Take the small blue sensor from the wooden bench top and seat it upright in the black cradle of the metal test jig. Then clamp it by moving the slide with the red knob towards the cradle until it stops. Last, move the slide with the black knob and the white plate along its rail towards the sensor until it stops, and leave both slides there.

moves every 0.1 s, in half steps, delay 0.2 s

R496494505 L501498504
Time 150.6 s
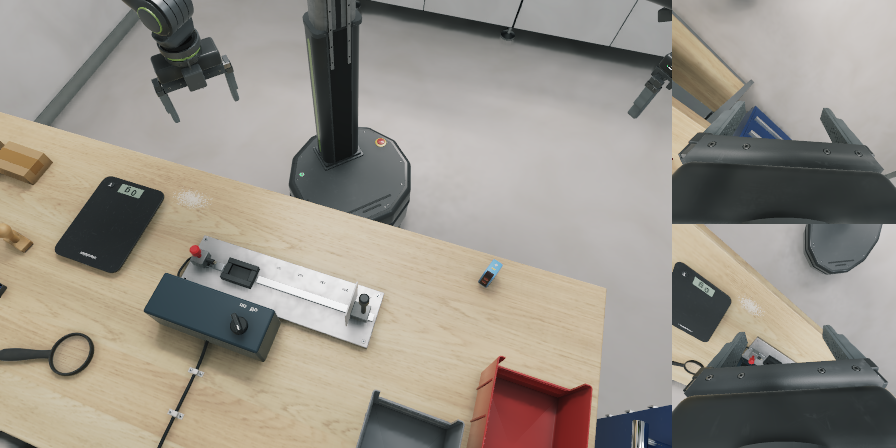C561 R431658404500600500590500543110e380564438 L657672413500600500590500543110e619627475

hold
R498494499498500499500
R500494492495500496500
R502492482493498496500e492518506
R504488472489498495500e486534510
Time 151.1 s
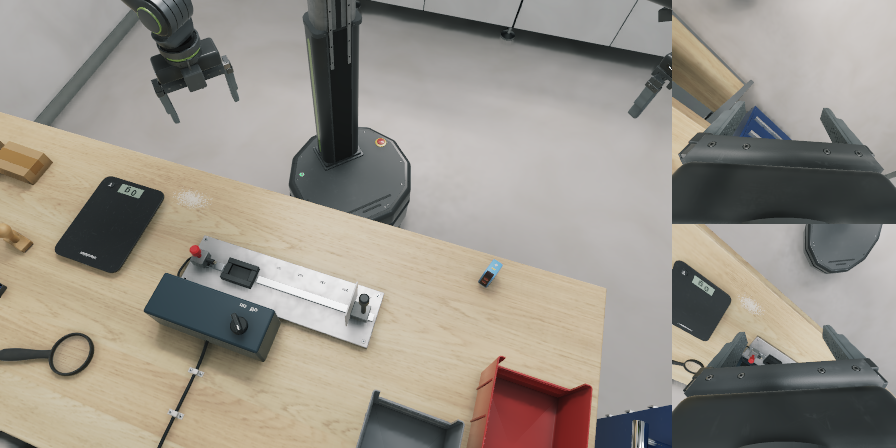C561 R431658403500600500590500544110e380564438 L657672413500600500590500543110e619627475

R507486463486496491500e487538508
R508486454484496491500e489542507
R511484445482496490500e489552507
R515480438480496490500e492562504
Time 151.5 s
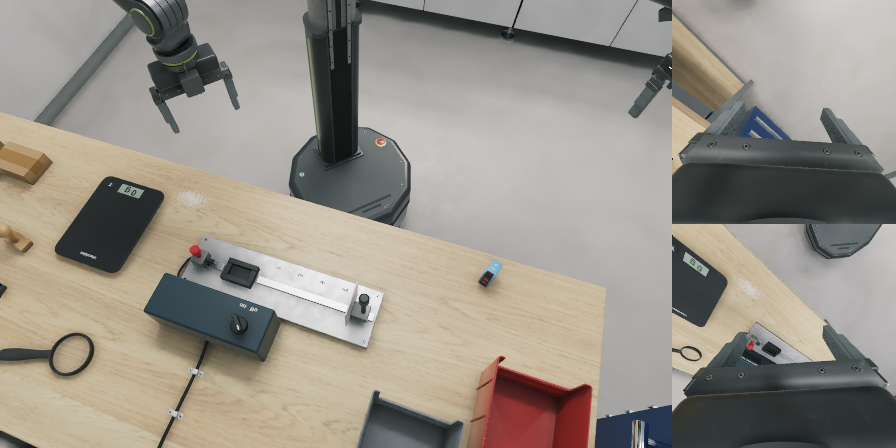C561 R433657394506599491589499546110e378568439 L657672413500600500590500543110e619627475

R519476433479496487500e495570503
R523474427478494485500e499578497
R526470424475494486500
R531468420475494486500 L499500504
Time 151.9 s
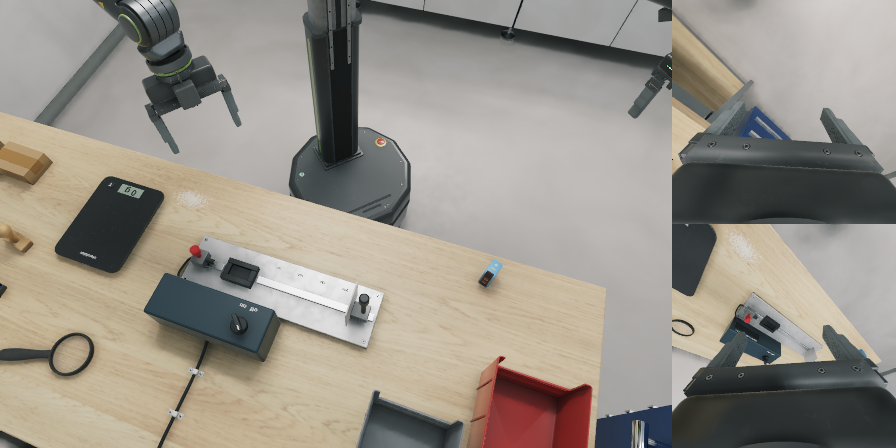C561 R437653379515596477587498549110e376579440 L657672413500600500590500543110e619627475

R538466418476492484500
R545464416476492482500
R553460416474490482500
R563456417474490483500
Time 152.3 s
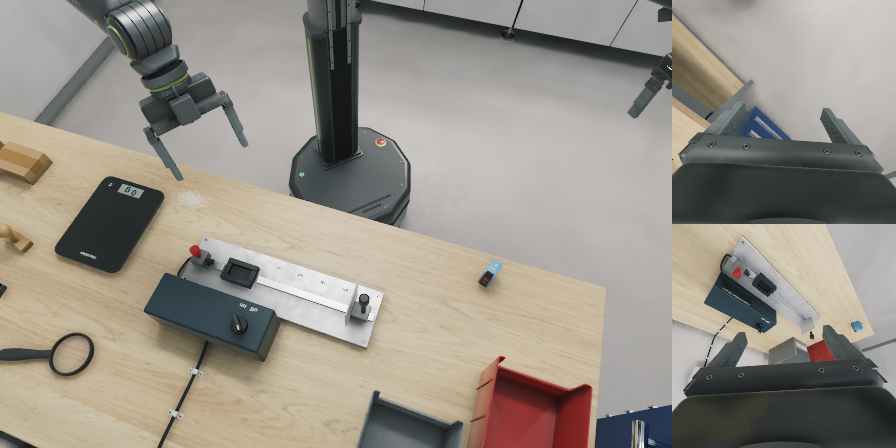C561 R444646360528588462584497554110e379596437 L656672413500600500590500543110e619627475

R576452419476488484500
R589448423478486483500
R602444427478484483500
R614438435478480485500
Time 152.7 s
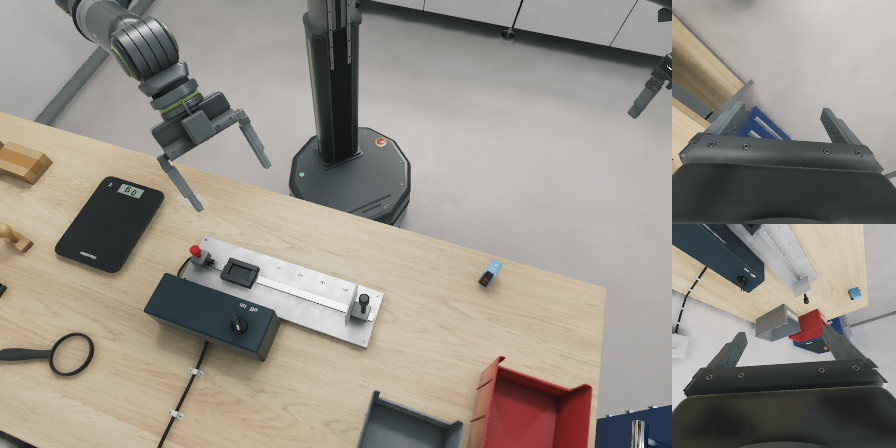C561 R459636341543576451578496562110e391614427 L656672413500600500590500543110e619627475

R629430444479478487500
R642424454481476488500
R652420461483478486500
R656430465494490486500
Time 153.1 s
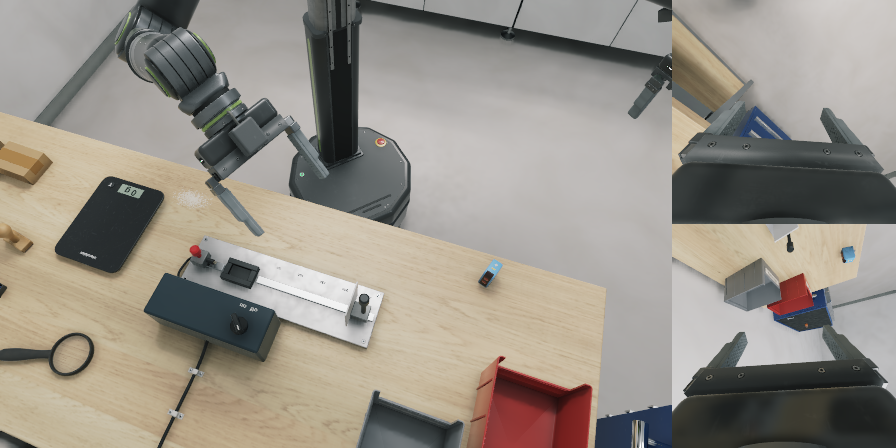C561 R482625328557564448569498573110e415624411 L657672412500600500590499543110e619627475

R648462462517514484500
R623506461539538483500
R594536468549550484500
R577548482548554486500
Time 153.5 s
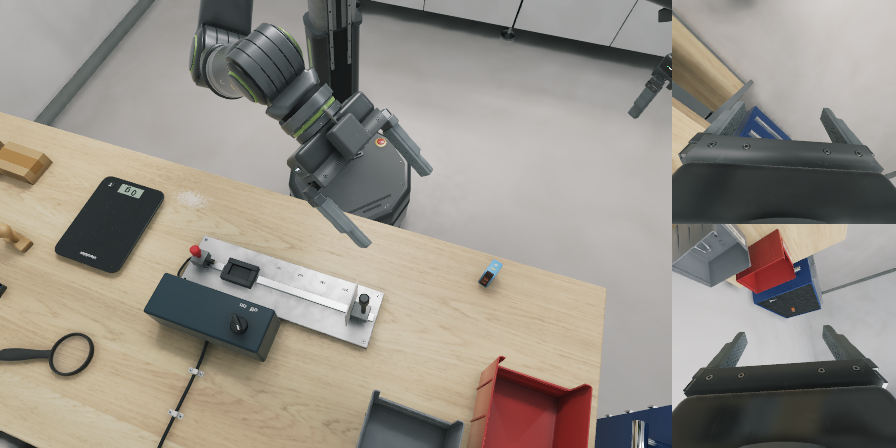C561 R519612317566557451567487573110e448623397 L657672413500600500590500543110e619627475

R573548493545554489500
R574546506542552494500
R572542516537548497500
R572536524530546499500
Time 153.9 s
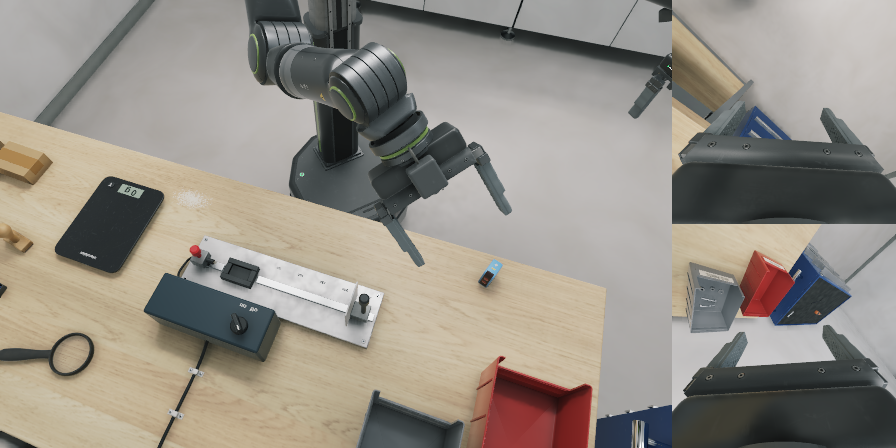C561 R538622313552570451585460533110e473619396 L657672413500600500590500543110e619627476

R568530530523544501500
R563524534518540502500
R555520538515536505500
R548514540511532505500
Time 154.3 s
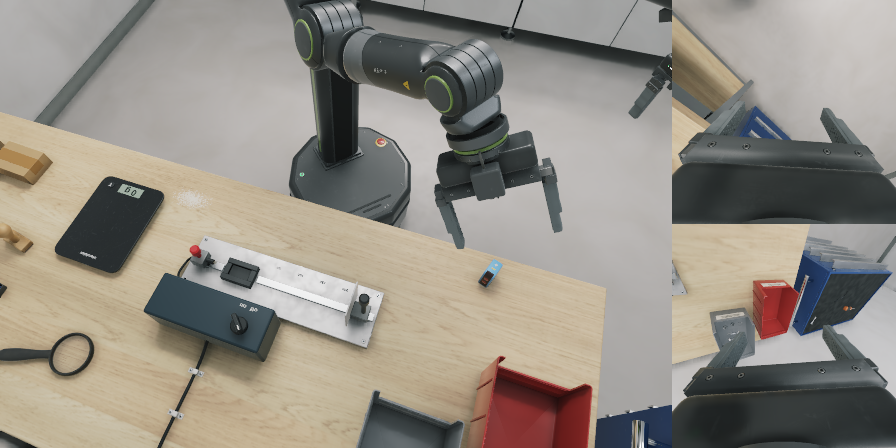C561 R554630318535580452590456493110e492613400 L657672413500600500590500543110e619627476

R544510541507528504500
R536508538505526504500
R531504535501522503500
R526502531499518504500
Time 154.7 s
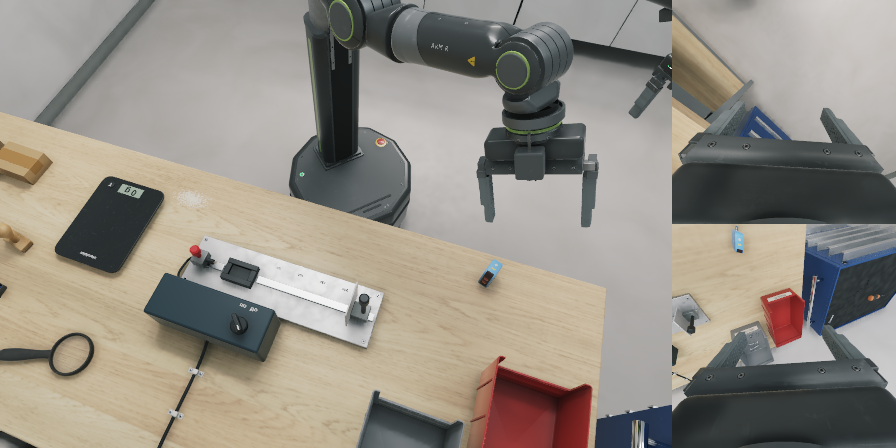C561 R566634326521585452587461469110e506608405 L657672413500600500590500543110e619627476

R519500527499516504500
R514500523499512502500
R509498519499508502500
R502498513499506502500
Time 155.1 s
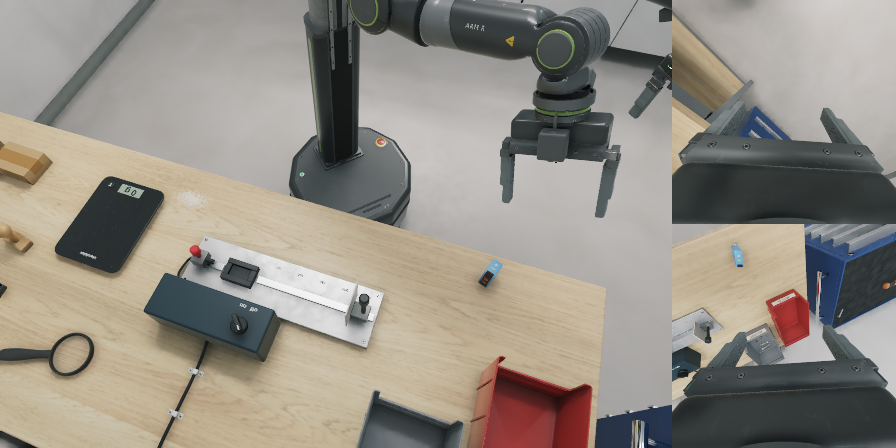C561 R573634332511585449583463457110e514604410 L657672413500600500590500543110e619627476

hold
hold
hold
hold
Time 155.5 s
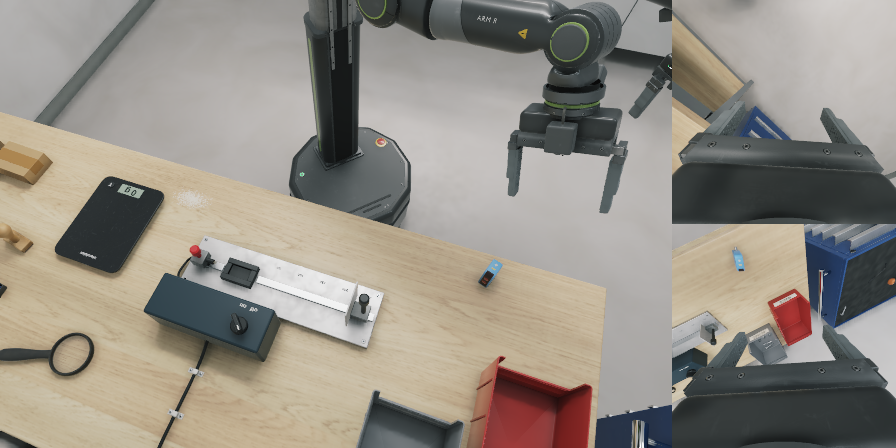C561 R574634333509585449581464454110e516602411 L657672413500600500590500543110e619627476

R494498506
R494502506 L497502503
R494510505e503500497 L497510503e499504491
R494520505e503510497 L495520503e499516491
R495528503e503518497 L495528503e499524489
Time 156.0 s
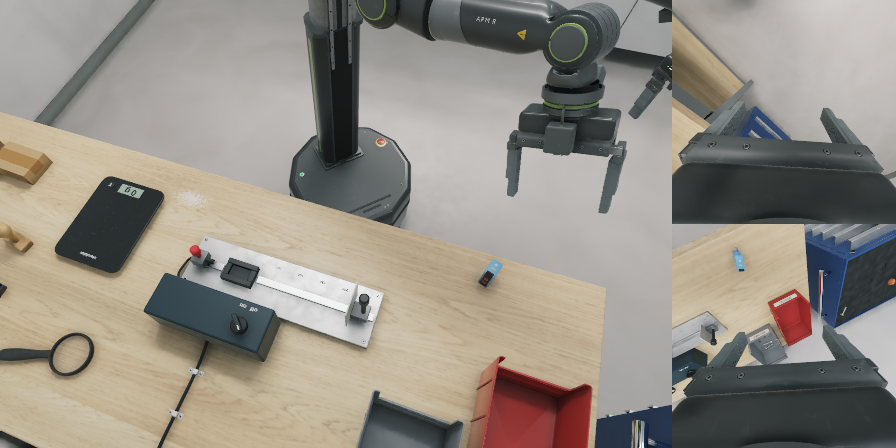C561 R574635333509585449581464454110e516603411 L657673413500600500590500543110e619627476

R495534503e503522497 L497534501e499528489
R494544505e503530499 L497542503e499534491
R494552505e503534499 L495550503e497536491
R494548505e503532499 L495548503e497536491
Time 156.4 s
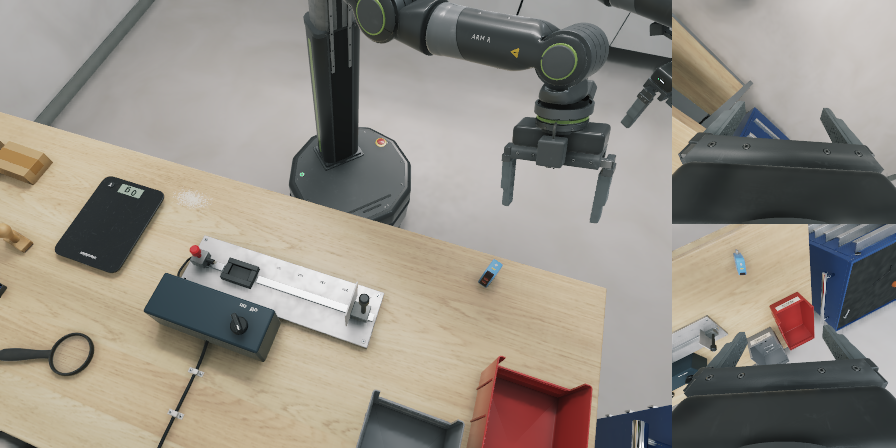C561 R574643333509585449581464454110e516609411 L657681413500600500590500543110e619634475

R492544504e503530499 L495542503e499534491
R492540504e503528497 L497538503e499532491
R494536505e503528497 L497536503e499530491
R494536505e503528497 L497536503e499532489
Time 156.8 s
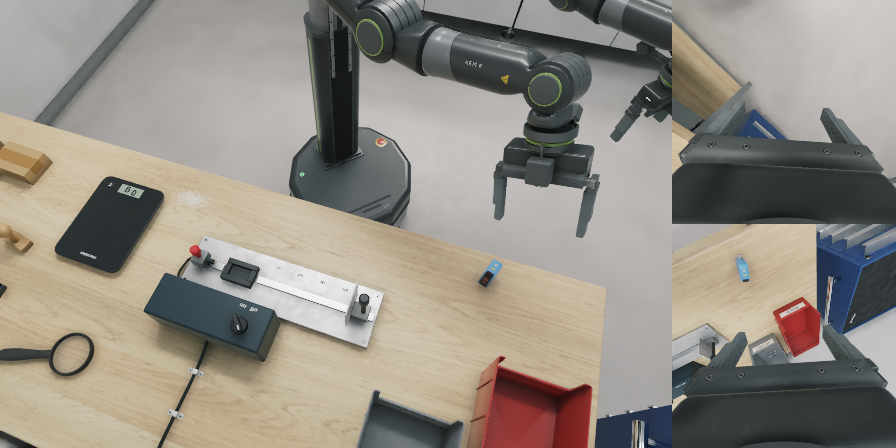C561 R574654333509585449581464454110e516620411 L657691413500600500590500543110e618644476

R494540505e503530497 L497538501e499534489
R494542505e503530497 L496540501e499534491
R494542505e503530497 L495542503e499534491
R494542505e503528499 L495542503e499534491
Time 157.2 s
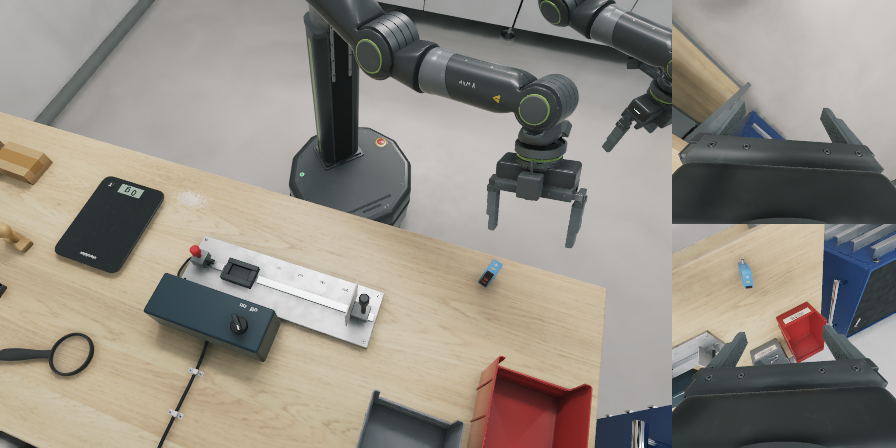C561 R574663333509585449581464454110e516629411 L657701413500600500590500543110e619654475

R494538505e503528497 L497538503e499532491
R494538505e503528497 L497536503e499532491
R495538503e503528497 L497536501e499532491
R495540503e503530497 L496538501e499534491
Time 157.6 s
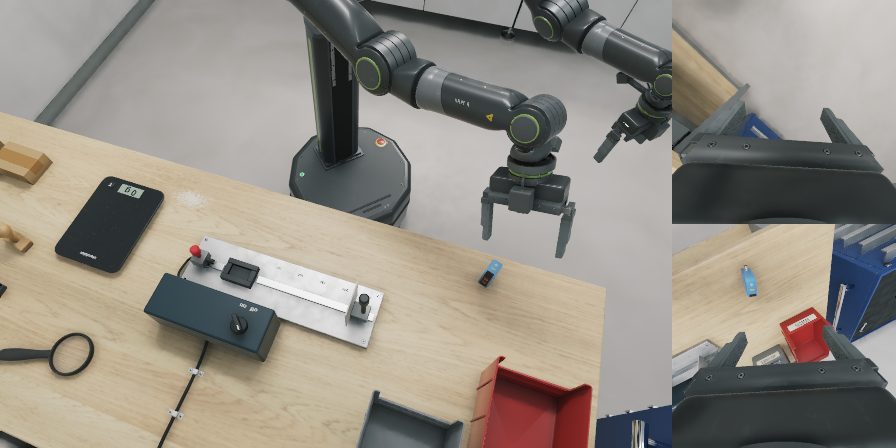C561 R574672334509585449581464454110e516639411 L657710413500600500590500543110e618663475

R494540505e501532496 L496540501e499536491
R494544505e501534498 L497544503e499536491
R494542505e503532499 L497542503e498534493
R494538505e503528497 L497538503e499532491
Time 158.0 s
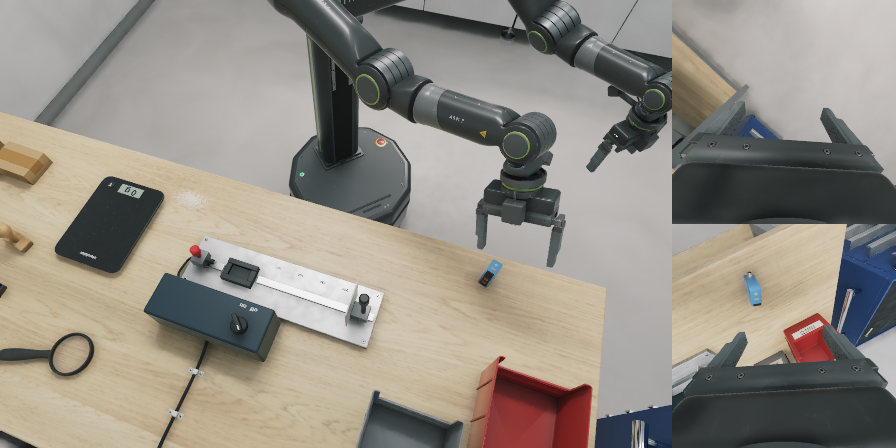C561 R574682334509585449581464454110e516648411 L657720413500600500590500543110e619673475

R495538503e503528497 L497536503e499532491
R495538503e503528497 L495536503e500534492
R495534503e501528496 L496532501e500534492
R494524505e503524497 L497526501e500528492
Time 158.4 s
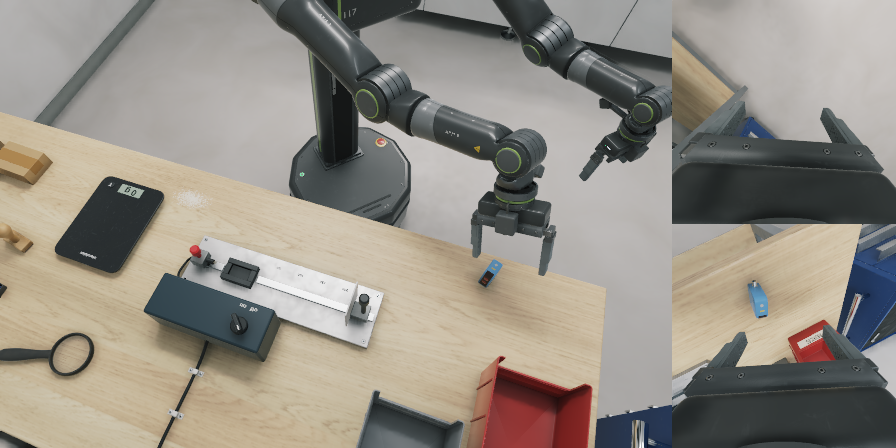C561 R574692333509585449581464454110e516657411 L657729413500600500590500543110e619682475

R494514505e503512497 L497516501e500516492
R494506505
hold
hold
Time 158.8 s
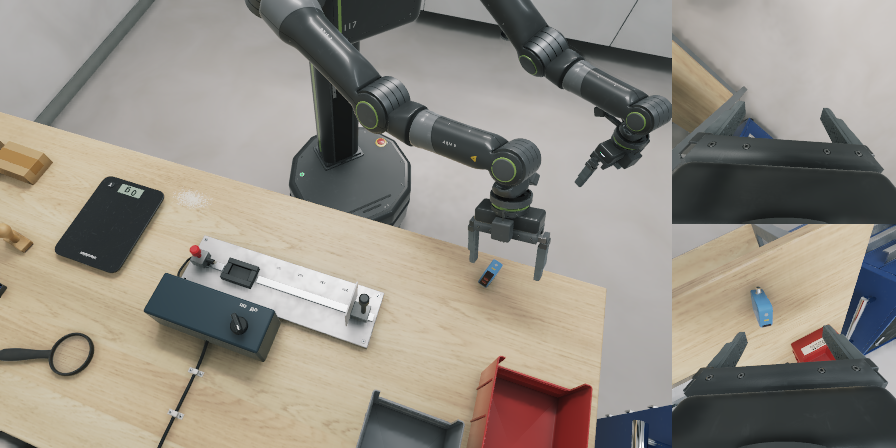C561 R574697333509585449581464454110e516665411 L657734413500600500590500543110e619690475

L497500503
hold
R495500503500500500460
R492508506500502500460
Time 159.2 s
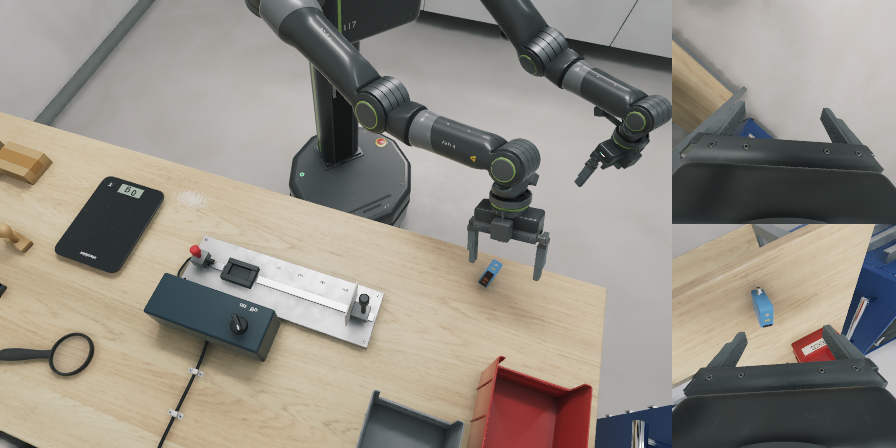C561 R574697334509585449581464454110e516665411 L657734413500600500590500543110e619690475

R488522511500502500460
R488534513502502501500
R489536509
R492536506500502500460
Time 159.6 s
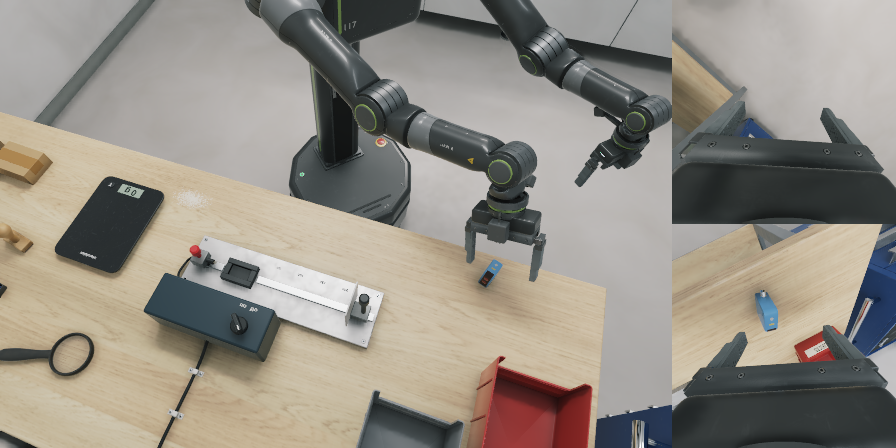C561 R573700335508586449581465453103e516667412 L657734413500600500590500543110e619690475

R495538503500502500470
R495534503500500500500
R495528503
R496518505
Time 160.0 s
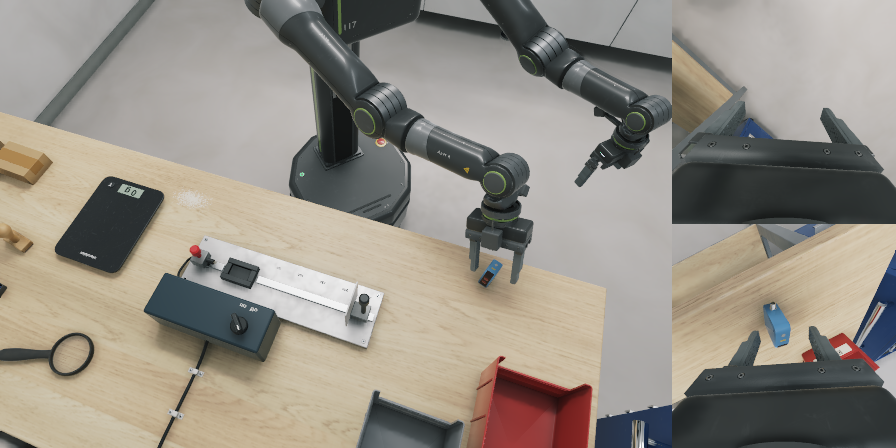C561 R573709335507586449580465452069e515671413 L657734413500600500590500543110e619690475

hold
hold
R495498503500500500460
R495498503500500500460
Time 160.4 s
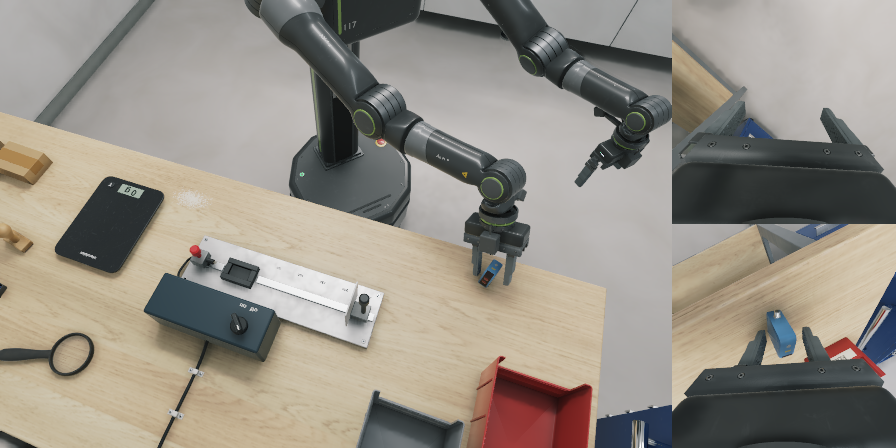C561 R573712335507586449581465452052e515672414 L657734413500600500590500543110e619690475

R495498503500500500473
hold
hold
hold
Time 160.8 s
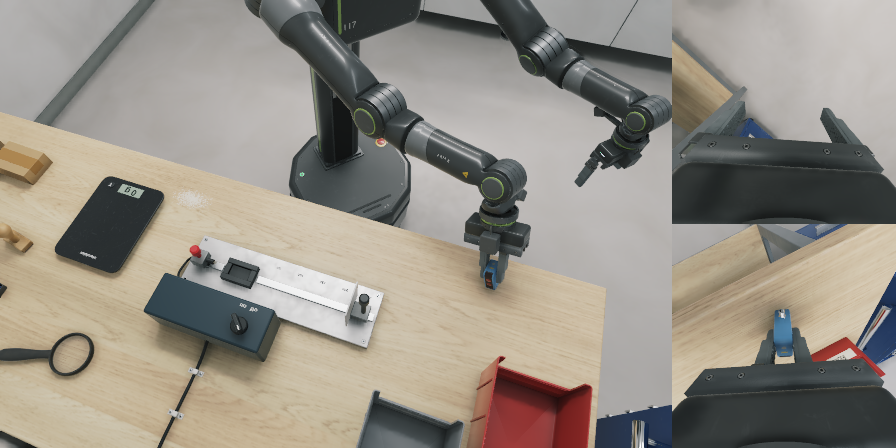C561 R573712335507586449581465452022e515672413 L657734413500600500590500543110e619690475

R494474506500496500500
R496446507502488501500
R494428506501480503500
R486422506501472504500
R470436508502468507500
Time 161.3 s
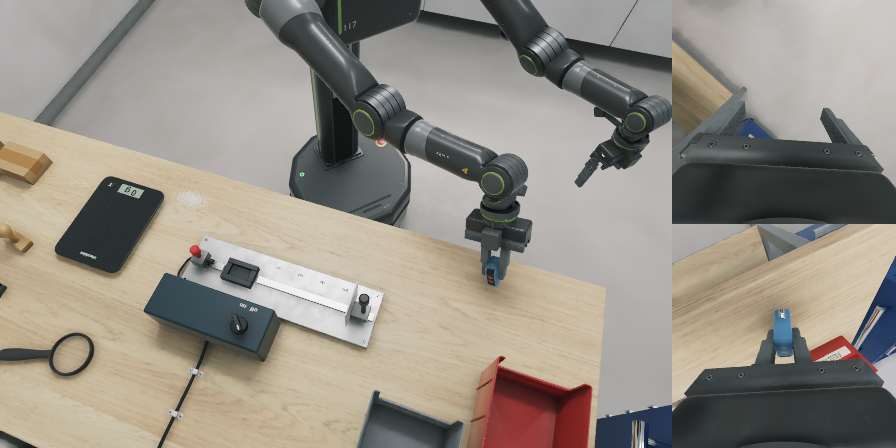C561 R573707335509586450583466455021e515672413 L657735413500600500590500543110e619690475

R454452507502466507500
R431468508502466507500
R412480508502468507500
R402490511502468507500
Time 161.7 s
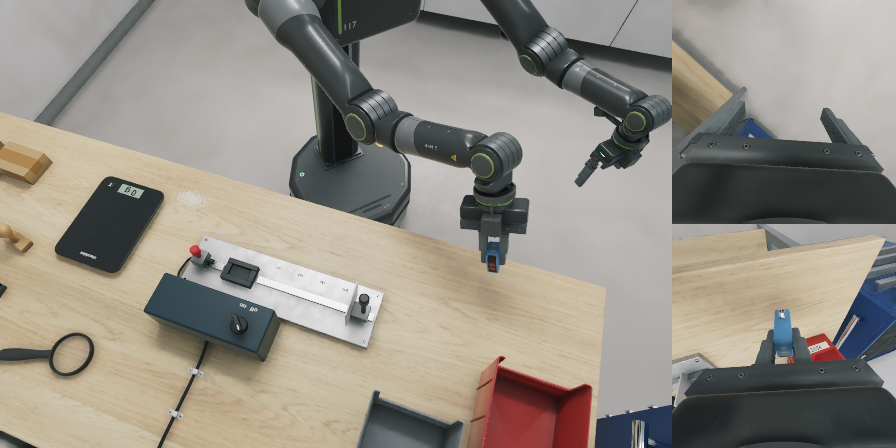C561 R567693337516587454592470476021e510674410 L657735413500600500590500543110e619690475

R400494513502466507500
R400500511502466507500
R399502508500468508500
R398502510500468508500
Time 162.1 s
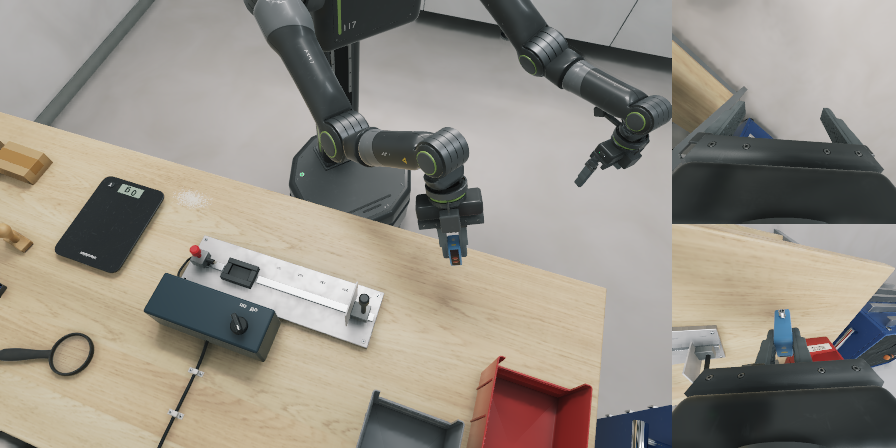C561 R547690339523589460597475500021e496684406 L657734413500600500590500543110e619690475

R398500510500466506500
R396500510498466506500
R395502509498468506500
R396500505498468506500
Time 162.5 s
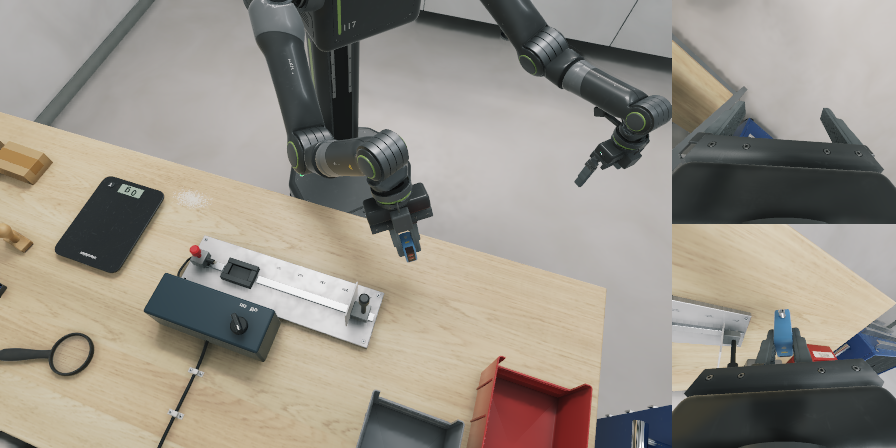C561 R526690341528590466595480525021e476690402 L657735413500600500590500543110e619690475

R399496502498466506500
R399496500498466508500
R398498500496468507500
R397500495494468505500
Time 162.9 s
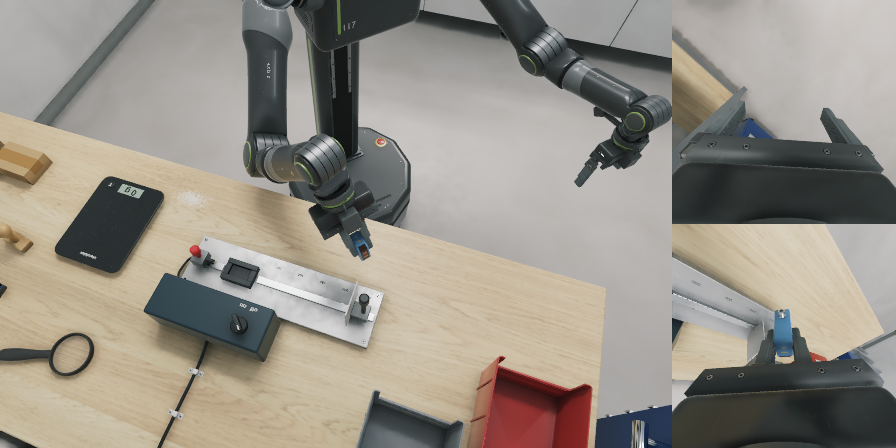C561 R503690342532590472586485549021e452690400 L657734413500600500590500543110e619690475

R397500493495466503500
R401500496494468505500
R404498499494468505500
R404498499494468505500
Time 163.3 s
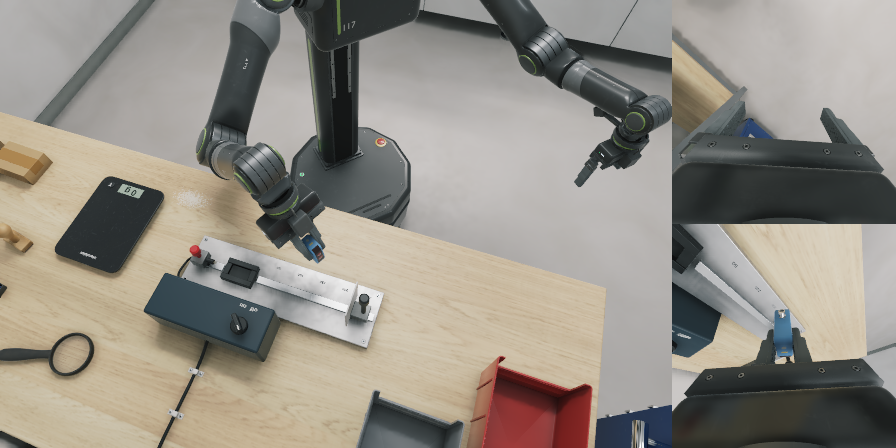C561 R484690340534591476573490567021e428684402 L657734413500600500590500543110e619690475

R403498497494468505500
R403502497495470503500
R406508498495472503500
R427522500495474503500
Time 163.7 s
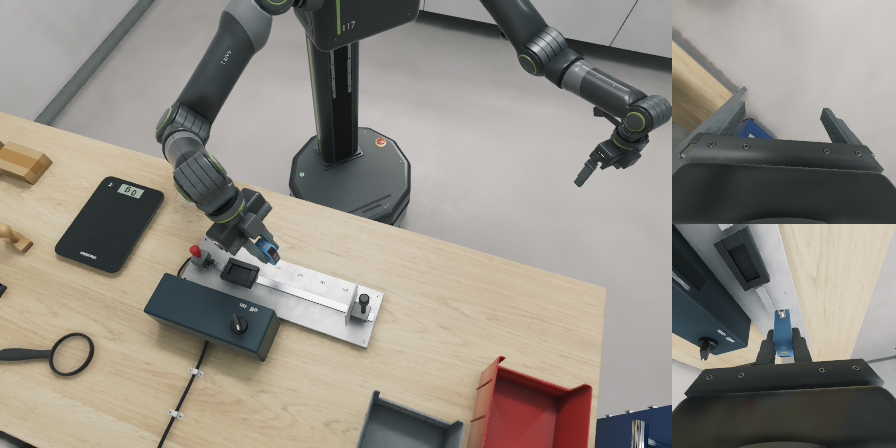C561 R459691339537591482552496585021e411675407 L657734413500600500590500543110e619690475

R453534502495480503500
R478544504496490501500
R494544505
R503530505
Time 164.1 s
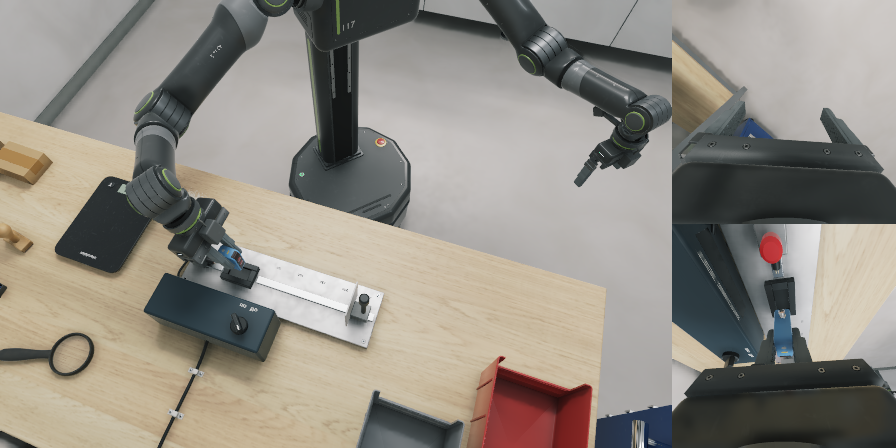C561 R444694338539591486536499593021e402671412 L656734413500600500590500543110e619690475

R503514505
hold
hold
hold
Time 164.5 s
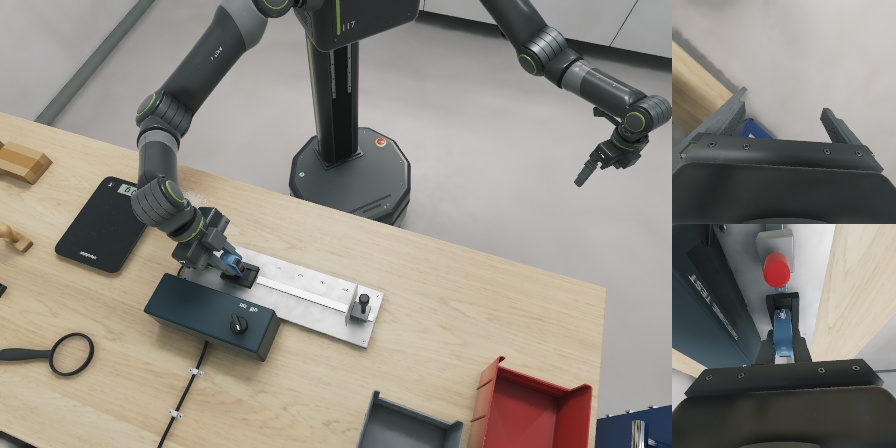C561 R442703339539591486533500594021e401675414 L657734413500600500590500543110e619689475

hold
hold
R503494505
hold
R501496504500498500500
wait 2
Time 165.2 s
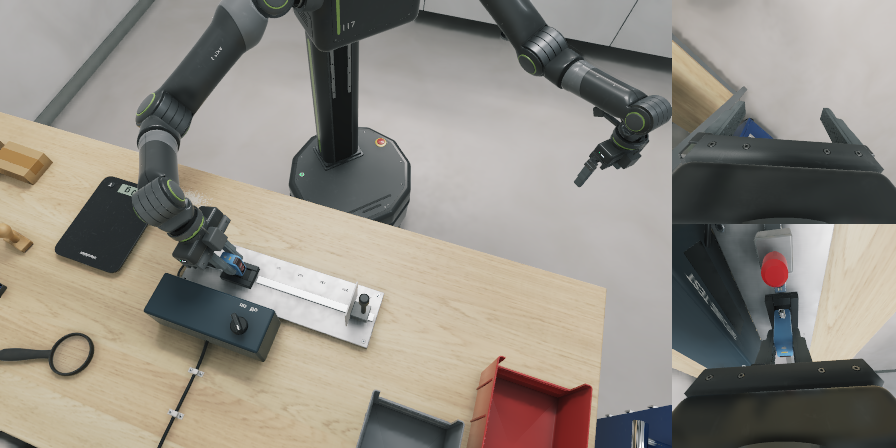C561 R442703339539591486534500594021e401675414 L657734413500600500590500543110e619690475

hold
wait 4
R506500502499500502500
R512502502
R510504503
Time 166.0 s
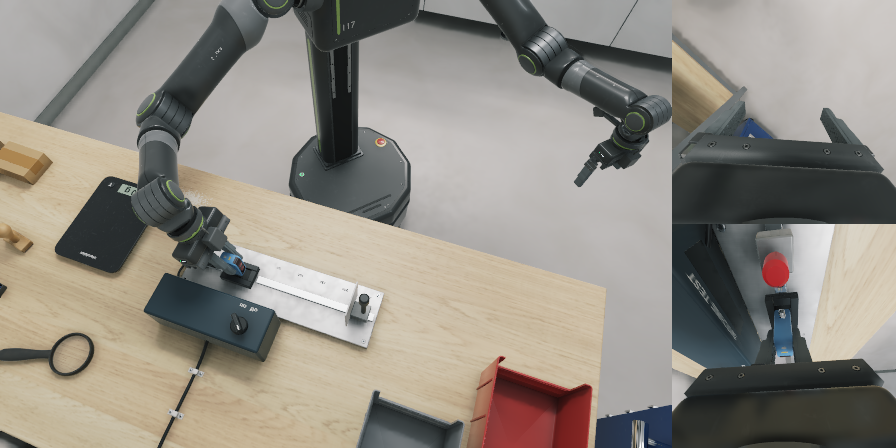C561 R442703339539591486533500594021e402675414 L657734413500600500590500543110e619690475

R503506503
R501508504
R501510504
R501516503
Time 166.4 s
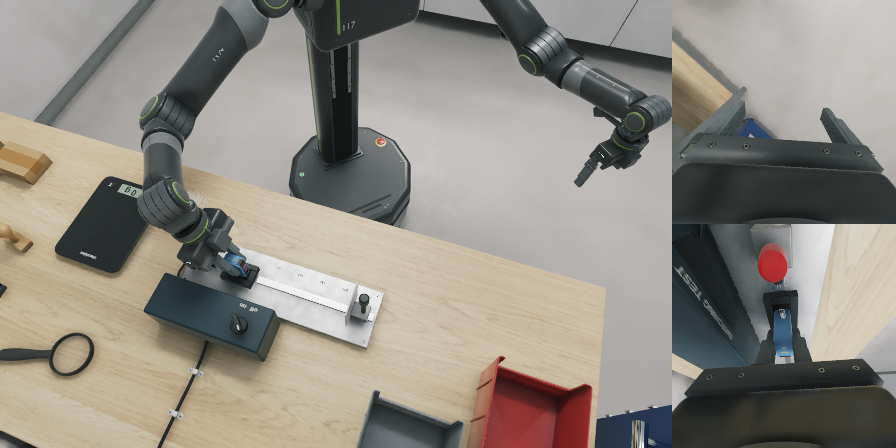C561 R444704339538591486533500594021e403676414 L657734413500600500590500543110e619690475

R501518503
R501512504
hold
hold
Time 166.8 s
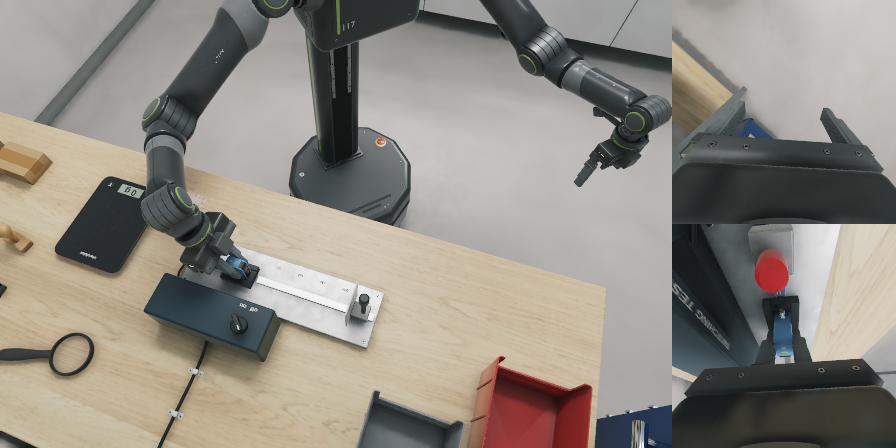C561 R444708339539591486533500594021e403678414 L657734413500600500590500543110e619690475

hold
R501504504500502500523
hold
hold
hold
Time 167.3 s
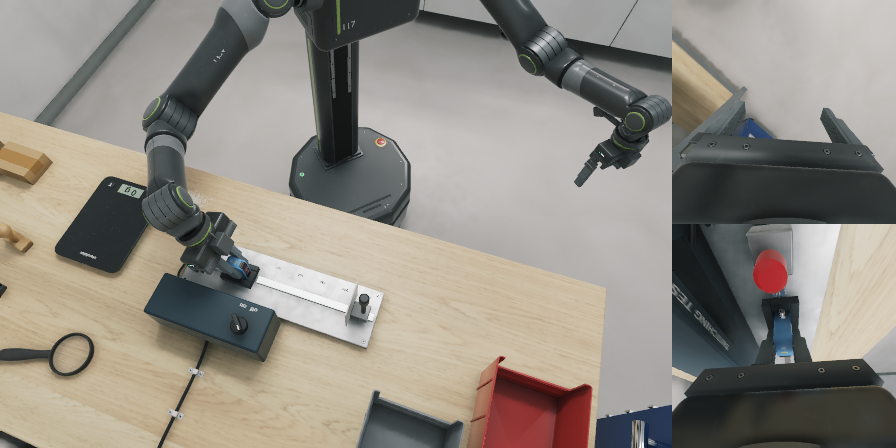C561 R444708339538591486533501594021e403678414 L657734413500600500590500543110e619689475

hold
hold
hold
hold
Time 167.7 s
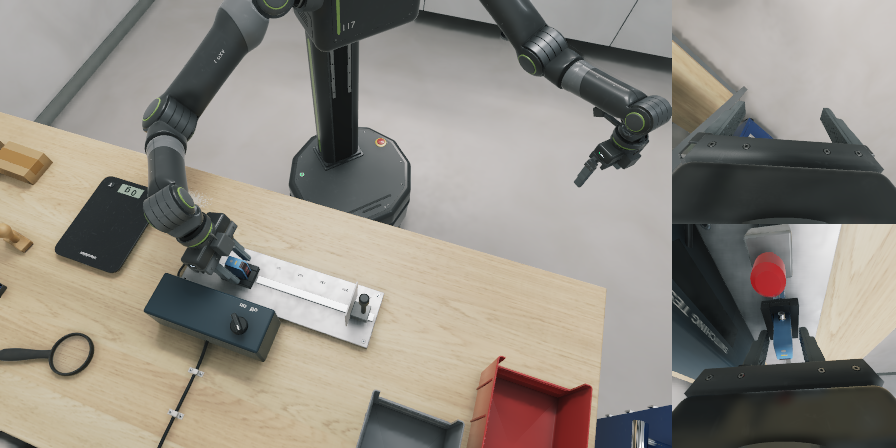C561 R444709339538591486533501594043e403678415 L657734413500600500590500543110e619690475

hold
R499498502
hold
hold
hold
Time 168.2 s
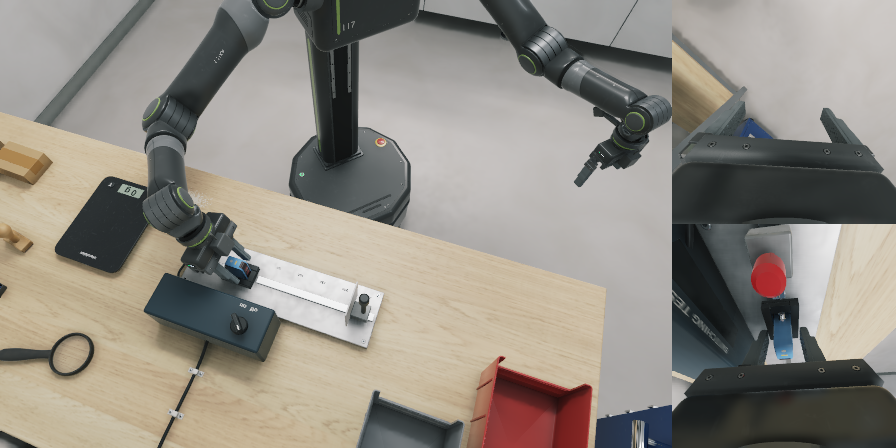C561 R444709339538591486533501594044e403678415 L657734413500600500590500543110e619690475

R482490509501500504500
R462482515504498508500
R445478523505498510500
R439480527505500512500
R439488527503500511500
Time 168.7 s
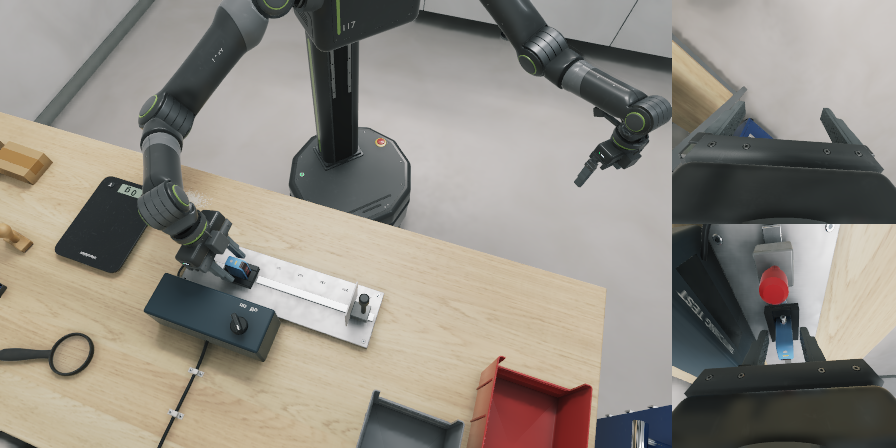C561 R440707340536593487533500594044e401676415 L657734413500600500590500543110e619690475

R442494524503500509500
R452496519503500509500
R464496514504500508500
R481496509
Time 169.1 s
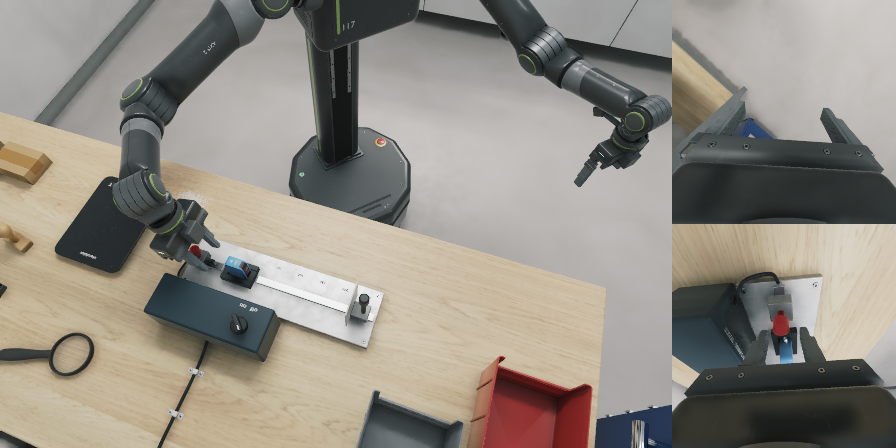C561 R427704345528595490533500594044e393669420 L657734413500600500590500543110e619690475

hold
R501498504
R501498504
R501498504499500502465
hold
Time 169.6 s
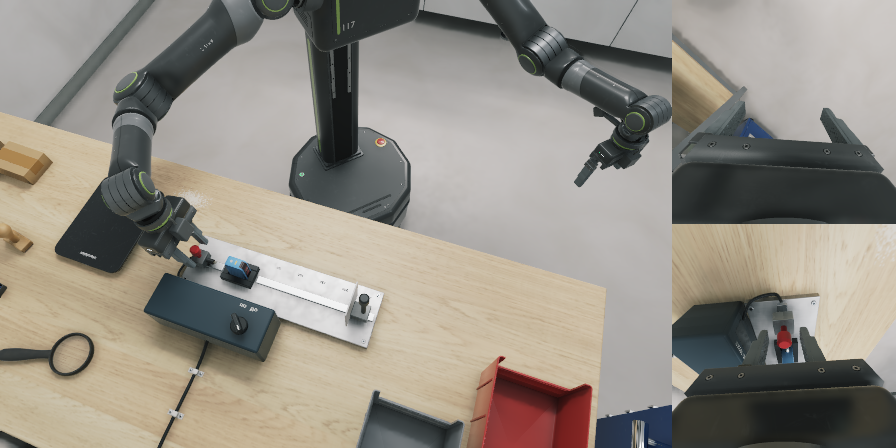C561 R422704346525596492533499594044e392667421 L657734413500600500590500543110e619689475

hold
hold
hold
hold
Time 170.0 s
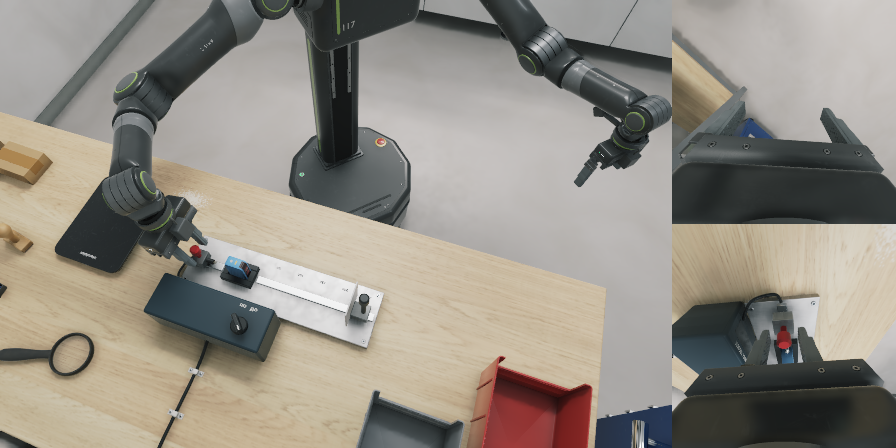C561 R421704346524597492533500594032e392667421 L657734413500600500590500543110e619689475

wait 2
R503496503
R513496500
R522496496
R527496494
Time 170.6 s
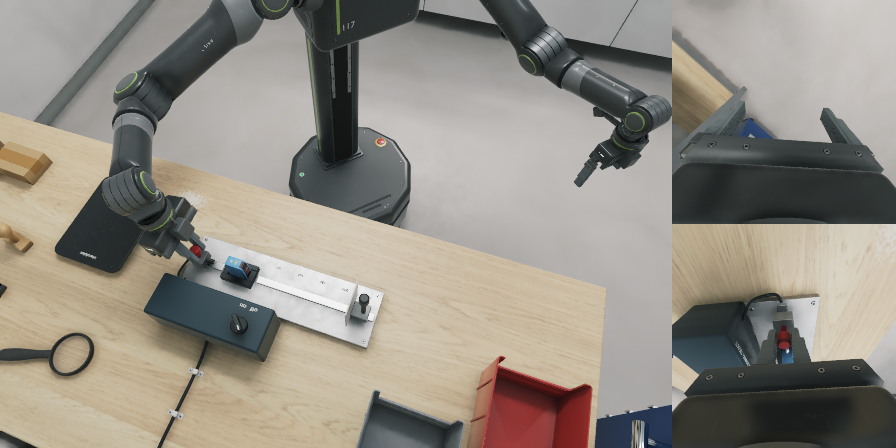C561 R421704346524597492533500594019e392667421 L657734413500600500590500543110e619689475

R526496496
R522496496
R519496500499500497500
R512496502
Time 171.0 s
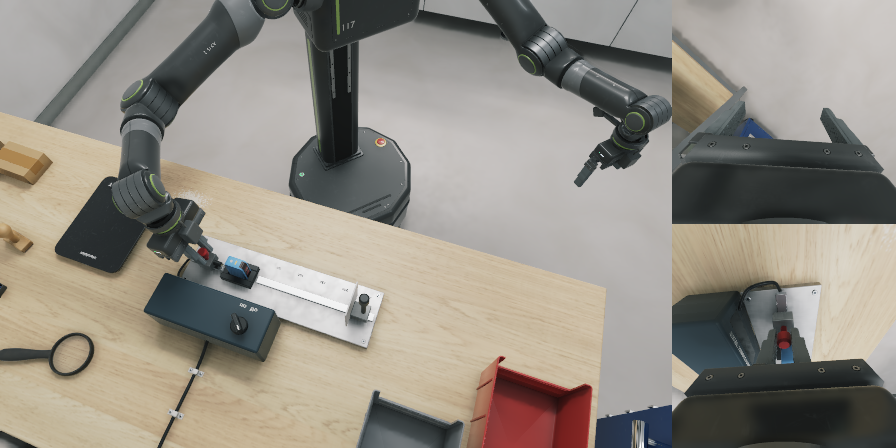C561 R426704345524597492533500594019e395670418 L657734413500600500590500543110e619689475

hold
L501500503
hold
R508496502498500499525
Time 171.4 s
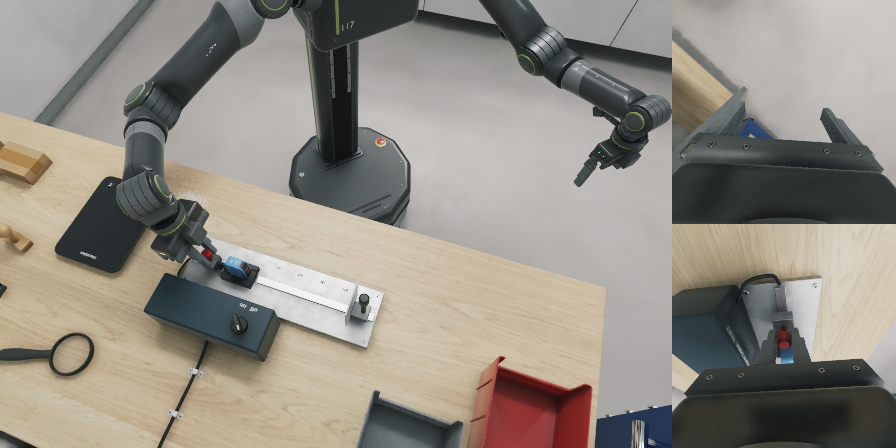C561 R428704344524597492533500594019e396671417 L656734413500600500590499543110e619689475

hold
hold
hold
hold
hold
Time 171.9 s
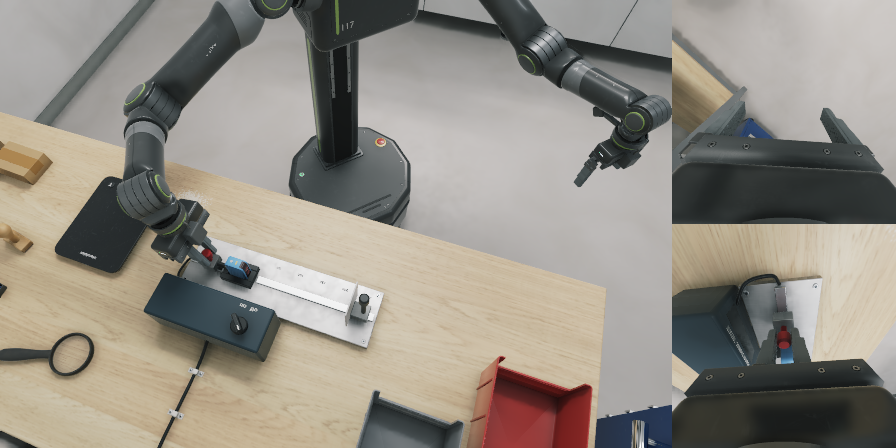C561 R428704344524597491533500594019e396671417 L656734413500600500590500543110e619689475

R496498505501500498500 L497498503
R494498505 L495498503
L497498501
R501498504
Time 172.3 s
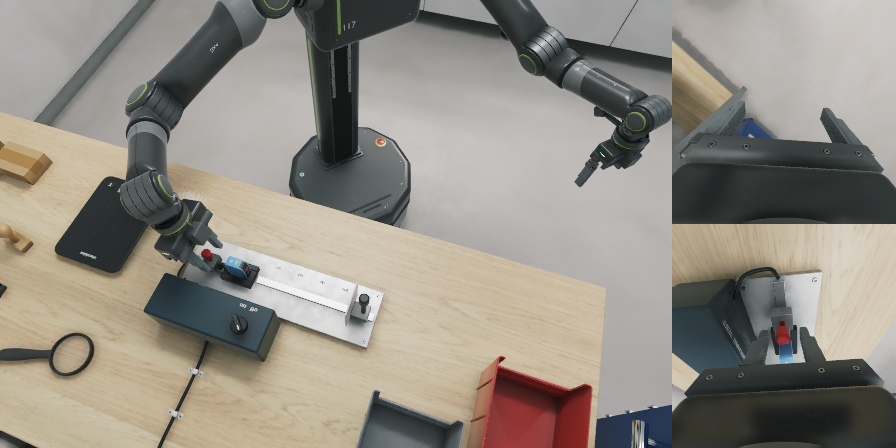C561 R430704344524597491533500594044e397671417 L657734413500600500590500544110e619689475

R503498503 L503498505
hold
R503494503
R518480497498500499500
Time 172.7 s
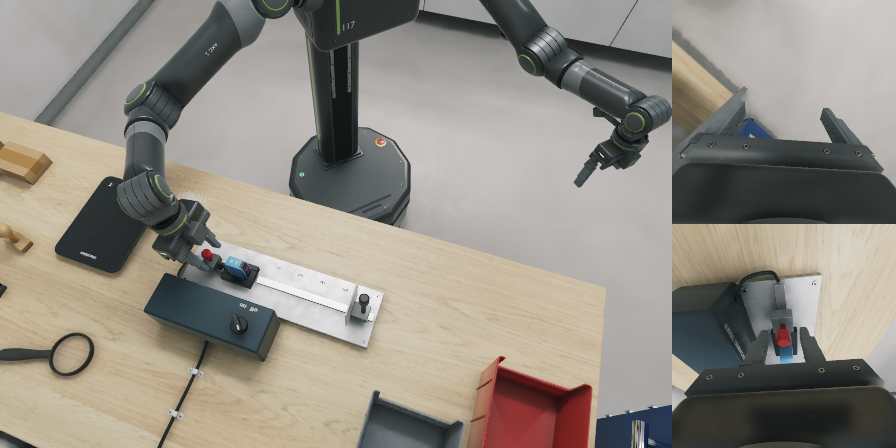C561 R429704344525596492533500594044e396671417 L656734413500600500590500543110e619690475

R536462490497500495500
R556450482498500493500 L501500503
R570446476497500491500
R584454472495500490500
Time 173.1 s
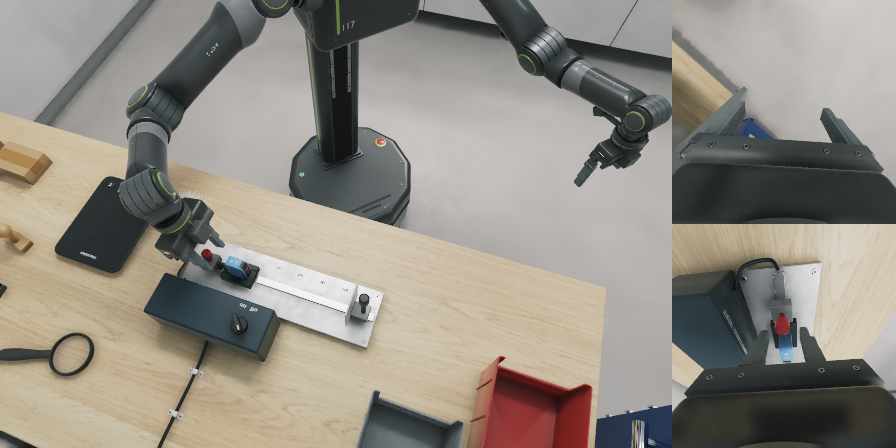C561 R433700343527596491533500594044e399671415 L656734413500600500590500543110e619690475

R593464470497500491500
R599478470497500489500
R604486469495500490500
R603490471495500490500
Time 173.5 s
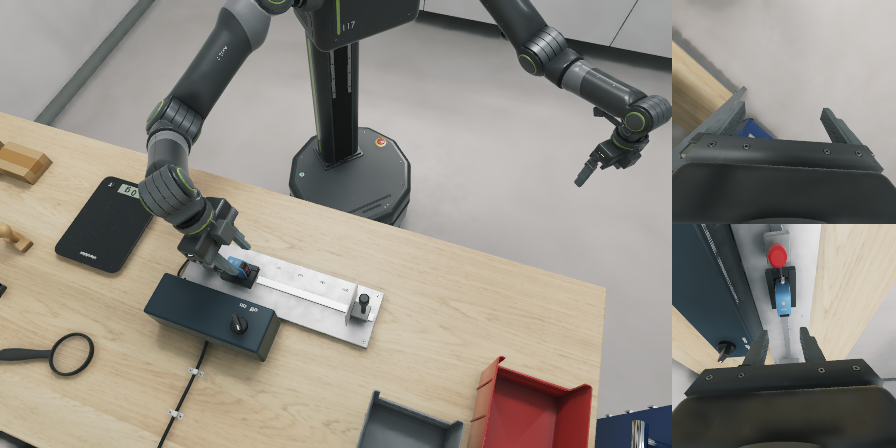C561 R450690336533594489533500594044e412672405 L657734413500600500590500543110e619689475

R601490471497500491500
R602492469497500491500
R602492469495500490500
R597498470495500490500
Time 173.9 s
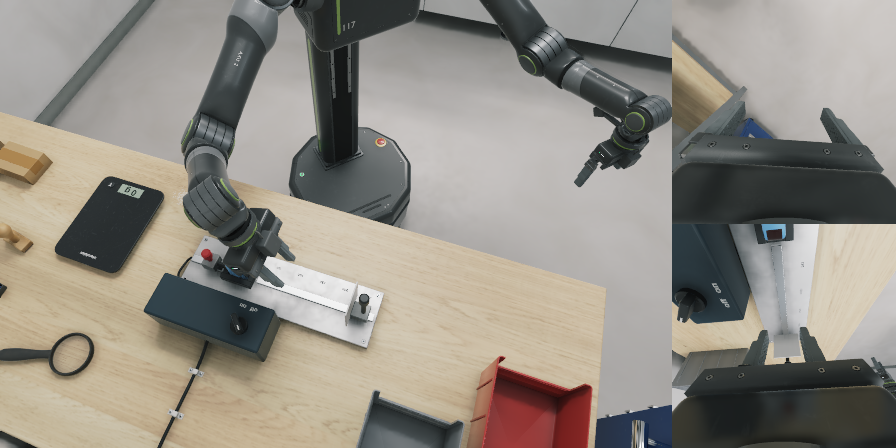C561 R473688328540590486533499594044e430675397 L657734413500600500590500543110e619690475

R590506473496500492500
R579514476497500495500
R567520479
R553520483
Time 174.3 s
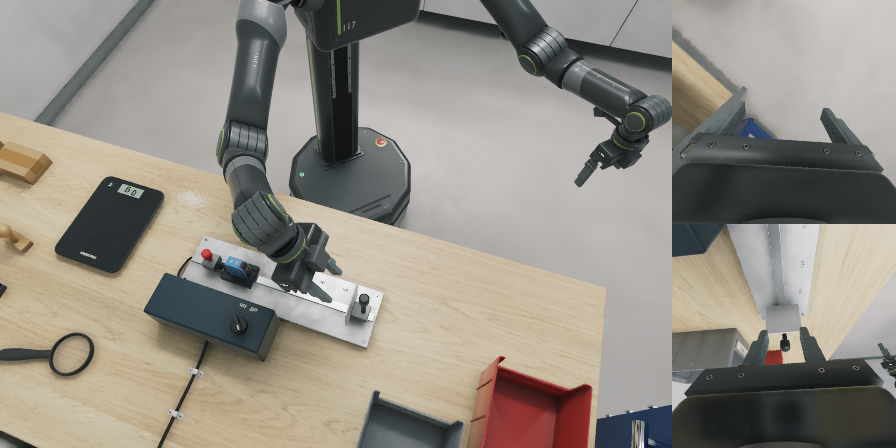C561 R495689321547587484532500595044e448674392 L657734413500600500590500543110e619690475

R540516487
R521508494
hold
hold
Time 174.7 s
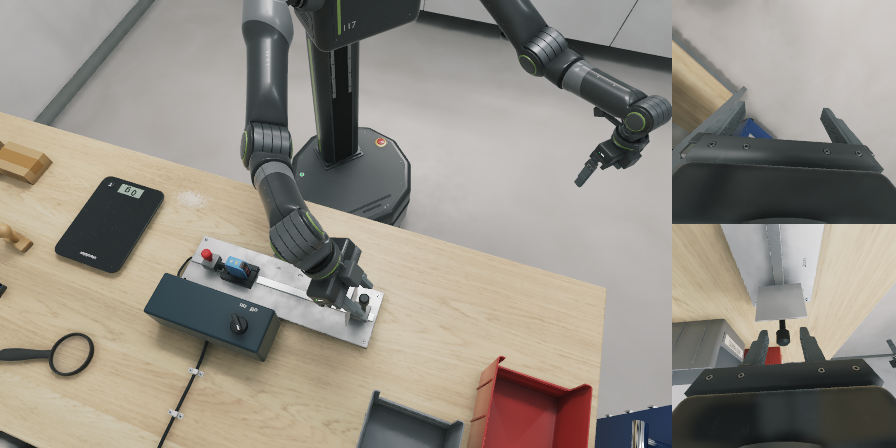C561 R508693317547587484532500595044e459672391 L657734413500600500590500543110e619690475

hold
hold
hold
hold
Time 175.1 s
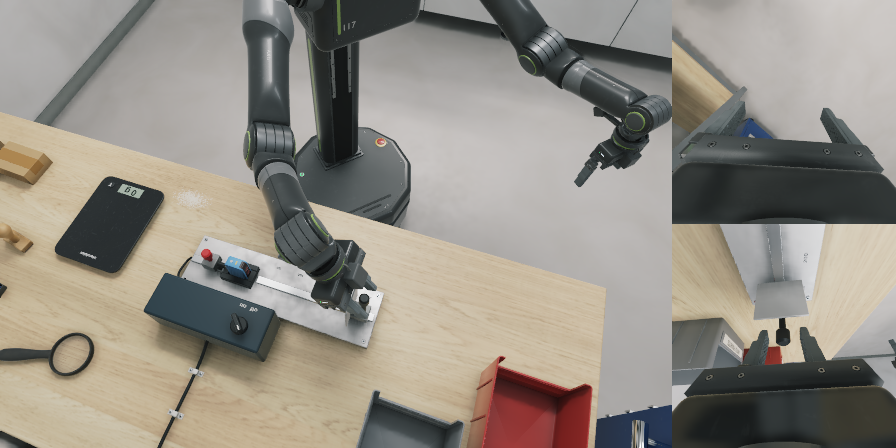C561 R508694316547587484532500595044e460672391 L657734413500600500590500543110e619690475

R497498503
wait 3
R497496503500500500487
R492496504500500500465
hold
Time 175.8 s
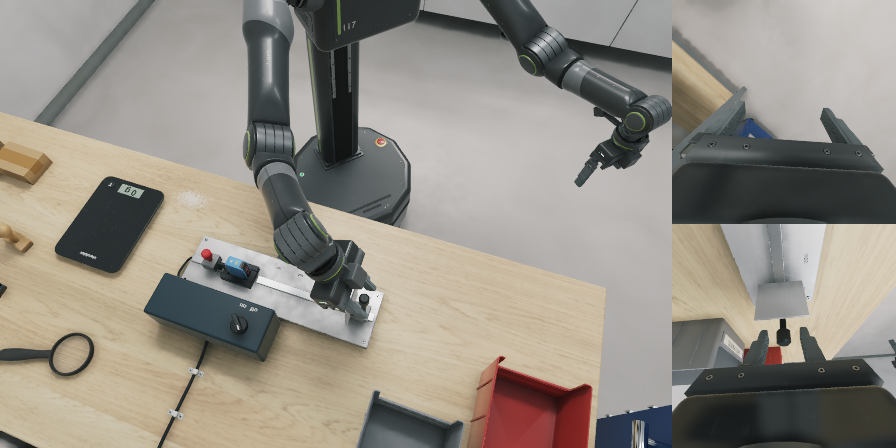C561 R508694316547587484533500595044e460672391 L657734413500600500590500543110e619690475

hold
hold
hold
hold
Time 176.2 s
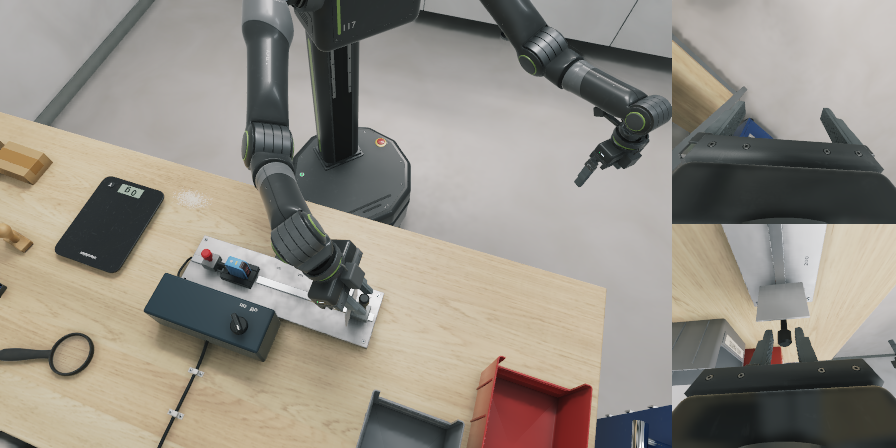C561 R507693316547587484533500595023e459672391 L657734413500600500590500543110e619690475

R497498503
R478498510
R455500517
R437500527
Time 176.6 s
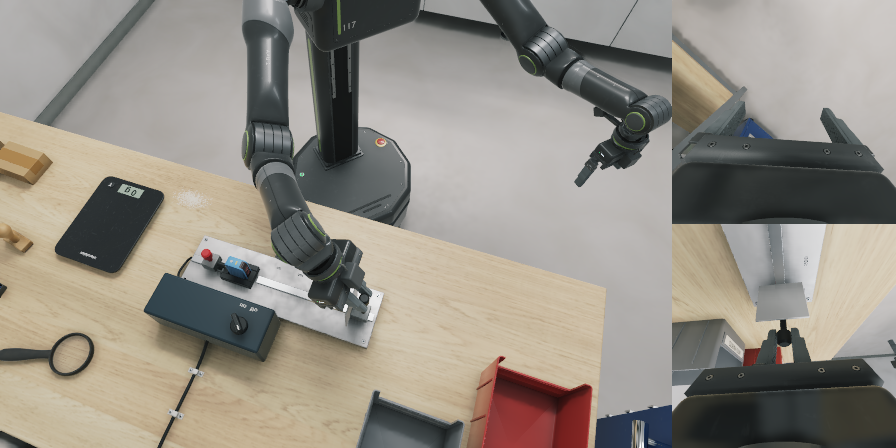C561 R507693316547587484532500595019e459672391 L657734413500600500590500543110e619690475

R425500531
R423498533
R423496531
R423494531
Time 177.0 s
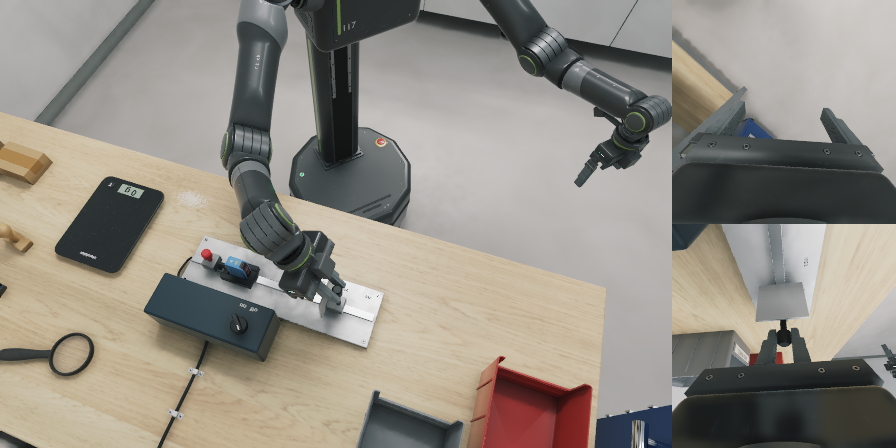C561 R493693321548586484533500595019e447677393 L657734413500600500590500543110e619690475

R423494531
R425494531
R428494530
R444494526
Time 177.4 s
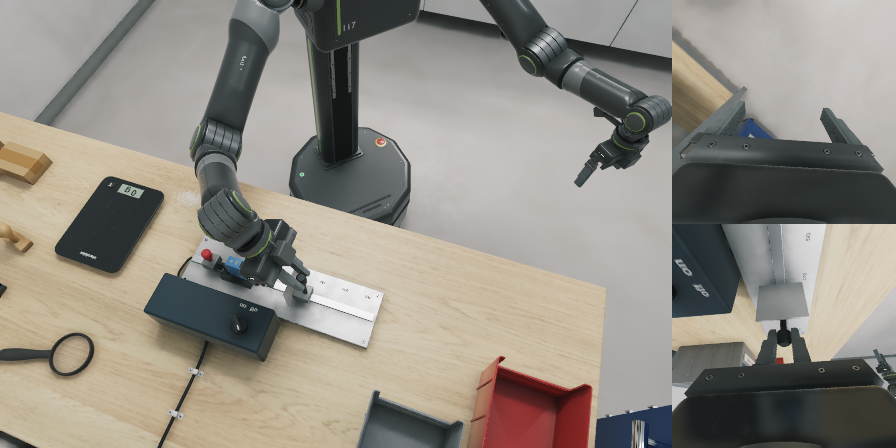C561 R476693327548586484533500595019e430679398 L657734413500600500590500543110e619690475

R461494519
R475494513
R482494511
R484494510
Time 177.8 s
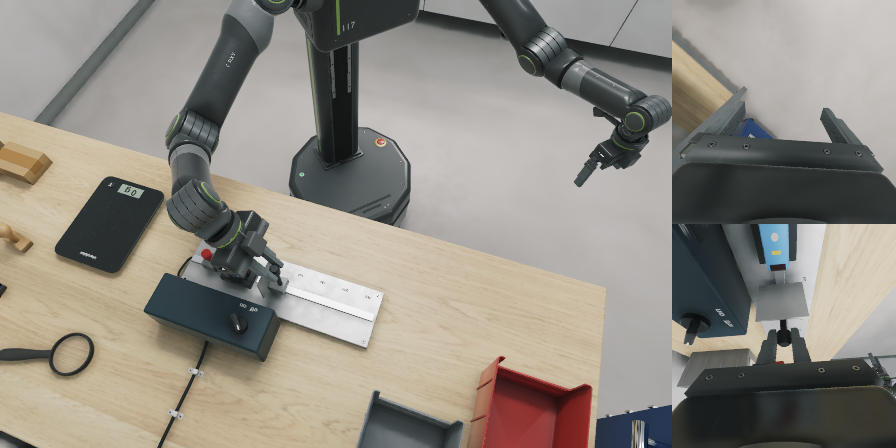C561 R465693331548586484532500595019e418677403 L656734413500600500590500543110e619690475

hold
hold
R484494510499502502525
hold
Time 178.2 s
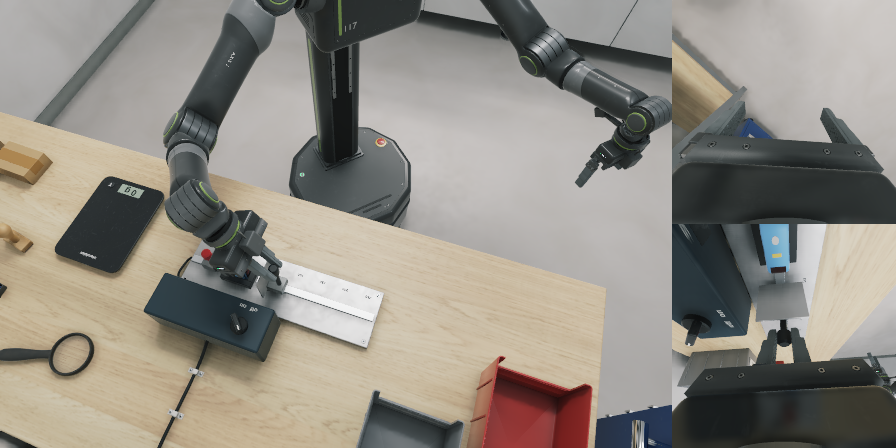C561 R465693331548586484532500595019e416677404 L657735413500600500590500543110e619690476

hold
hold
hold
R494496505 L498496506
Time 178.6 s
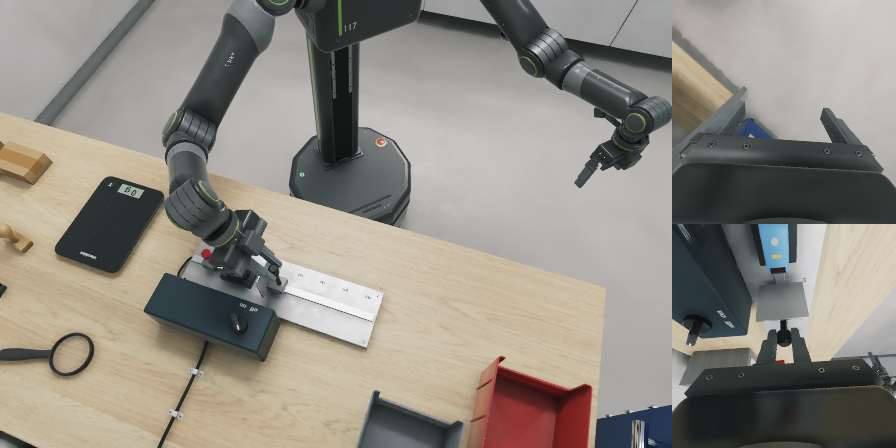C561 R465693331549586483533500594020e415677405 L657735412500600500590500543110e619690476

R505502497
R511502497
R508496500
R501478504
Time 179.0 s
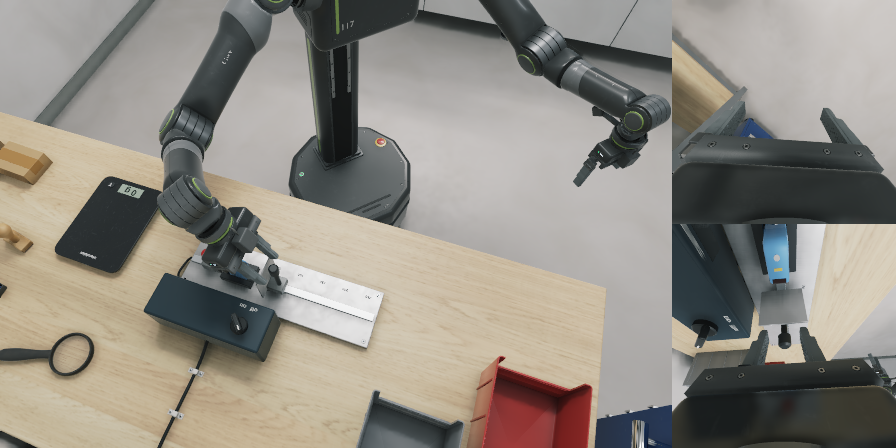C561 R462693332547586483533500594044e415676405 L656734413500600500590500543110e619690475

R496458511500500500500 L497496503
R492444531 L497498503
R490440553
R488456572
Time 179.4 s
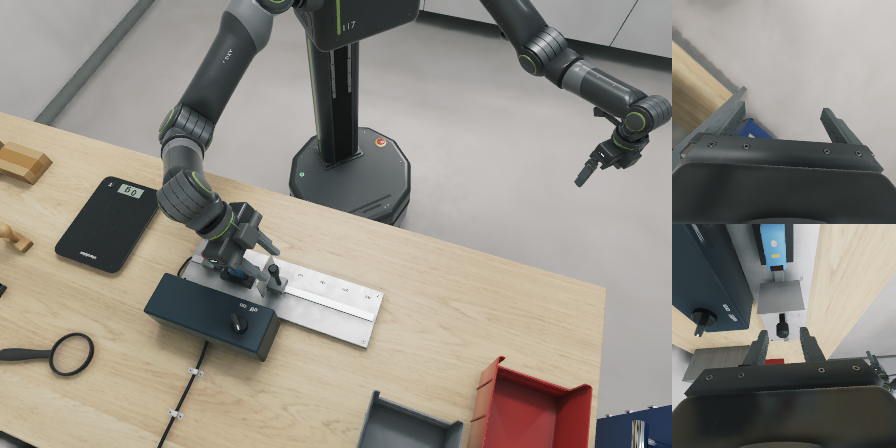C561 R463687333548586483533500594044e415674404 L657734413500600500590500543110e619690475

R486474577
R489486568
R493492548
R499496525
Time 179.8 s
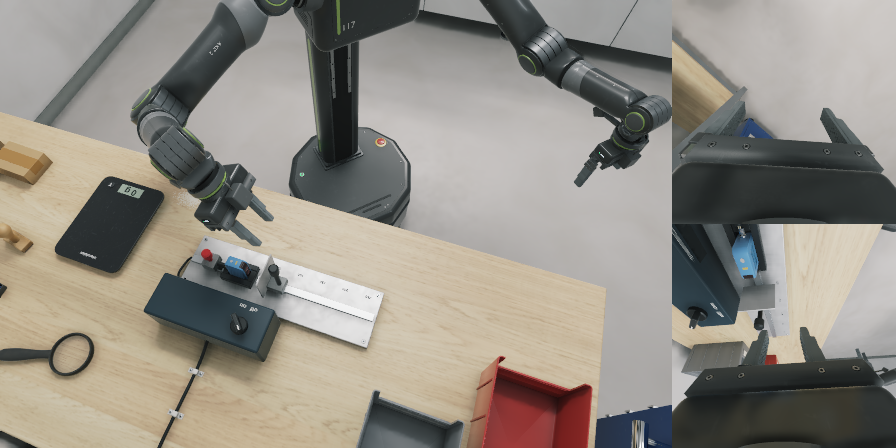C561 R460679346547587483533501594044e402668411 L657734413500600500590500543110e619690475

hold
hold
R499498504
hold
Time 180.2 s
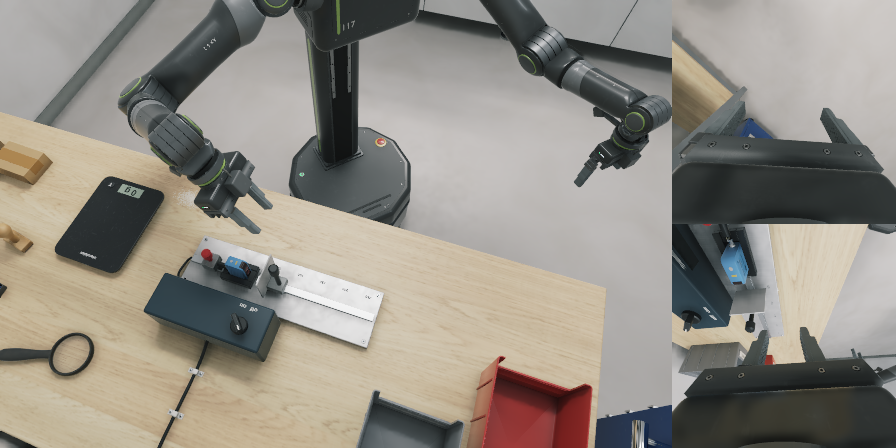C561 R460679352547586483533500594044e397665415 L657734413500600500590500543110e619689475

hold
hold
hold
hold
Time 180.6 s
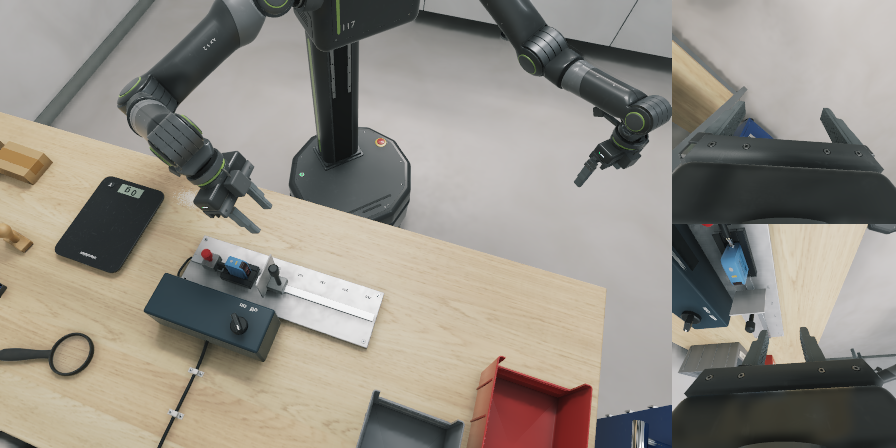C561 R459678352547586483533500594044e396665415 L656734413500600500590500543110e619689475

hold
hold
hold
hold
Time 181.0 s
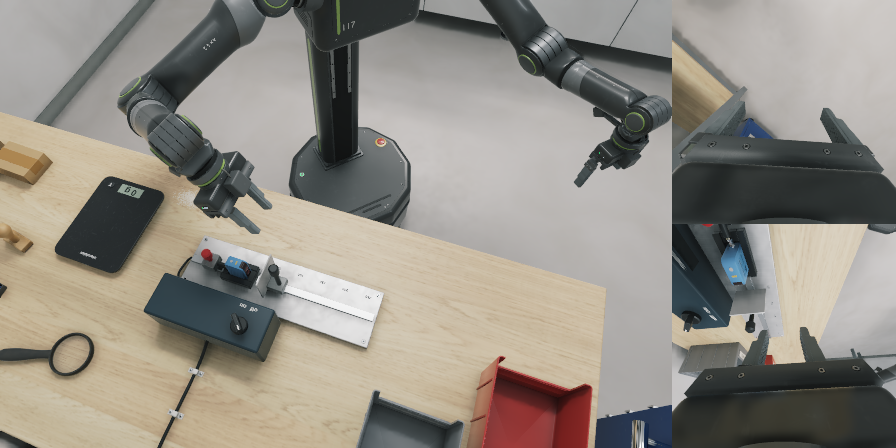C561 R459679352547586483533500594044e396665415 L657734413500600500590500543110e619689475

hold
hold
hold
hold
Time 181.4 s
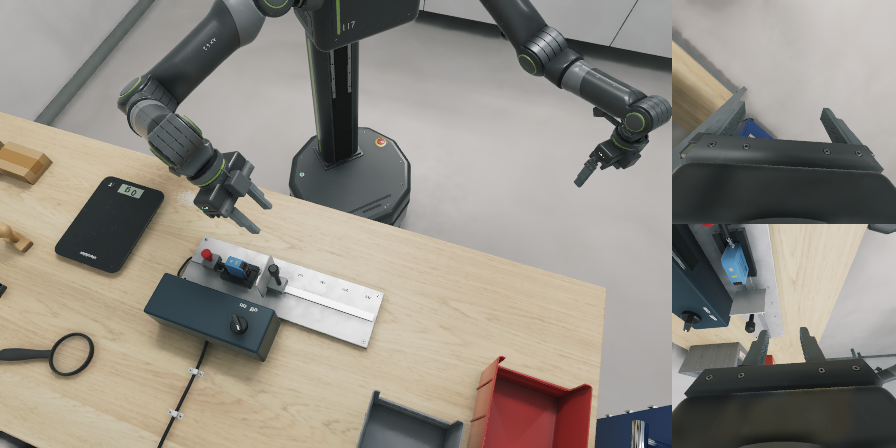C561 R459679352547586483533500594044e396665415 L657734413500600500590500543110e619689475

done
